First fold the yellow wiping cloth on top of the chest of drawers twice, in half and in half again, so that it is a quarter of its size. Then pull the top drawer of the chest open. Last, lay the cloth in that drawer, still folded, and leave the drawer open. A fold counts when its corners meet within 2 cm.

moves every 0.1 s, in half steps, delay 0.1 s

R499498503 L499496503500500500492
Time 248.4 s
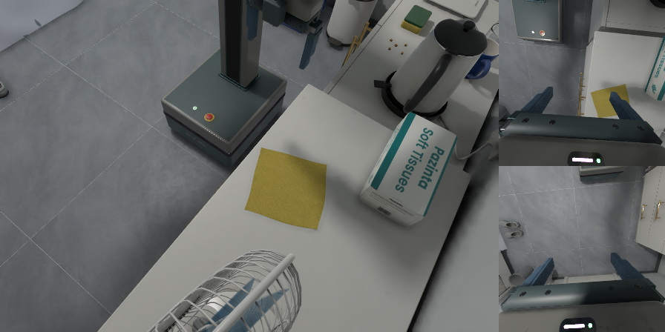C563 R333601400500600500581500442110e382580469 L522606364500600500581500442110e600562409

L502502484500508500500
L502512457500522500479
L505524422500540500500
L506534395500554500482
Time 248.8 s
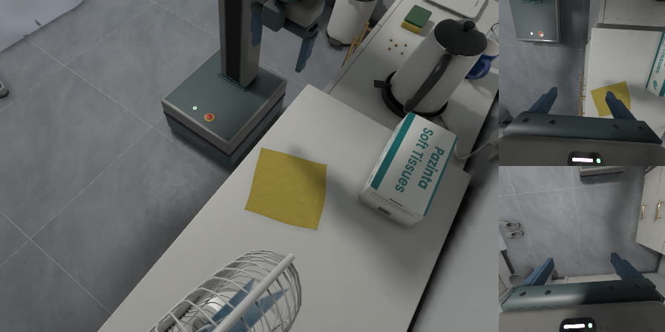C563 R333601400500600500581500442110e382580468 L522607361500600500578500437089e598564409

L507540375499564498500
R499498503 L507542367499568498488
L506542366499570498500
L507542365497570499487
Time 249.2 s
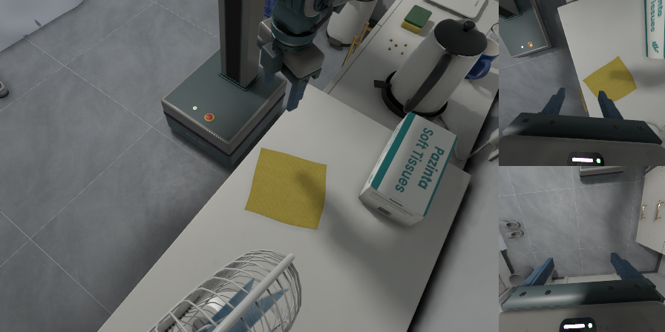C563 R333601400500600500581500442110e382580468 L523614341500600501552501415064e585577406

L507542365497570499500
L507542365497570499488
L506542363497570499500
L506542363497570499492
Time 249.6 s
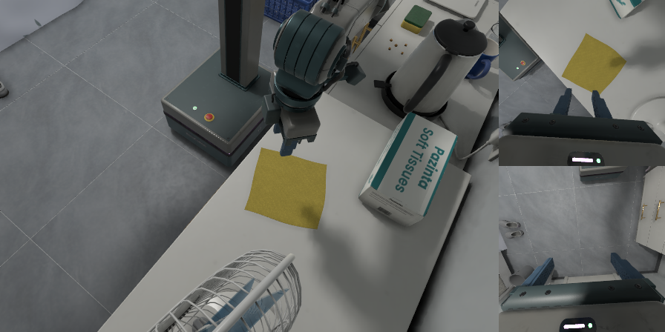C563 R333601400500600500581500442110e382580469 L524622316499600501512501401039e564583396

L506538373497566499500
L506532387497558499500
L504522417496542498500
L503510454496526498500
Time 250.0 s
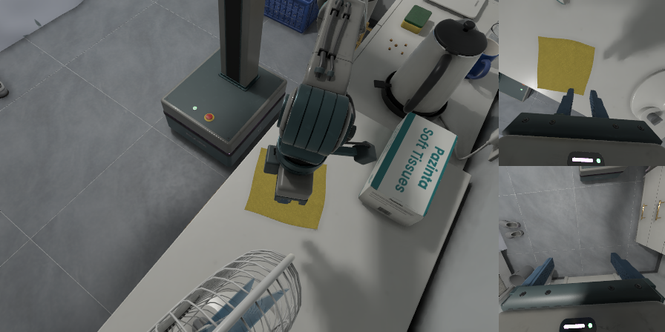C563 R333601400500600500581500442110e382580469 L525628299499600501482501402031e551580387

L502502482
hold
hold
hold
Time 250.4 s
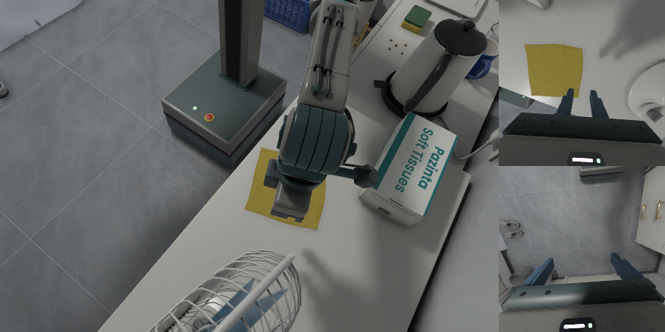C563 R333601400500600500581500442110e382581469 L526629295500600500474500403031e545577383

hold
hold
hold
L499492506
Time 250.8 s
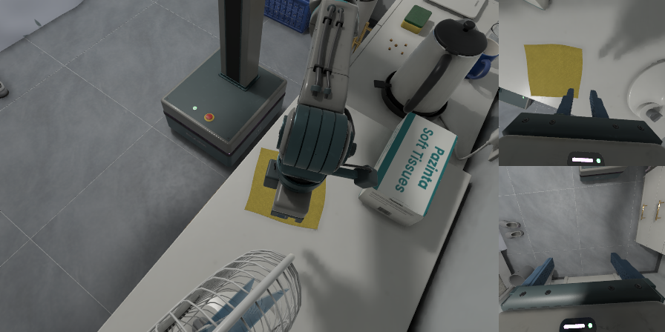C563 R333601400500600500581500442110e382580469 L525629294500600500474500403031e545577383

hold
hold
hold
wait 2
R499508503e498506497 L501506504e492508496
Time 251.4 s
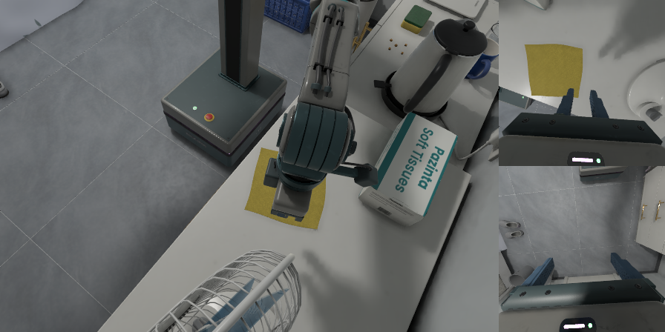C563 R333601400500600500581500442110e382580469 L525629295500600500475500403031e546578384

R499524503e498524497 L501522504e492524496
R501544504e499540498 L501542504e492542496
R499556503e499550498 L499554503e491550497
R499558503e499552498 L499556503e491552497
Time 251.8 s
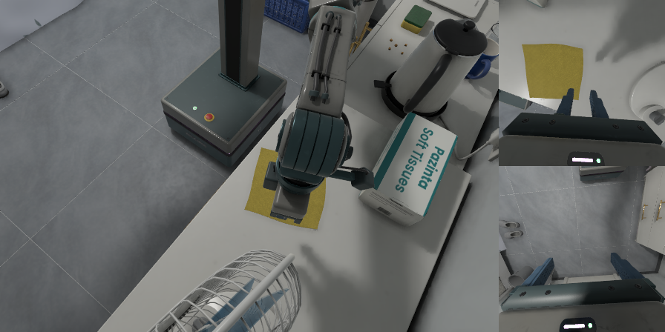C563 R333606400500600500581500442110e382584469 L526633295500600500475500403031e546581384

R499548503e498550497 L499548503e492550496
R499530503e498536497 Le495538496
L501512504
hold
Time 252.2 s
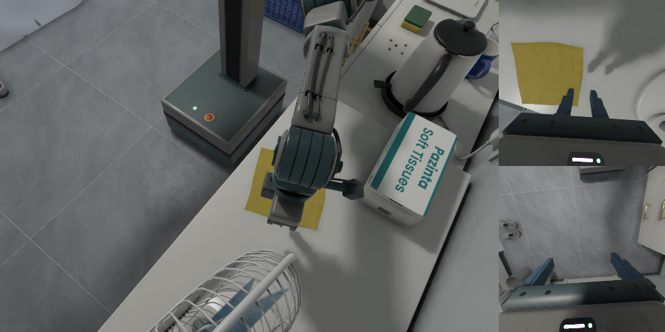C563 R333614400500600500581500442110e382592469 L525641295500600500475500403031e546589384

hold
R501500504
hold
hold
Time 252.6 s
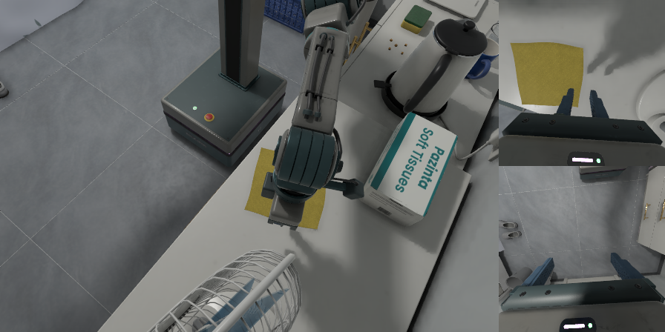C563 R333614400500600500581500442110e382593469 L526641295500600500475500403031e546590384

L508510516
L516524528502502499500
L520542530
L515548522
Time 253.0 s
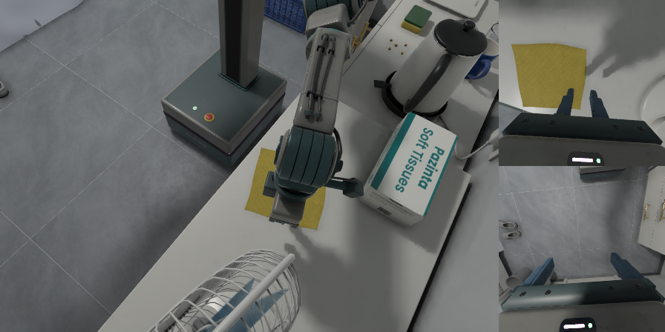C563 R333614400500600500581500442110e382593469 L527644297500600500474500403031e547591385

L507546514
L500538507
L498532504
L499526503
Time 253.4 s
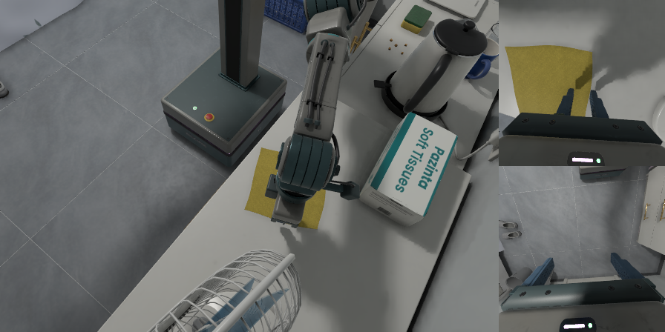C563 R333614400500600500581500442110e382593469 L528651299500600501474501404031e548594387

L502516503
L502508503
hold
hold
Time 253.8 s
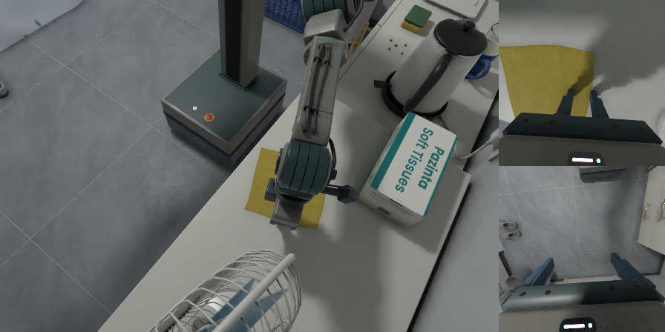C563 R333614400500600500581500442110e382593469 L528654299500600501474501404031e547594387

hold
L499500503
L499502503
hold
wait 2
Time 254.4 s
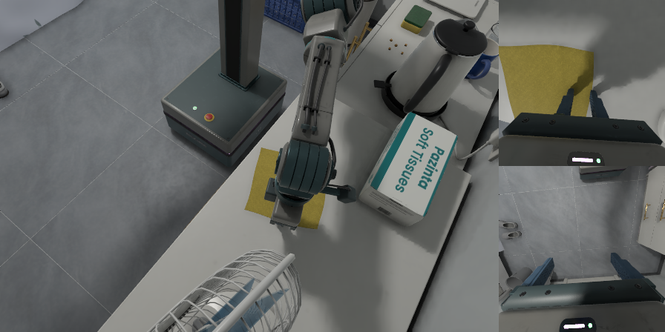C563 R333614400500600500581500442110e382593469 L528654299500600500474500404031e547594387

L500502507500500500492
L502500511500500500490
L503500512500500500490
L505500514
L503500515500500500490
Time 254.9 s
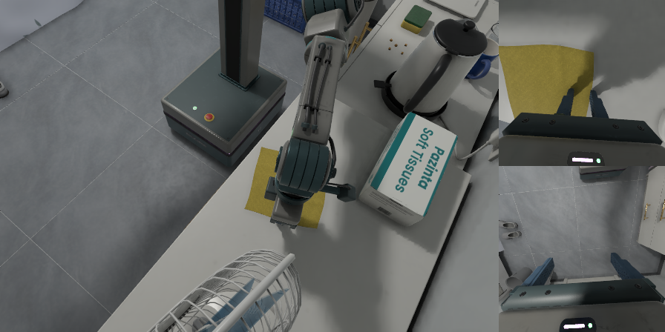C563 R333614400500600500581500442110e382593469 L529654299500600500474500404021e548595388

L503500515500500500490
L503500515501500502490
L503500515
L502500511500500500492
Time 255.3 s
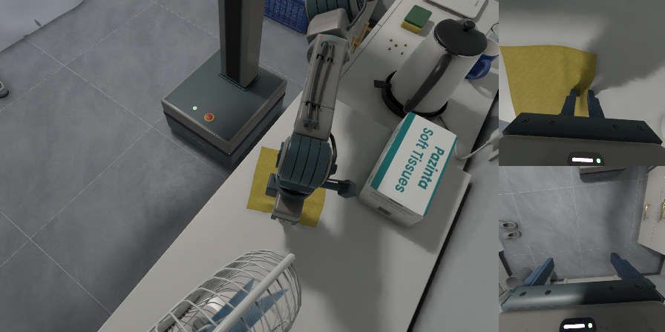C563 R333614400500600500581500442110e382593469 L529654301500600500474500404011e550596390

L503500508500500500495
hold
L501500504
L499498503
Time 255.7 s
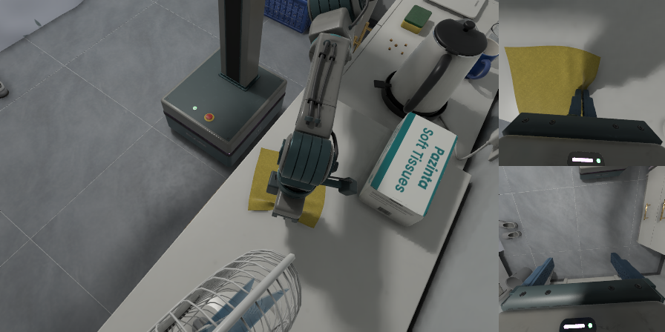C563 R333614400500600500581500442110e382593469 L529654302500600500474500404003e551596390

L501494504
L501478509
L503460515
L504444524
L506438530
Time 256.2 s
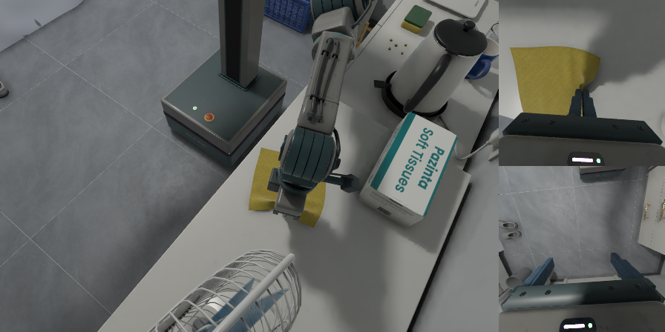C563 R333614400500600500581500442110e382593469 L530650303500600500474500404003e554596391

L510440539
L514450549
L515460555
L514470556
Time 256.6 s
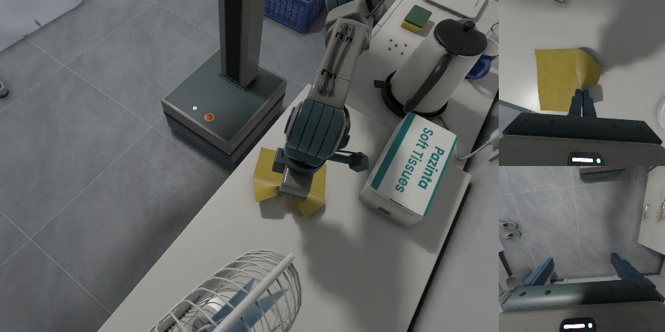C563 R333614400500600500581500442110e382593469 L531643309500600500474500404003e561595394

L509480542
hold
hold
hold
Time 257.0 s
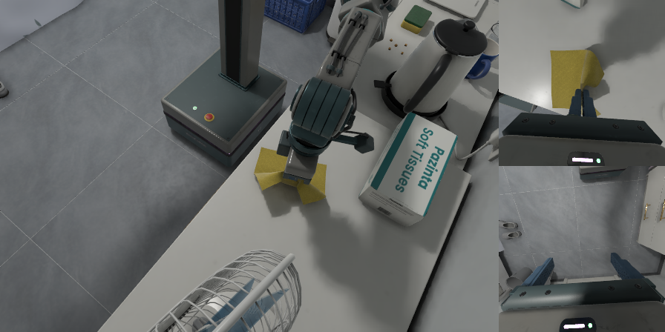C563 R333614400500600500581500442110e382593469 L533640315500600500474500404003e569595398

L499496503502500499500
hold
hold
hold
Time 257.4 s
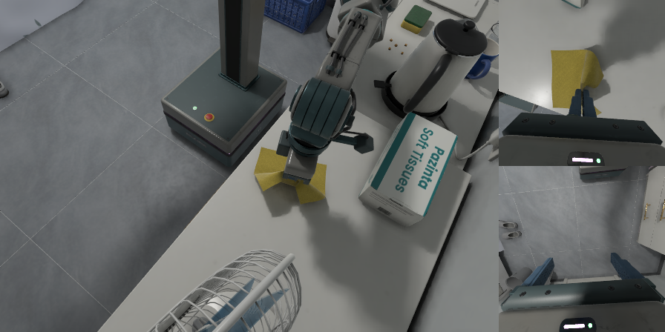C563 R333614400500600500581500442110e382593469 L533640315500600501474501404003e568595397

L505508521
L511520538
L515534550
L516540549498502501500
L514544542
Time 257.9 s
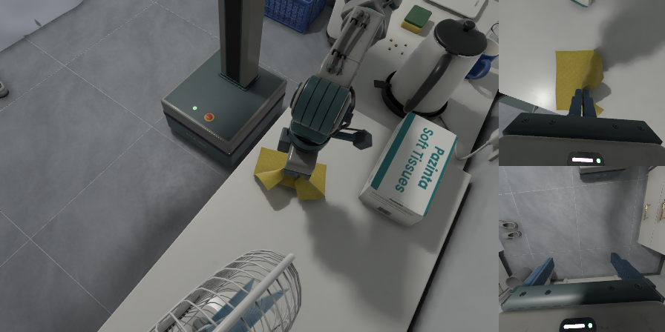C563 R333614400500600500581500442110e382593469 L534643319501600501474501404003e572595401

L508544533500502500527
L503532522
hold
hold
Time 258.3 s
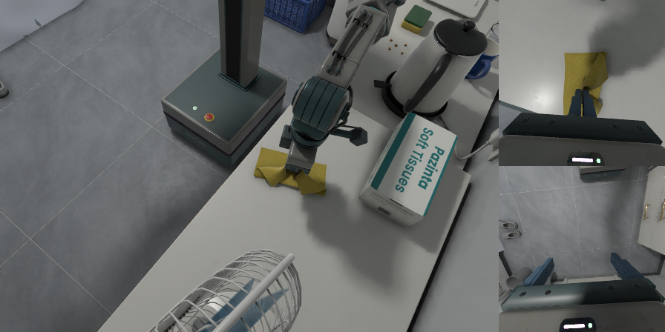C563 R333614400500600500581500442110e382593469 L535651324500600500473500404004e576597406

hold
hold
hold
L501494502
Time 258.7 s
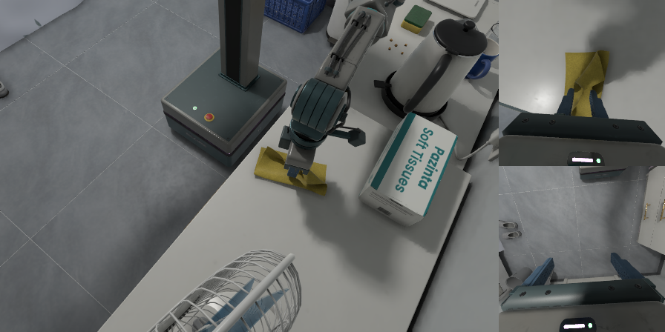C563 R333614400500600500581500442110e382593469 L536651325500600500473500404030e576597406

hold
L501492502
L499488503500498500500
L499470503500494500500
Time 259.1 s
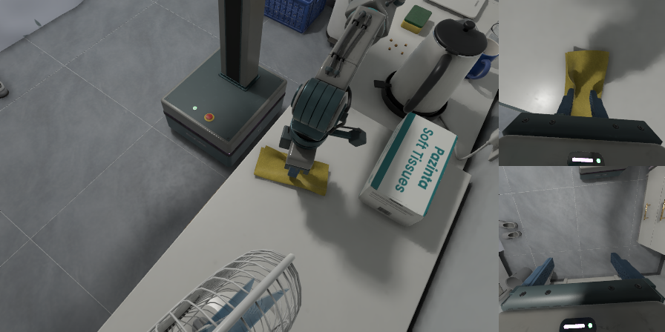C563 R333614400500600500581500442110e382593469 L536651324501600500473501404030e576597406

L498452504500490500500
L495442503498480501500
L488446503498470501500
L482460502500452500500
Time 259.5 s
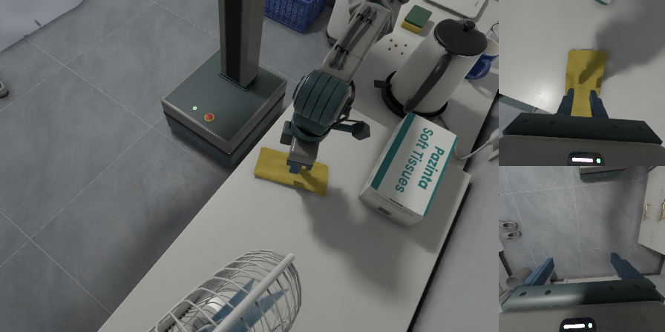C563 R333614400500600500581500442110e382593469 L535645325500600500477500403030e578595405

L477476501500436500500
L471490500500422500500
L467500501500416500500
L465502502500414500500
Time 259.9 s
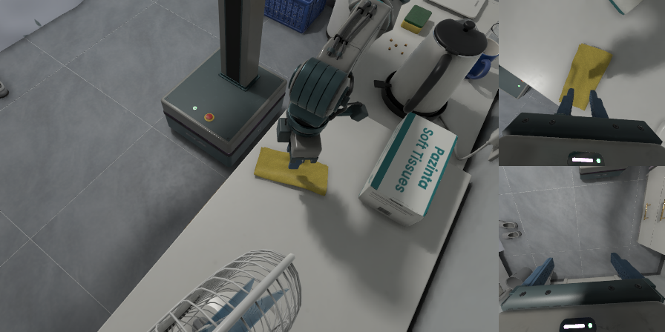C563 R333614400500600500581500442110e382593469 L532641324500600500508500400030e576594403

L464504500498414501500
L464504500498414501500
L464506500498414501500
L464504500500414500500
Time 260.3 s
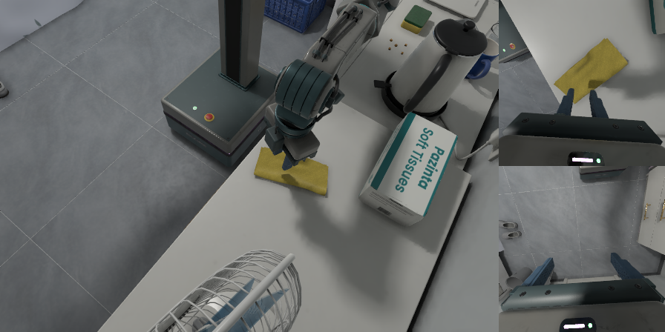C563 R333614400500600500581500442110e382593469 L527642324500600500553500415030e571598403

L464504500500414500503
L464506500500414500500
L466504499500418500500
L474502501498440501500
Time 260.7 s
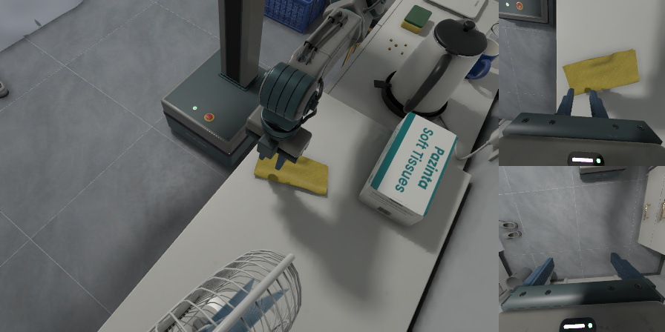C563 R333614400500600500581500442110e382593469 L521643324500600500586500449030e565601402

hold
L495498503
L499496503500496500500
hold
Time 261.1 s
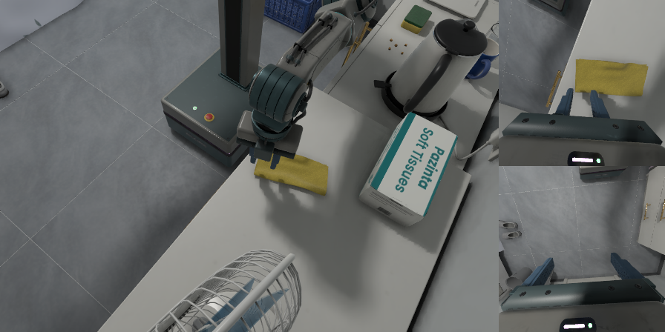C563 R333614400500600500581500442110e382593469 L518644323500600499596500473033e562603402

hold
hold
hold
L498518501
L496538498
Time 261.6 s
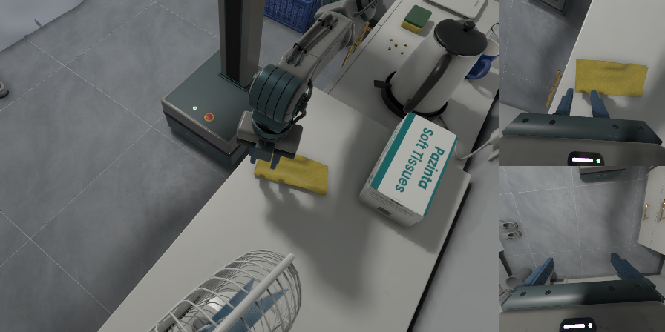C563 R333614400500600500581500442110e382593469 L518644323500600500596500473033e562603402

L496548498
L494544499
L496536501
L498530501500502500492
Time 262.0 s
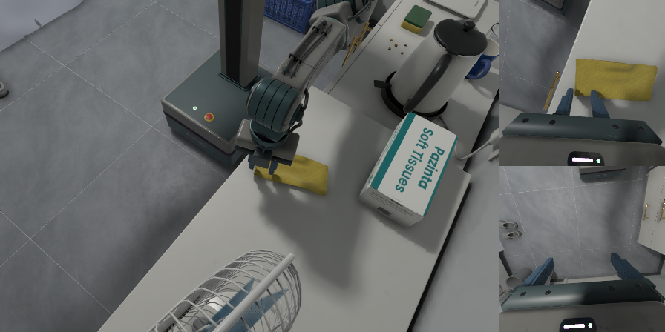C563 R333614400500600500581500442110e382593469 L517651323500600500596500473033e558605403

L504518502
L507508500500500500484
L510502500
L512502499500500500491
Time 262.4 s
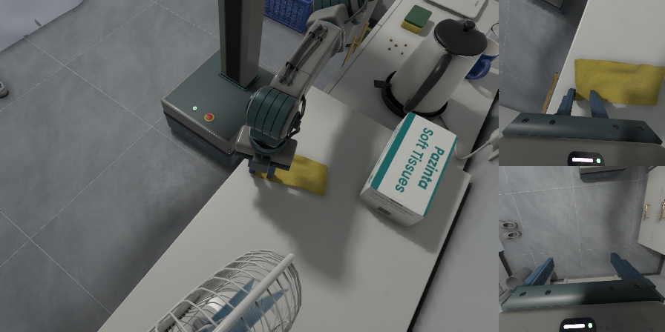C563 R333614400500600500581500442110e382593469 L518654322500600500596500472017e558605404

L512502499
L512502499500500500495
L512502499500500500495
L514502500
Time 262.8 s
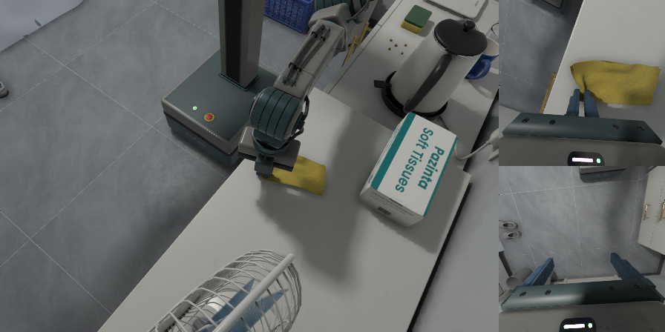C563 R333614400500600500581500442110e382593469 L519654322500600500596500472008e559605403

hold
hold
L504500502
hold
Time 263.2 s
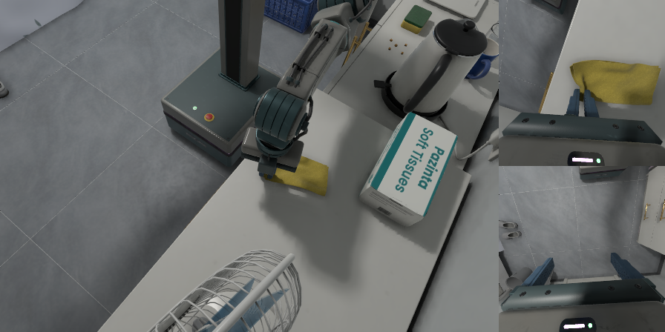C563 R333614400500600500581500442110e382593468 L520654322500600500596500472008e560604403

hold
L502496503
L507482500
L512464499
L518448498
L525440498
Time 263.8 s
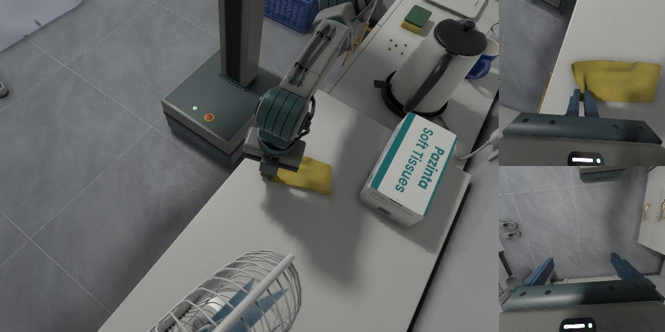C563 R333614400500600500581500442110e382593468 L521653321500600500596500472008e561604403

L534444494
L542452491
L548462489
L548472489
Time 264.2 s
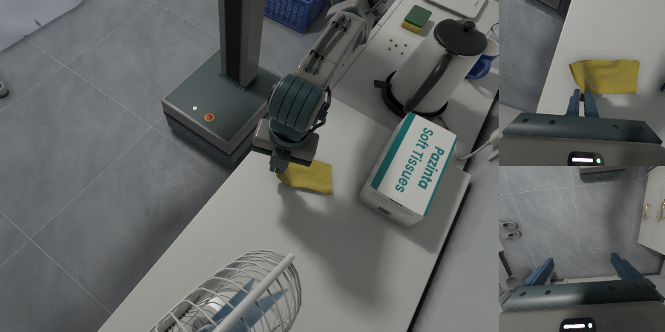C563 R333614400500600500581500442110e382593469 L526644320500600500596500472008e567599401

L534482494
L519488497
hold
hold
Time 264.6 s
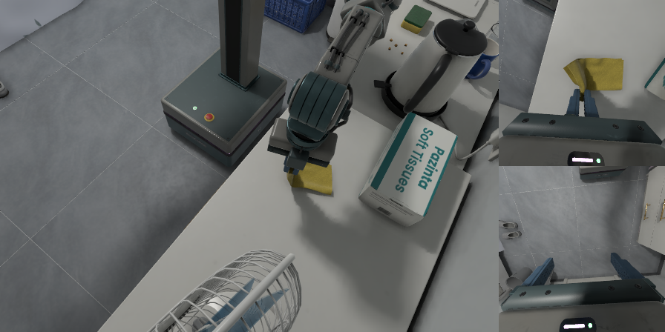C563 R333614400500600500581500442110e382593469 L532641318500600500596500472008e571595400

hold
hold
hold
L517502500500496500500
L533508499500494500500
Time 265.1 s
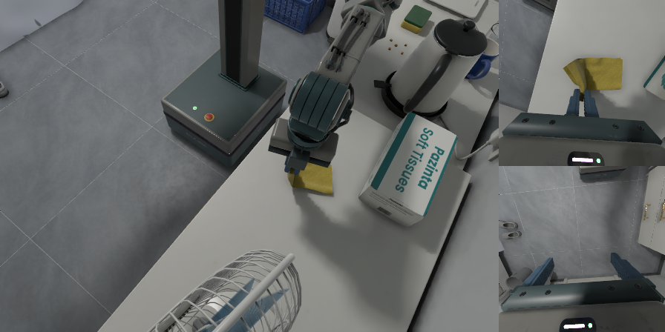C563 R333614400500600500581500442110e382593469 L532641318500600500596500472008e571595400

L549516498500490500500
L555520496500490500500
L551526497500492500500
L544528497
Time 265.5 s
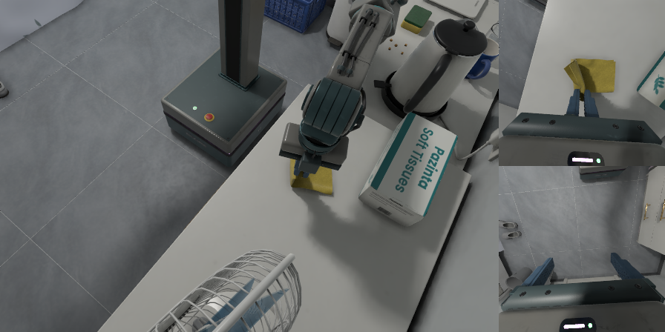C563 R333614400500600500581500442110e382593469 L539643317500600500597500476008e575593401

L532532498
L525532498
L516524499
L508512502
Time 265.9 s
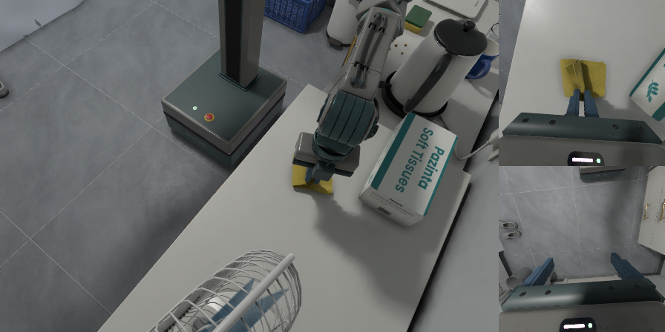C563 R333614400500600500581500442110e382593469 L545649316500600500598500478008e577593401

hold
hold
hold
hold
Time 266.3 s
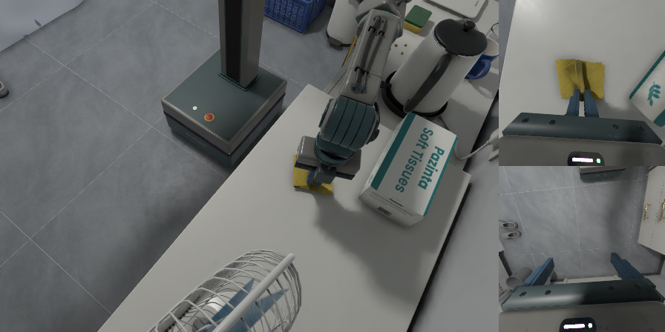C563 R333614400500600500581500442110e382593469 L546651316500600500598500478008e577593402

L507482500
L514472500
L523474499
L528490498
L528506498
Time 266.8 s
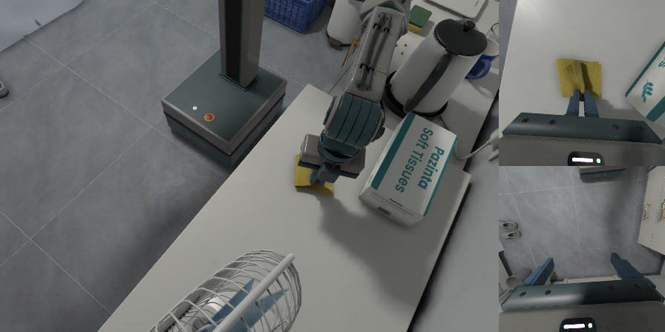C563 R333614400500600500581500442110e382593469 L548648316500600500598500478008e579591401

L525516498
L516514499
hold
hold
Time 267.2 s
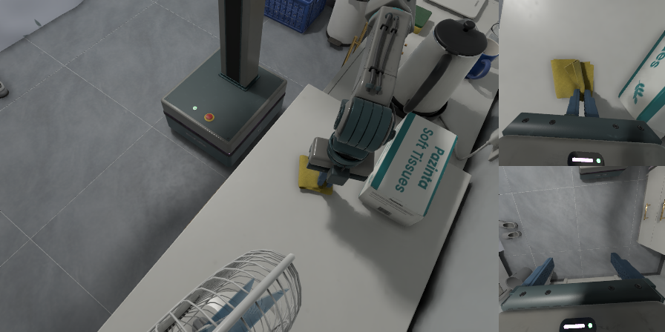C563 R333614400500600500581500442110e382593469 L552650315500600500598500478008e580590401

hold
hold
L499496503500498500522
hold
hold
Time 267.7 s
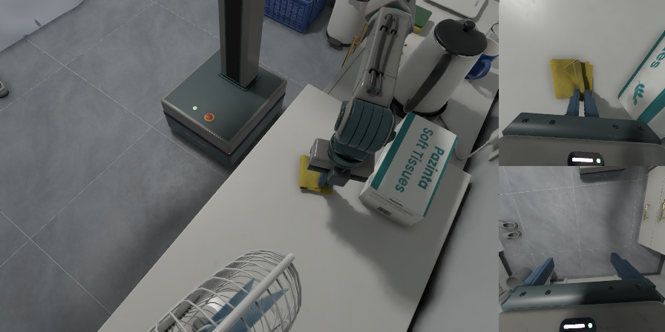C563 R333614400500600500581500442110e382593469 L552651315500600500598500479008e580590401

hold
hold
hold
hold
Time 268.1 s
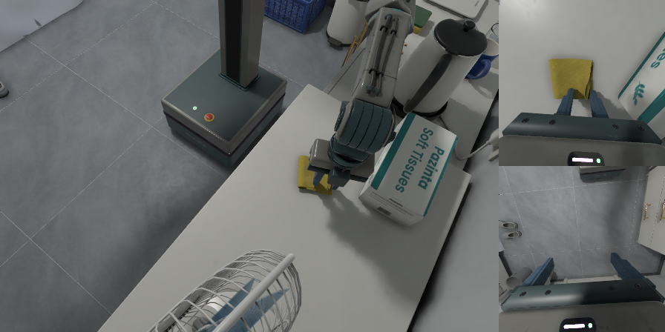C563 R333614400500600500581500442110e382593469 L552651315500600500598500479030e580590401

hold
L501494502
L501492502
L501482502
L499466503
L492454506500500500503
L480448509
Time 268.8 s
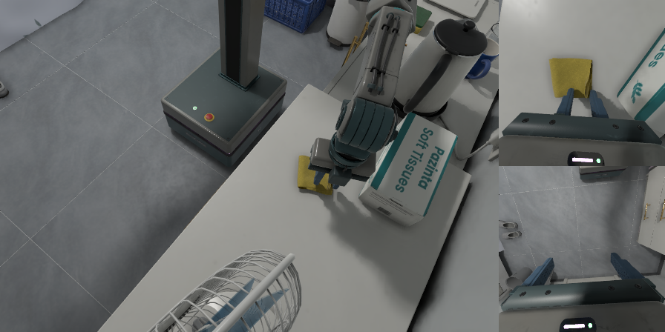C563 R333614400500600500581500442110e382593469 L552649315500600500598500479030e580589401

L465458512498500501506
L453472513
L457486512
hold
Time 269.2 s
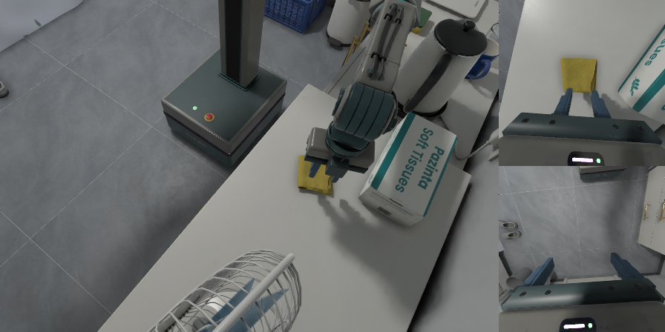C563 R333614400500600500581500442110e382593469 L547642316500600500598500479036e580589401

hold
hold
hold
L499496503
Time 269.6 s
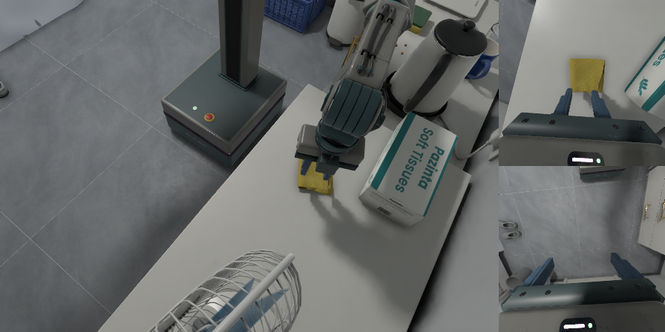C563 R333614400500600500581500442110e382593469 L544642317500600500598500479036e580589401

hold
hold
L473498506498504494500
L446502510494508487500
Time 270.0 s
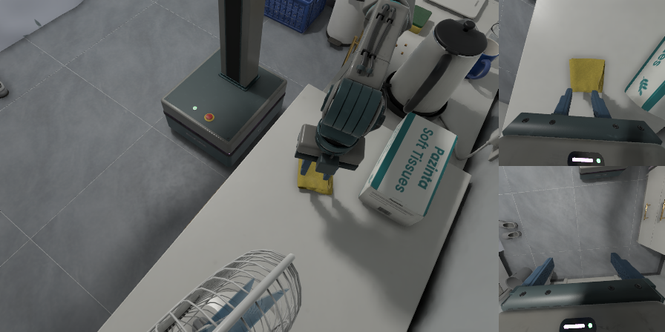C563 R333614400500600500581500442110e382593469 L544642316500600500598500479036e579590401

L414504515492512481500
L391504518489514476497
L378502520489516473500
L372502521488518472500
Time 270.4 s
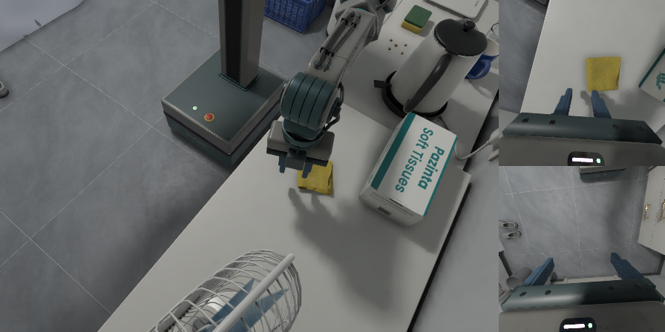C563 R333614400500600500581500442110e382593469 L531643318509599495596490473036e570597401

L371502520488518472500
L369504521485518471500
L369502521485518471500
L370504523487518470500
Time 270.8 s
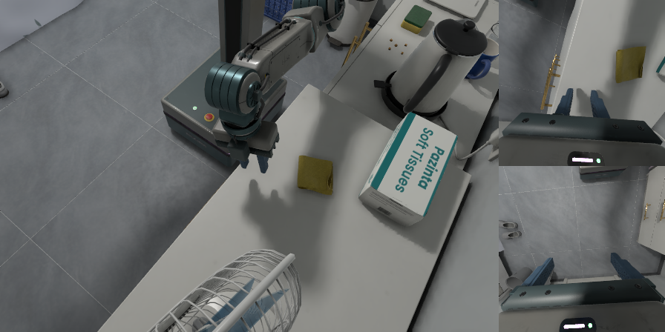C563 R333614400500600500581500442110e382593469 L511645321524596487590473465033e547609404

L373512516487520470500
L378528512486520468500
L395554501486520468500
L417578491485518471500
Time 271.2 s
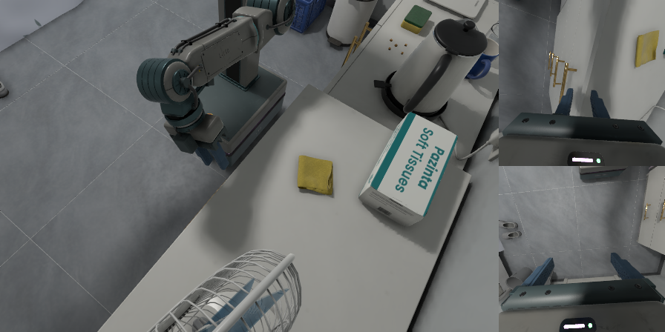C563 R333614400500600500581500442110e382593469 L491648323537590477580457458033e521616410

L446600481488518475500
L468612474489516476500
L485604474489514481500
L493588478493512486500
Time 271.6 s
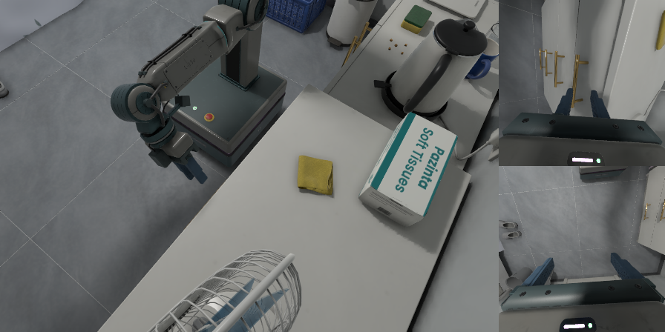C563 R333614400500600500581500442110e382593469 L481665319548581467567442454033e503615414

L497558485494508492500
hold
L502510499
hold
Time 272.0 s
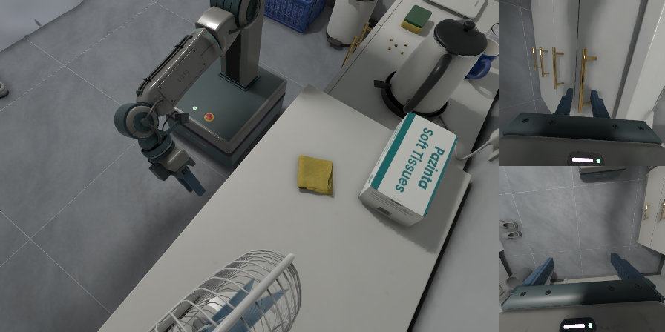C563 R333614400500600500581500442110e382593469 L480673317550579464563438453033e501614413

hold
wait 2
L503498501
L504498499
hold
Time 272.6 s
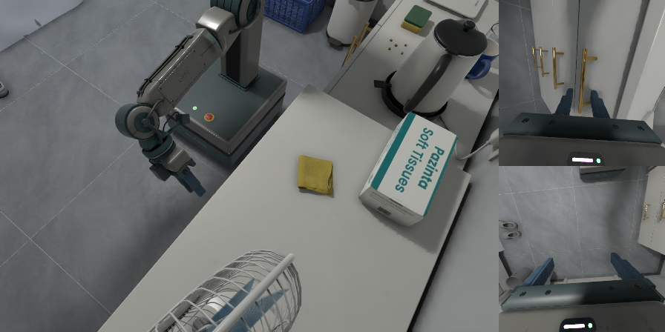C563 R333614400500600500581500442110e382593469 L481673317550579464563438453033e501614413

hold
hold
hold
L510516493
L522534485
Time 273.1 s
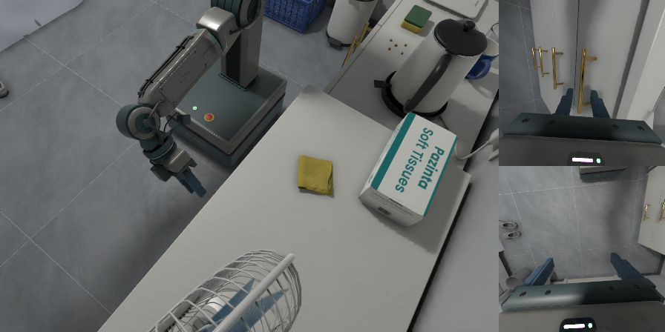C563 R333614400500600500581500442110e382593469 L481673317550579464563438453033e501614413

L529546478
L529546478
L527540479
L526534485
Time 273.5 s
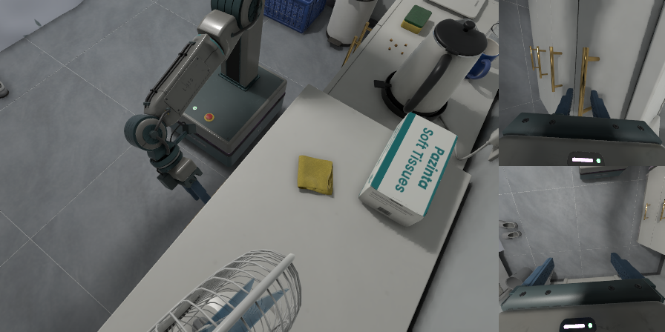C563 R333614400500600500581500442110e382593469 L485681314550579464563438453033e502612408

L518522490
hold
hold
L501498502500500500467
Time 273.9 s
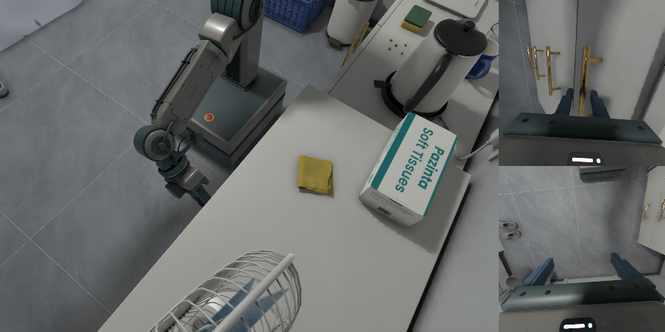C563 R333614400500600500581500442110e382593469 L488685312550579464563438453033e502610407

hold
hold
hold
hold
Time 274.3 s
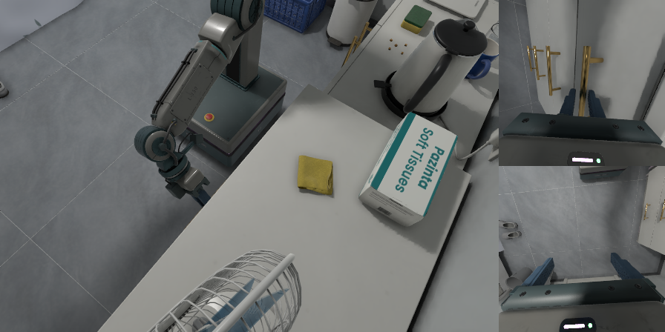C563 R333614400500600500581500442110e382593469 L488685311551578464563438454012e502610406

L499498503501500502500
hold
L498498504
L494498506
L491498508
L486498515
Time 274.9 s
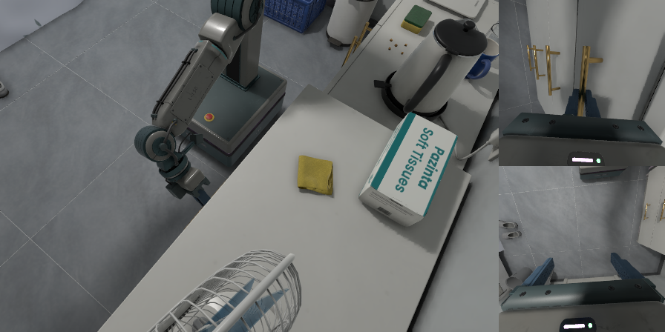C563 R333614400500600500581500442110e382593469 L488685312550579464564438454012e502610406

L479498519
L471498525
L461498531
L453498537
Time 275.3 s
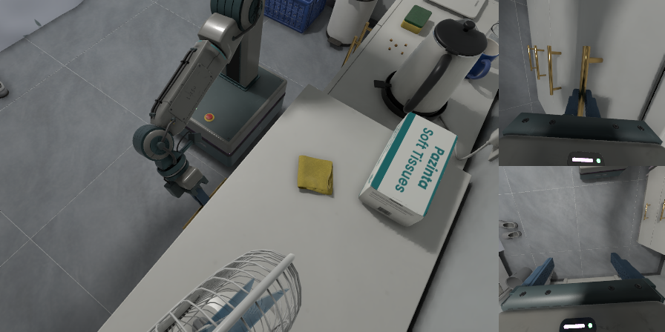C563 R333614400500600500581500442110e382593468 L486685313550578464564438454012e501611408

R498498504 L449498542502500503500
R498498504 L448498540504500507500
L446498541506500508500
L443498544508500512500
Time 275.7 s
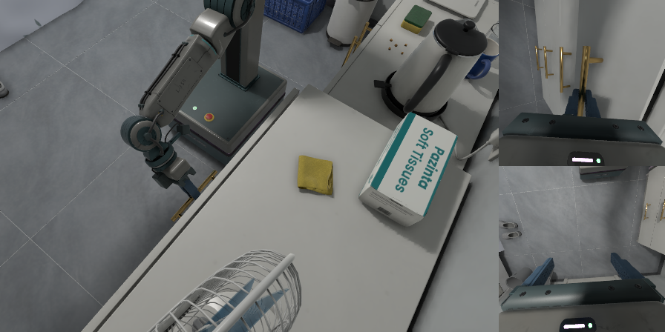C563 R333614400500600500581500442110e382593469 L478685318549580465565439454012e498612411

L437498550510502510500
L429498555511502512500
R498498504 L424498559512502514500
L419498562512500514500
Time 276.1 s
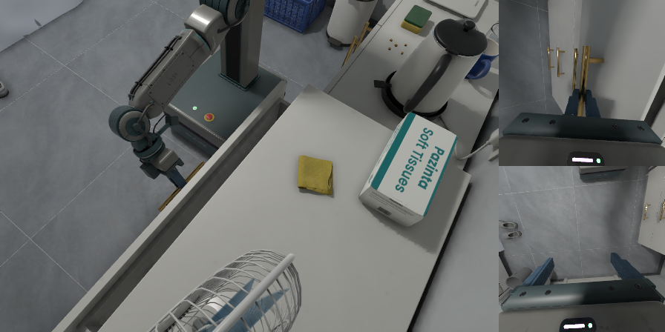C563 R333614400500600500581500442110e382593468 L469685325545583467568445451012e495613414

L419500562512500514500
L422500560512500514500
L427500557512500514500
L434500552511502512500
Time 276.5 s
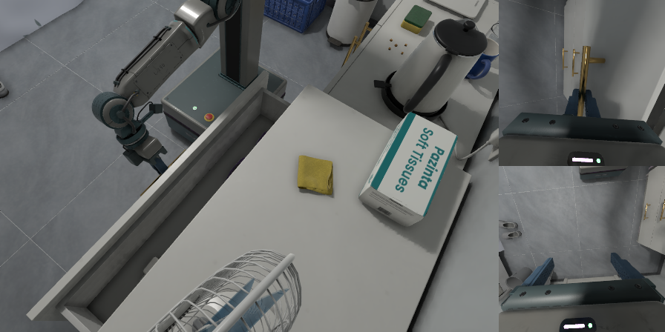C563 R333614400500600500581500442110e382593469 L455685335538589473572453449012e488613420

L439500549511502512500
L444500545510502510500
L450500541508500509500
L457500536507500507500
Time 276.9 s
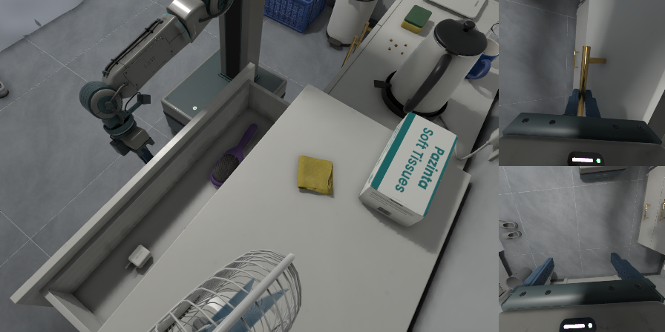C563 R333614400500600500581500442110e382593469 L446685341533591476574460447012e485613423

L462500533507500507500
L467500530507502507500
L474500525
L479500522505502504500
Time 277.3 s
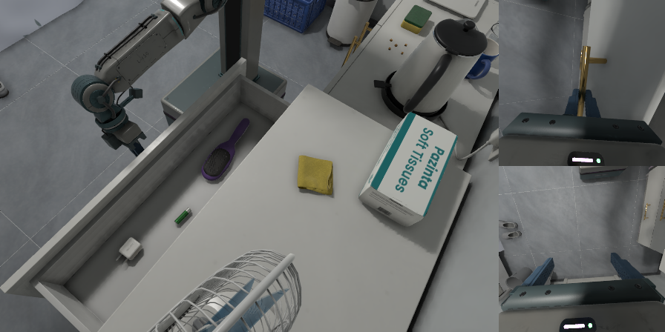C563 R333614400500600500581500442110e382593469 L441685345530593478576463446012e483613424

L484500516505500504500
L491500511
L496500508
hold
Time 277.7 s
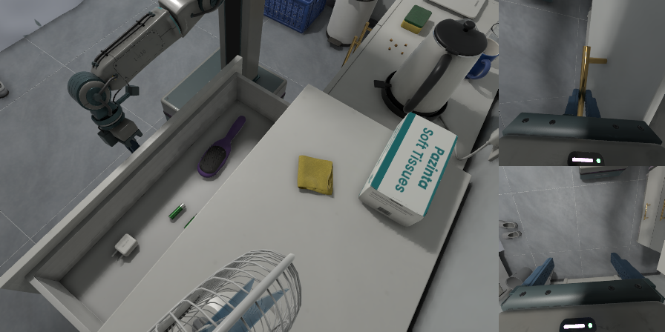C563 R333614400500600500581500442110e382593469 L439685347528594479576465446012e482612425

hold
hold
hold
hold
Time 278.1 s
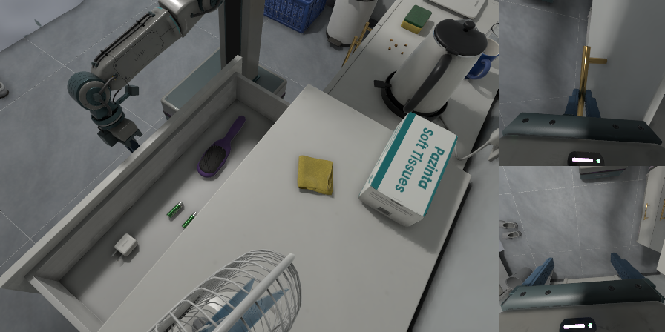C563 R333614400500600500581500442110e382593469 L439685347528594480576465445012e481612425

hold
L501500504501502502516
hold
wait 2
L501492502500500500500
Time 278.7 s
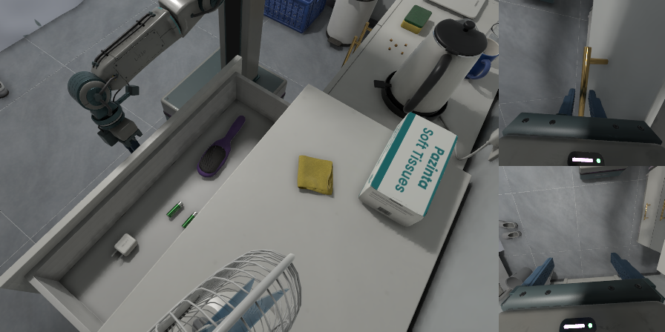C563 R333614400500600500581500442110e382593469 L438685348527594480576466445028e482613425

L496474505
L491450508
L490420510503500505500
L496396508508500512500
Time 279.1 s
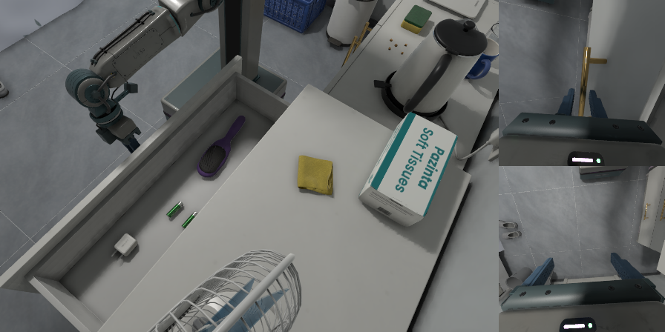C563 R333614400500600500581500442110e382593469 L438682348527594480576466445028e481613426

L507378503515500519500
L522374500516500520500
L542396494512496514500
L558424490505494504503
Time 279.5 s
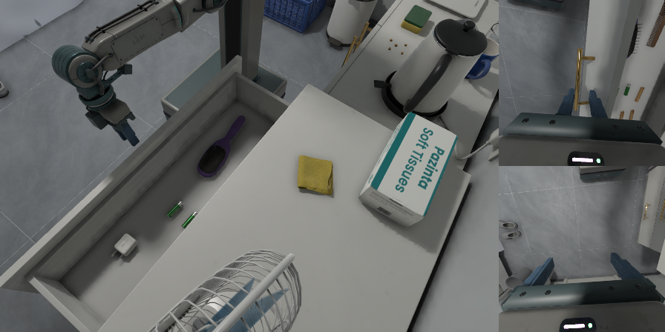C563 R333614400500600500581500442110e382593468 L437665349520597485579475443028e484615427

L568446486501492494500
L572458485498490489504
L576468484497490488500
L583476483495488486506
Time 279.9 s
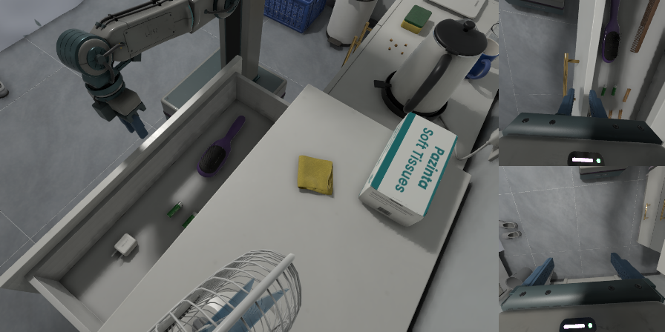C563 R333614400500600500581500442110e382593469 L448654346521597488581476446032e491617424

L587482482495490486500
L589484481494490485500
L587486482494490485500
L587486482494490485503
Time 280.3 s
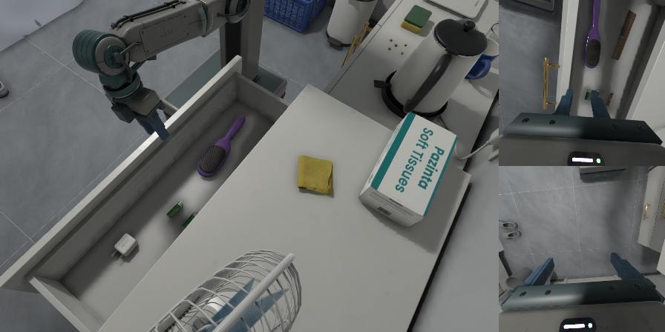C563 R333614400500600500581500442110e382593469 L460651343528595487582470451034e497618423

L587486482495490486500
L587486482495490486500
L586486481493490486500
L587486482491490487500
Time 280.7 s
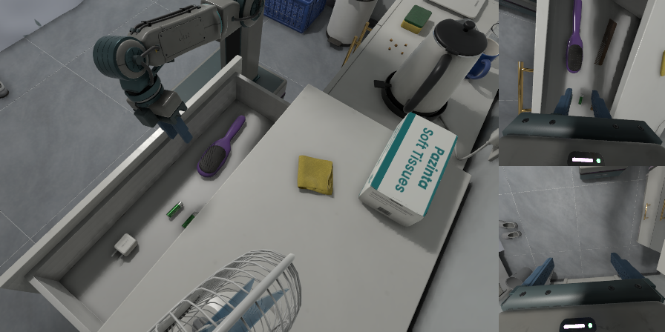C563 R333614400500600500581500442110e382593469 L474650340536592486581462456037e505619421

L587486482491490487500
L587486482491492487504
L586486481491492487500
L586486481491492487505
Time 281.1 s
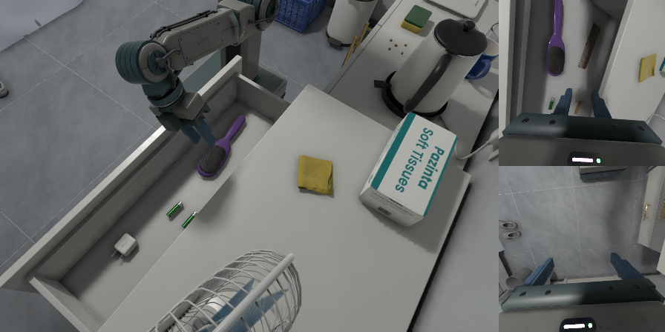C563 R333614400500600500581500442110e382593469 L487648337543589484581454463037e513620419

L586484481491492487500
L587484482491492487504
L587484482490492485500
L585486483491492487500
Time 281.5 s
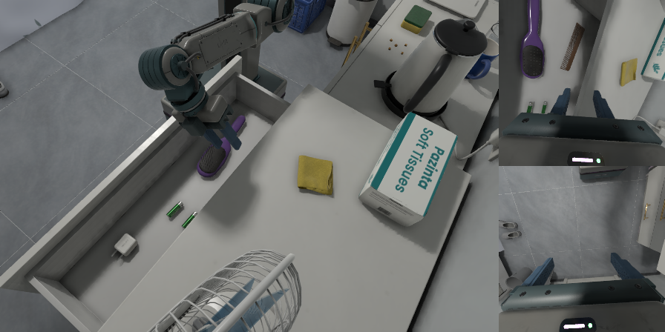C563 R333614400500600500581500442110e382593469 L501646334550585482579447468044e523620417

L585484483491492487500
L585484483493490486500
L585486483493490486500
L585486483495490486504
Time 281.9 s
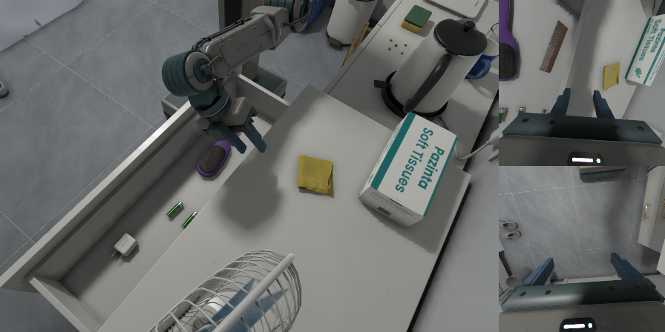C563 R333614400500600500581500442110e382593468 L516644330558579480575439475044e534618415

L585484483495490486500
L585484483495490486505
L584484484495488486500
L585486486495488486500
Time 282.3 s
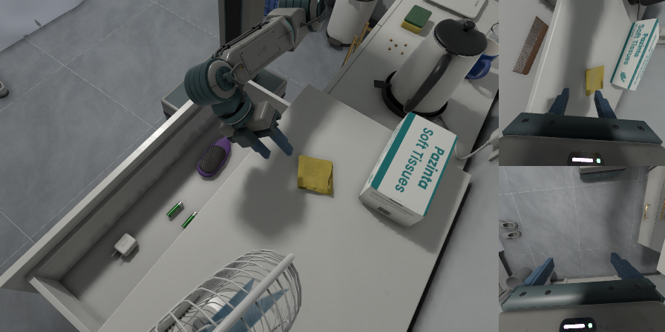C563 R333614400500600500581500442110e382593468 L530642327565574482572433481049e543616413

L585484486495488486500
L585484486495488486503
L586482485497486485500
L586484485498486487500
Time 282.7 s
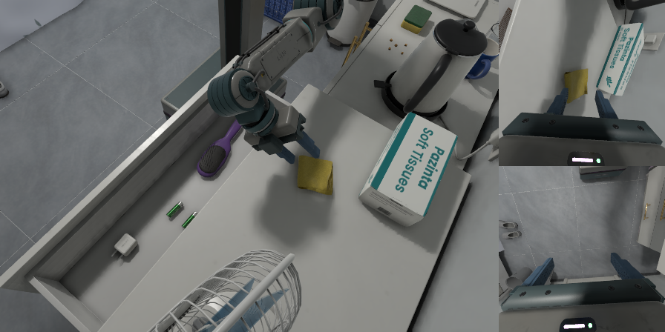C563 R333614400500600500581500442110e382593468 L543640325571568485567427488052e551612410

L565486490498490489500
L538490496498494494500
hold
hold
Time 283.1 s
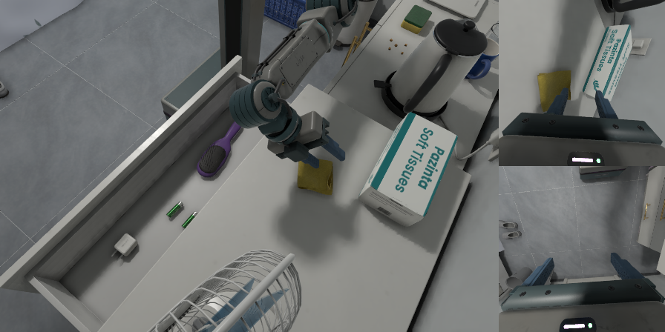C563 R333614400500600500581500442110e382593468 L553639323575565488564424492052e555610408

L499496503
hold
L501500502
L504512502
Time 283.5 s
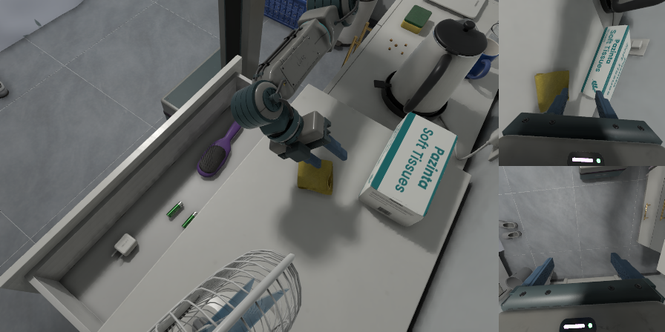C563 R333614400500600500581500442110e382593468 L553638323576564489564423492052e555610408

L509526503502498499500
L509534503
L509534503
L507532503
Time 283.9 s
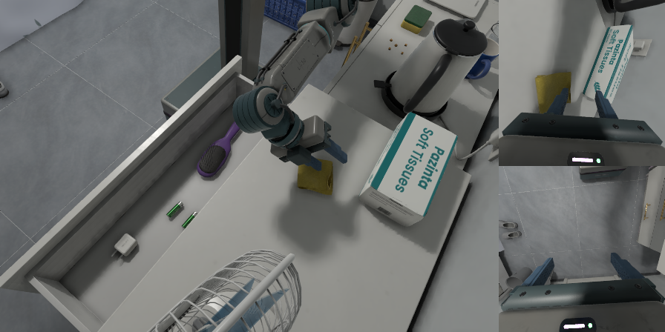C563 R333614400500600500581500442110e382593468 L554642323576564490563423492052e555610409

L501528504501502502500
L483518514501510502500
L462508526500520500500
L444502538500528500500
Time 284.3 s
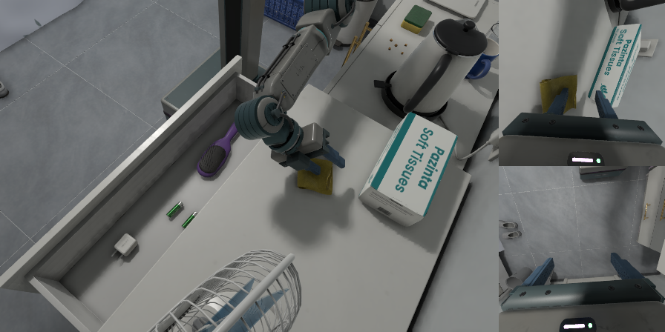C563 R333614400500600500581500442110e382593468 L554647323576564489564423491051e554611410

L432500546500534500500
L424500549500538500500
R501498502 L423500550500540500500
L423500550500540500500
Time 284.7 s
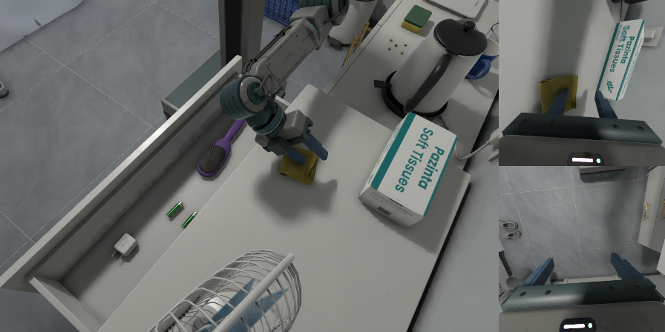C563 R333614400500600500581500442110e382593468 L545647329573564476561423480051e553616418

L423500550500538500500
L428500547500536500500
L434498542500532500500
L452484533500522500500
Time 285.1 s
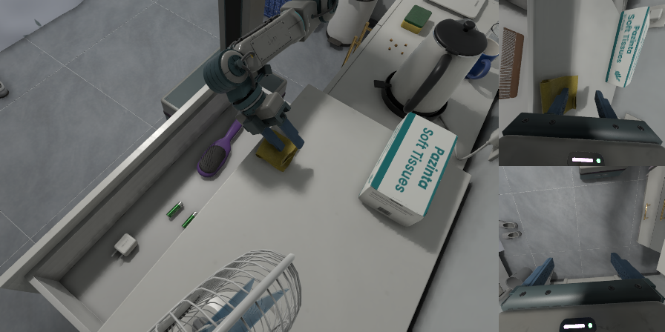C563 R333614400500600500581500442110e382593468 L531647337566564460555423467051e549623432

L468470524
L468464524500506500500
L460470530
L448484540
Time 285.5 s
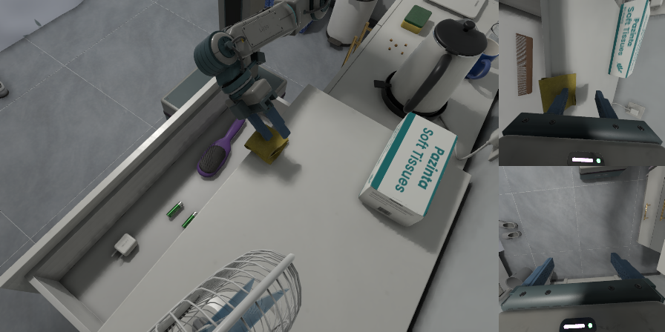C563 R333614400500600500581500442110e382593468 L526644340562564455552423463052e547625435

L439494546
L441502545
L448504540
L466502528
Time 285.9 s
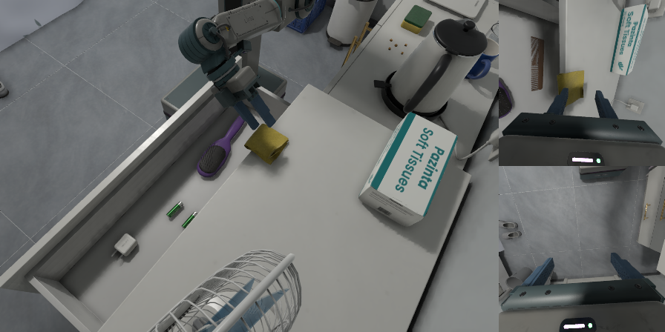C563 R333614400500600500581500442110e382593468 L516643347562564455552423462052e535628443

hold
hold
hold
hold
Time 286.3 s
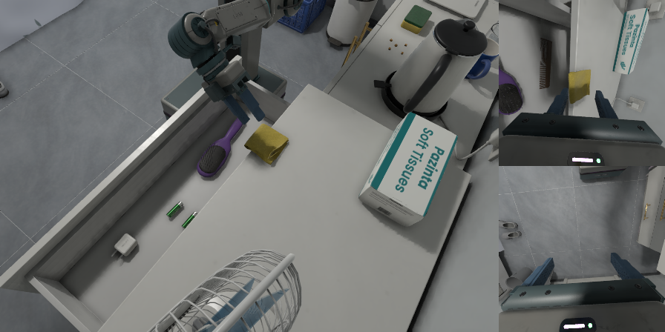C563 R333614400500600500581500442110e382593468 L513643350562564455552423462052e532629445

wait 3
L499498503
hold
hold
L501518504
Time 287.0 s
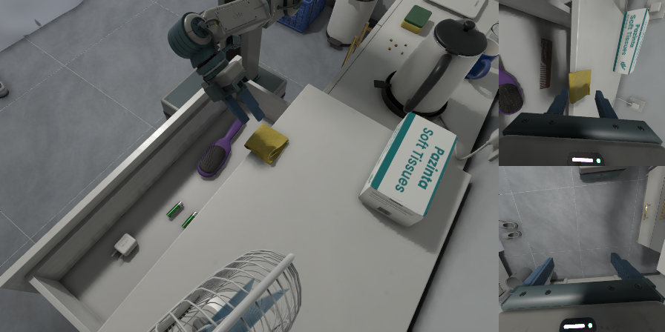C563 R333614400500600500581500442110e382593468 L513644350562564455552423462052e532629445

L502538506
L504558507501500502500
L507564503
L520552494
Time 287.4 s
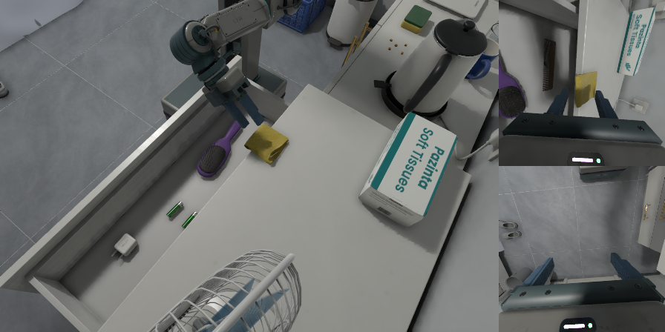C563 R333614400500600500581500442110e382593468 L513650350562564455552423462052e532629447

L532534483
L541514475498500501500
L541504475498500501484
L529490483
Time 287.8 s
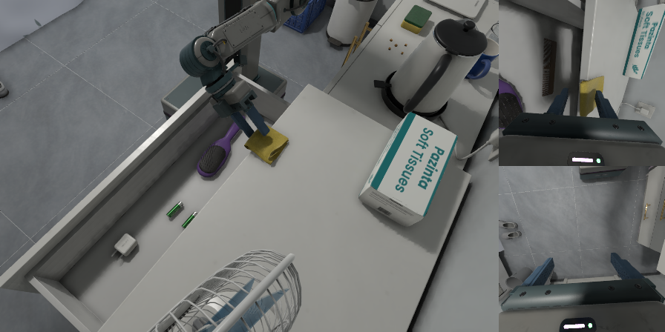C563 R333614400500600500581500442110e382593468 L517656348562564455552424462052e536629446

L513484494500500500466
L499478503
L493480507500500500460
L491488508500500500478
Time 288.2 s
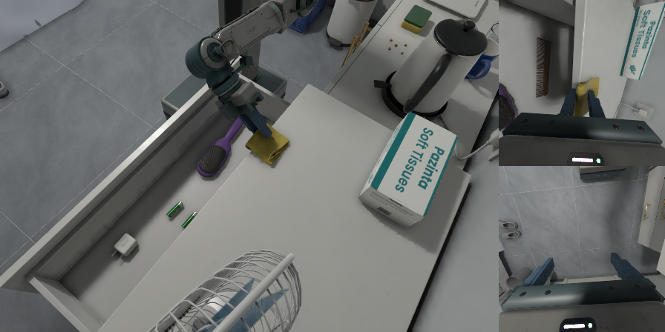C563 R333614400500600500581500442110e382593468 L520654346562565455552424462013e540628443

L492496506
L493502507
L494504506
L496500505
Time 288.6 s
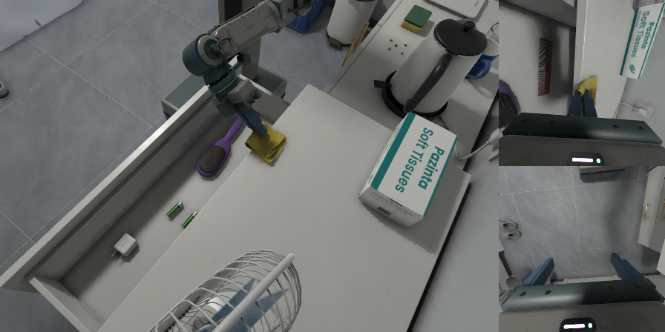C563 R333614400500600500581500442110e382593468 L518653347562565455552424462004e539628444

L496494505
L490480510503500505500
L481466515508500512500
L472464523513500520500
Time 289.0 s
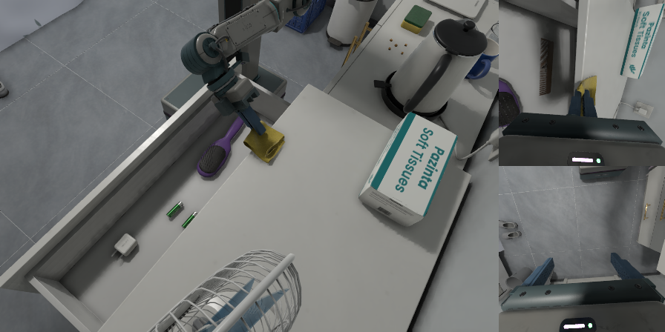C563 R333614400500600500581500442110e382593468 L517652348561566456553425461004e538628445

L464472529517500525500
L458488534522500529500
L456500535523500530500
L467504527518500524500
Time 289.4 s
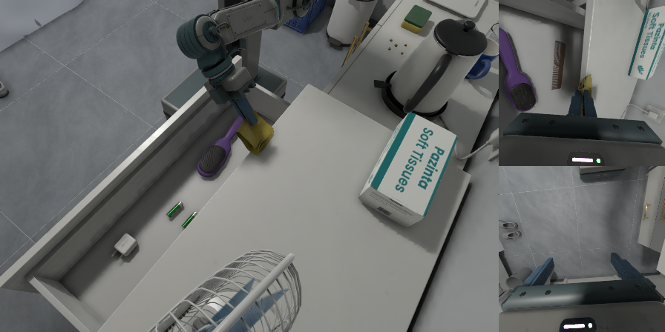C563 R333614400500600500581500442110e382593468 L511649353550579464564438454004e538628442

hold
hold
L498498504
hold
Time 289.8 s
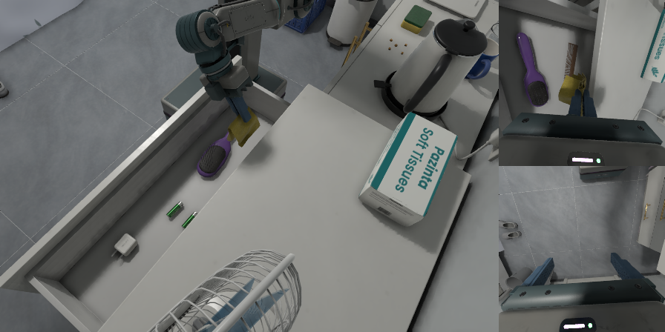C563 R333614400500600500581500442110e382593468 L508650355545583467567444451004e538627441

hold
hold
hold
hold
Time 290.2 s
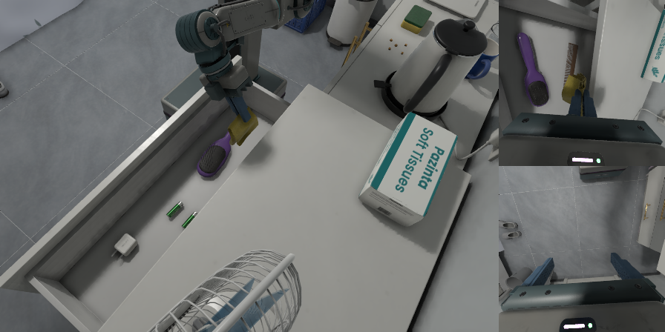C563 R333614400500600500581500442110e382593468 L508649355545583467567444451004e538627441

hold
hold
hold
hold
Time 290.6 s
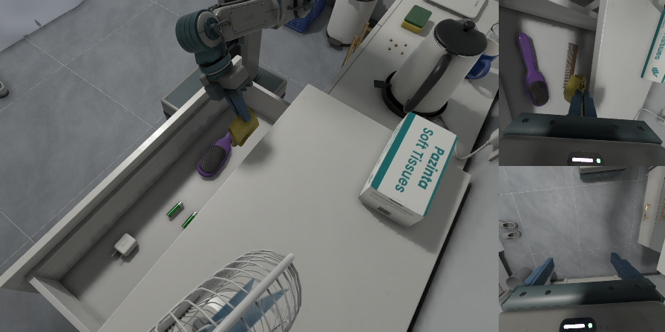C563 R333614400500600500581500442110e382593468 L508649355545583467567444451004e538627441

hold
hold
hold
hold
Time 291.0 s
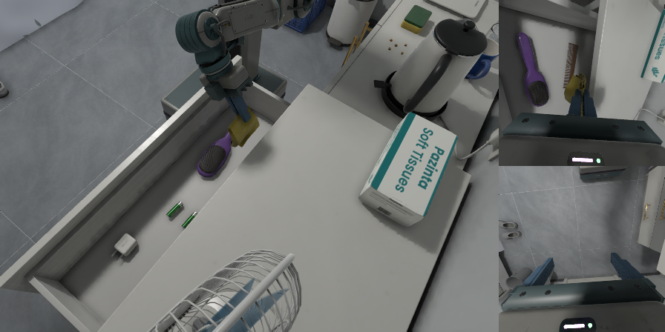C563 R333614400500600500581500442110e382593468 L508649355545583467567444451004e538627441

hold
hold
hold
hold
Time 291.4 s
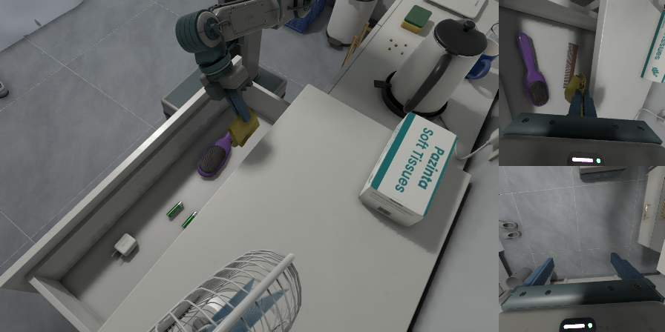C563 R333614400500600500581500442110e382593468 L508649355545583467567444451004e538627441

hold
L490510482
L479526461502500503500
L463544435503500505500
L454556418504500507500
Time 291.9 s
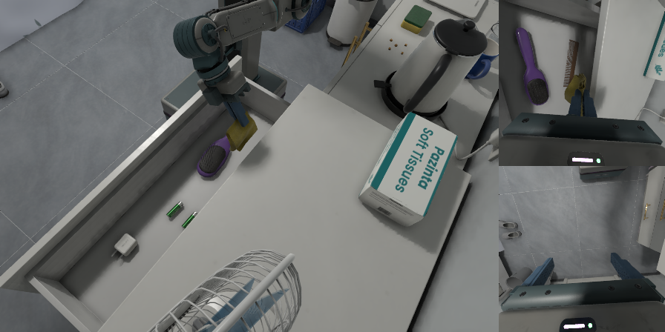C563 R333614400500600500581500442110e382593468 L506652351545584468568445451004e536627440

L449562407503500508500
L446564402503500508500
L446564402503500508500
L446564402503500508500
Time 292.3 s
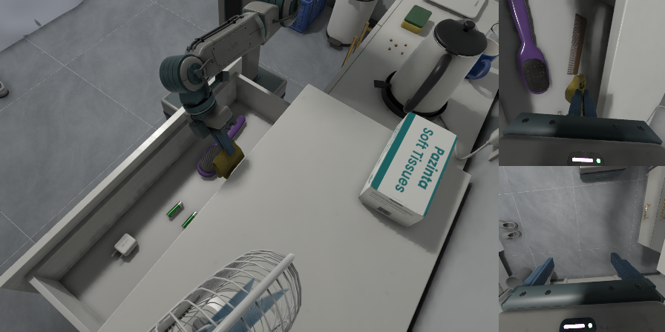C563 R333614400500600500581500442110e382593468 L498662336542586470570448450004e527625429

L449562411503502508500
L457560425506502508500
L465560451507502510500
L472560480509500513500
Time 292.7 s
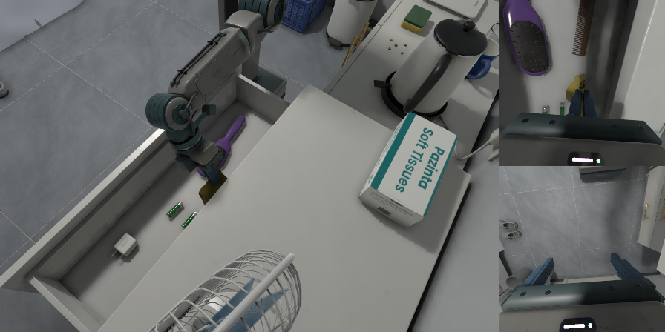C563 R333614400500600500581500442110e382593469 L490674321538588473571453448004e515618414

L470556506512500521500
L462550523516500528500
L456546532520500530500
L454546536522500533500
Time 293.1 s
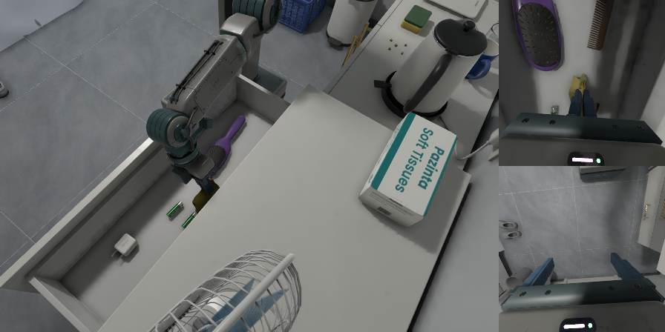C563 R333614400500600500581500442110e382593469 L486682322529593479576464446004e514617413

L456546535524500532500
L459542532521500531540
L471528522516500523500
hold
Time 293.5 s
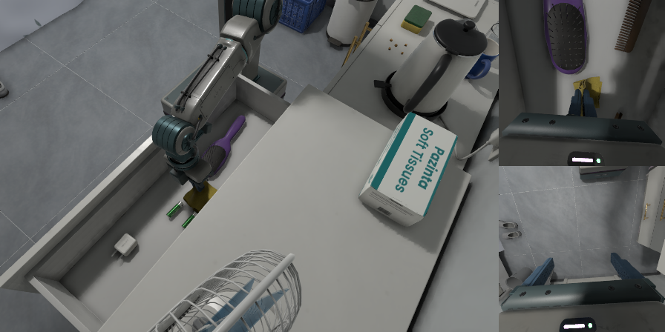C563 R333614400500600500581500442110e382593469 L478690328511599492580486442004e514616411

L494502506504500507500
hold
hold
hold
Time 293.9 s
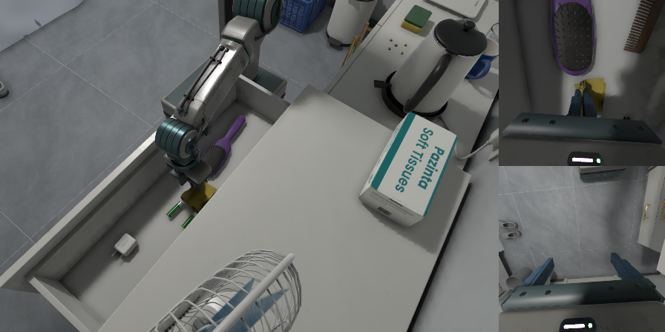C563 R333614400500600500581500442110e382593469 L477691328509599494581489442004e514615410

hold
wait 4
L501496502
L501494502
L501488502
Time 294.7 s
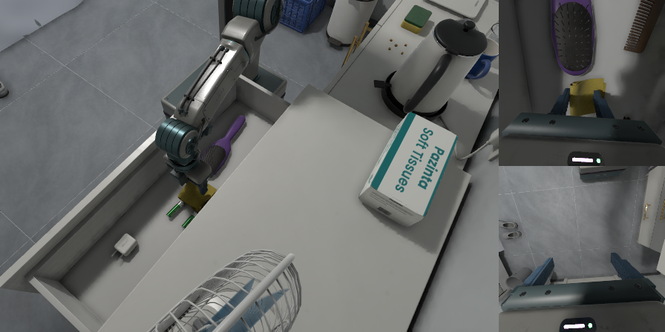C563 R333614400500600500581500442110e382593469 L477691328509599494581489442044e514615410

L499470503
L499448503500500500505
L499424503501500502500
L499406503502500503514
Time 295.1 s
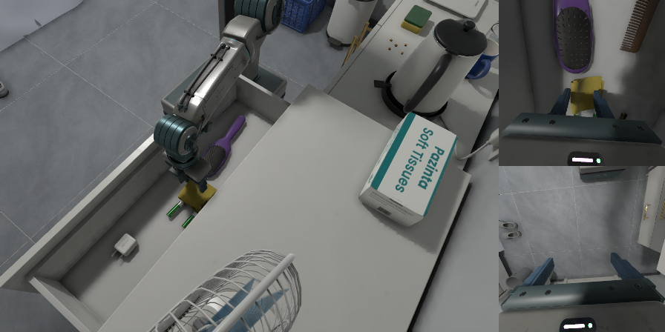C563 R333614400500600500581500442110e382593469 L477685328508599494581490442048e515616411

L501388504504500507500
L499376506506500508508
L499366506507500510500
L498366504508500509504
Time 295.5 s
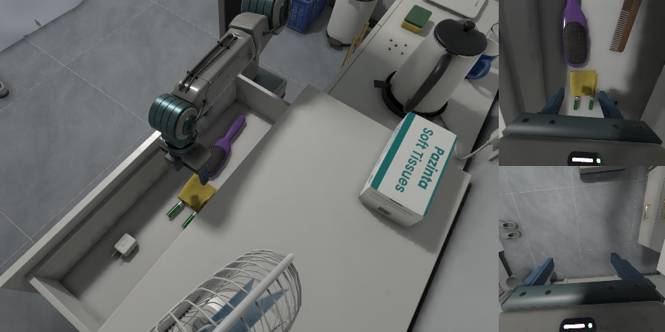C563 R333614400500600500581500442110e382593469 L477669329505600495581493442066e519616410

L498378504507500507500
L499400503506500506500
L499434503
L499462503
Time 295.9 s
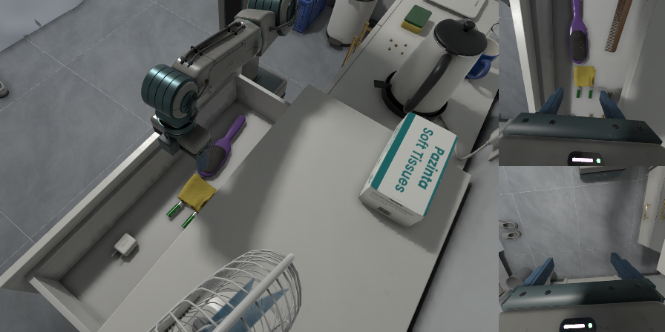C563 R333614400500600500581500442110e382593469 L477651329501600499581499442070e522614406

L499484503501500502500
hold
hold
hold
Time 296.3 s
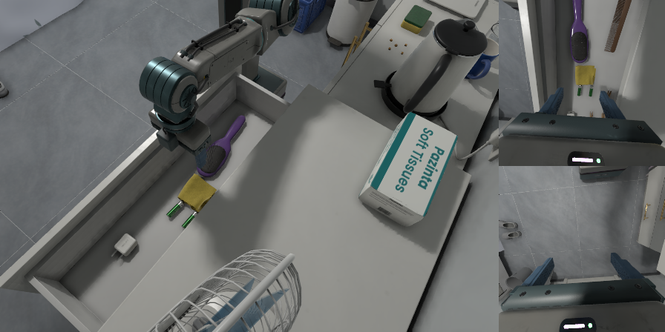C563 R333614400500600500581500442110e382593469 L477648329500600500581500442070e522613405

hold
hold
hold
L501496502
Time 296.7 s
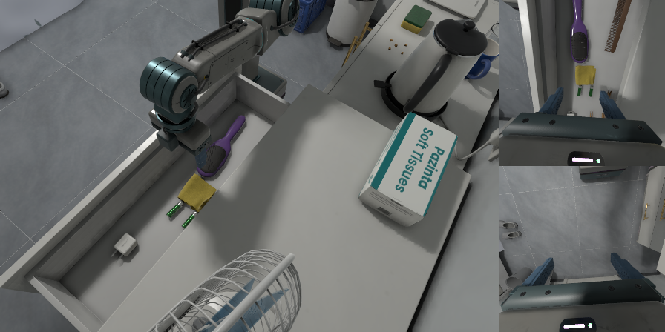C563 R333614400500600500581500442110e382593469 L477648329500600500581500442070e522613405

hold
hold
hold
hold
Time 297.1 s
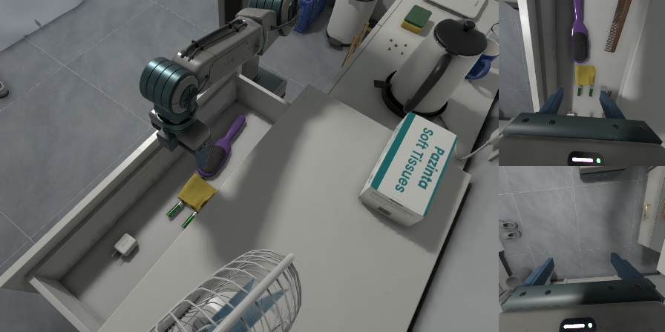C563 R333614400500600500581500442110e382593469 L477648329500600500581500442070e522613405

done
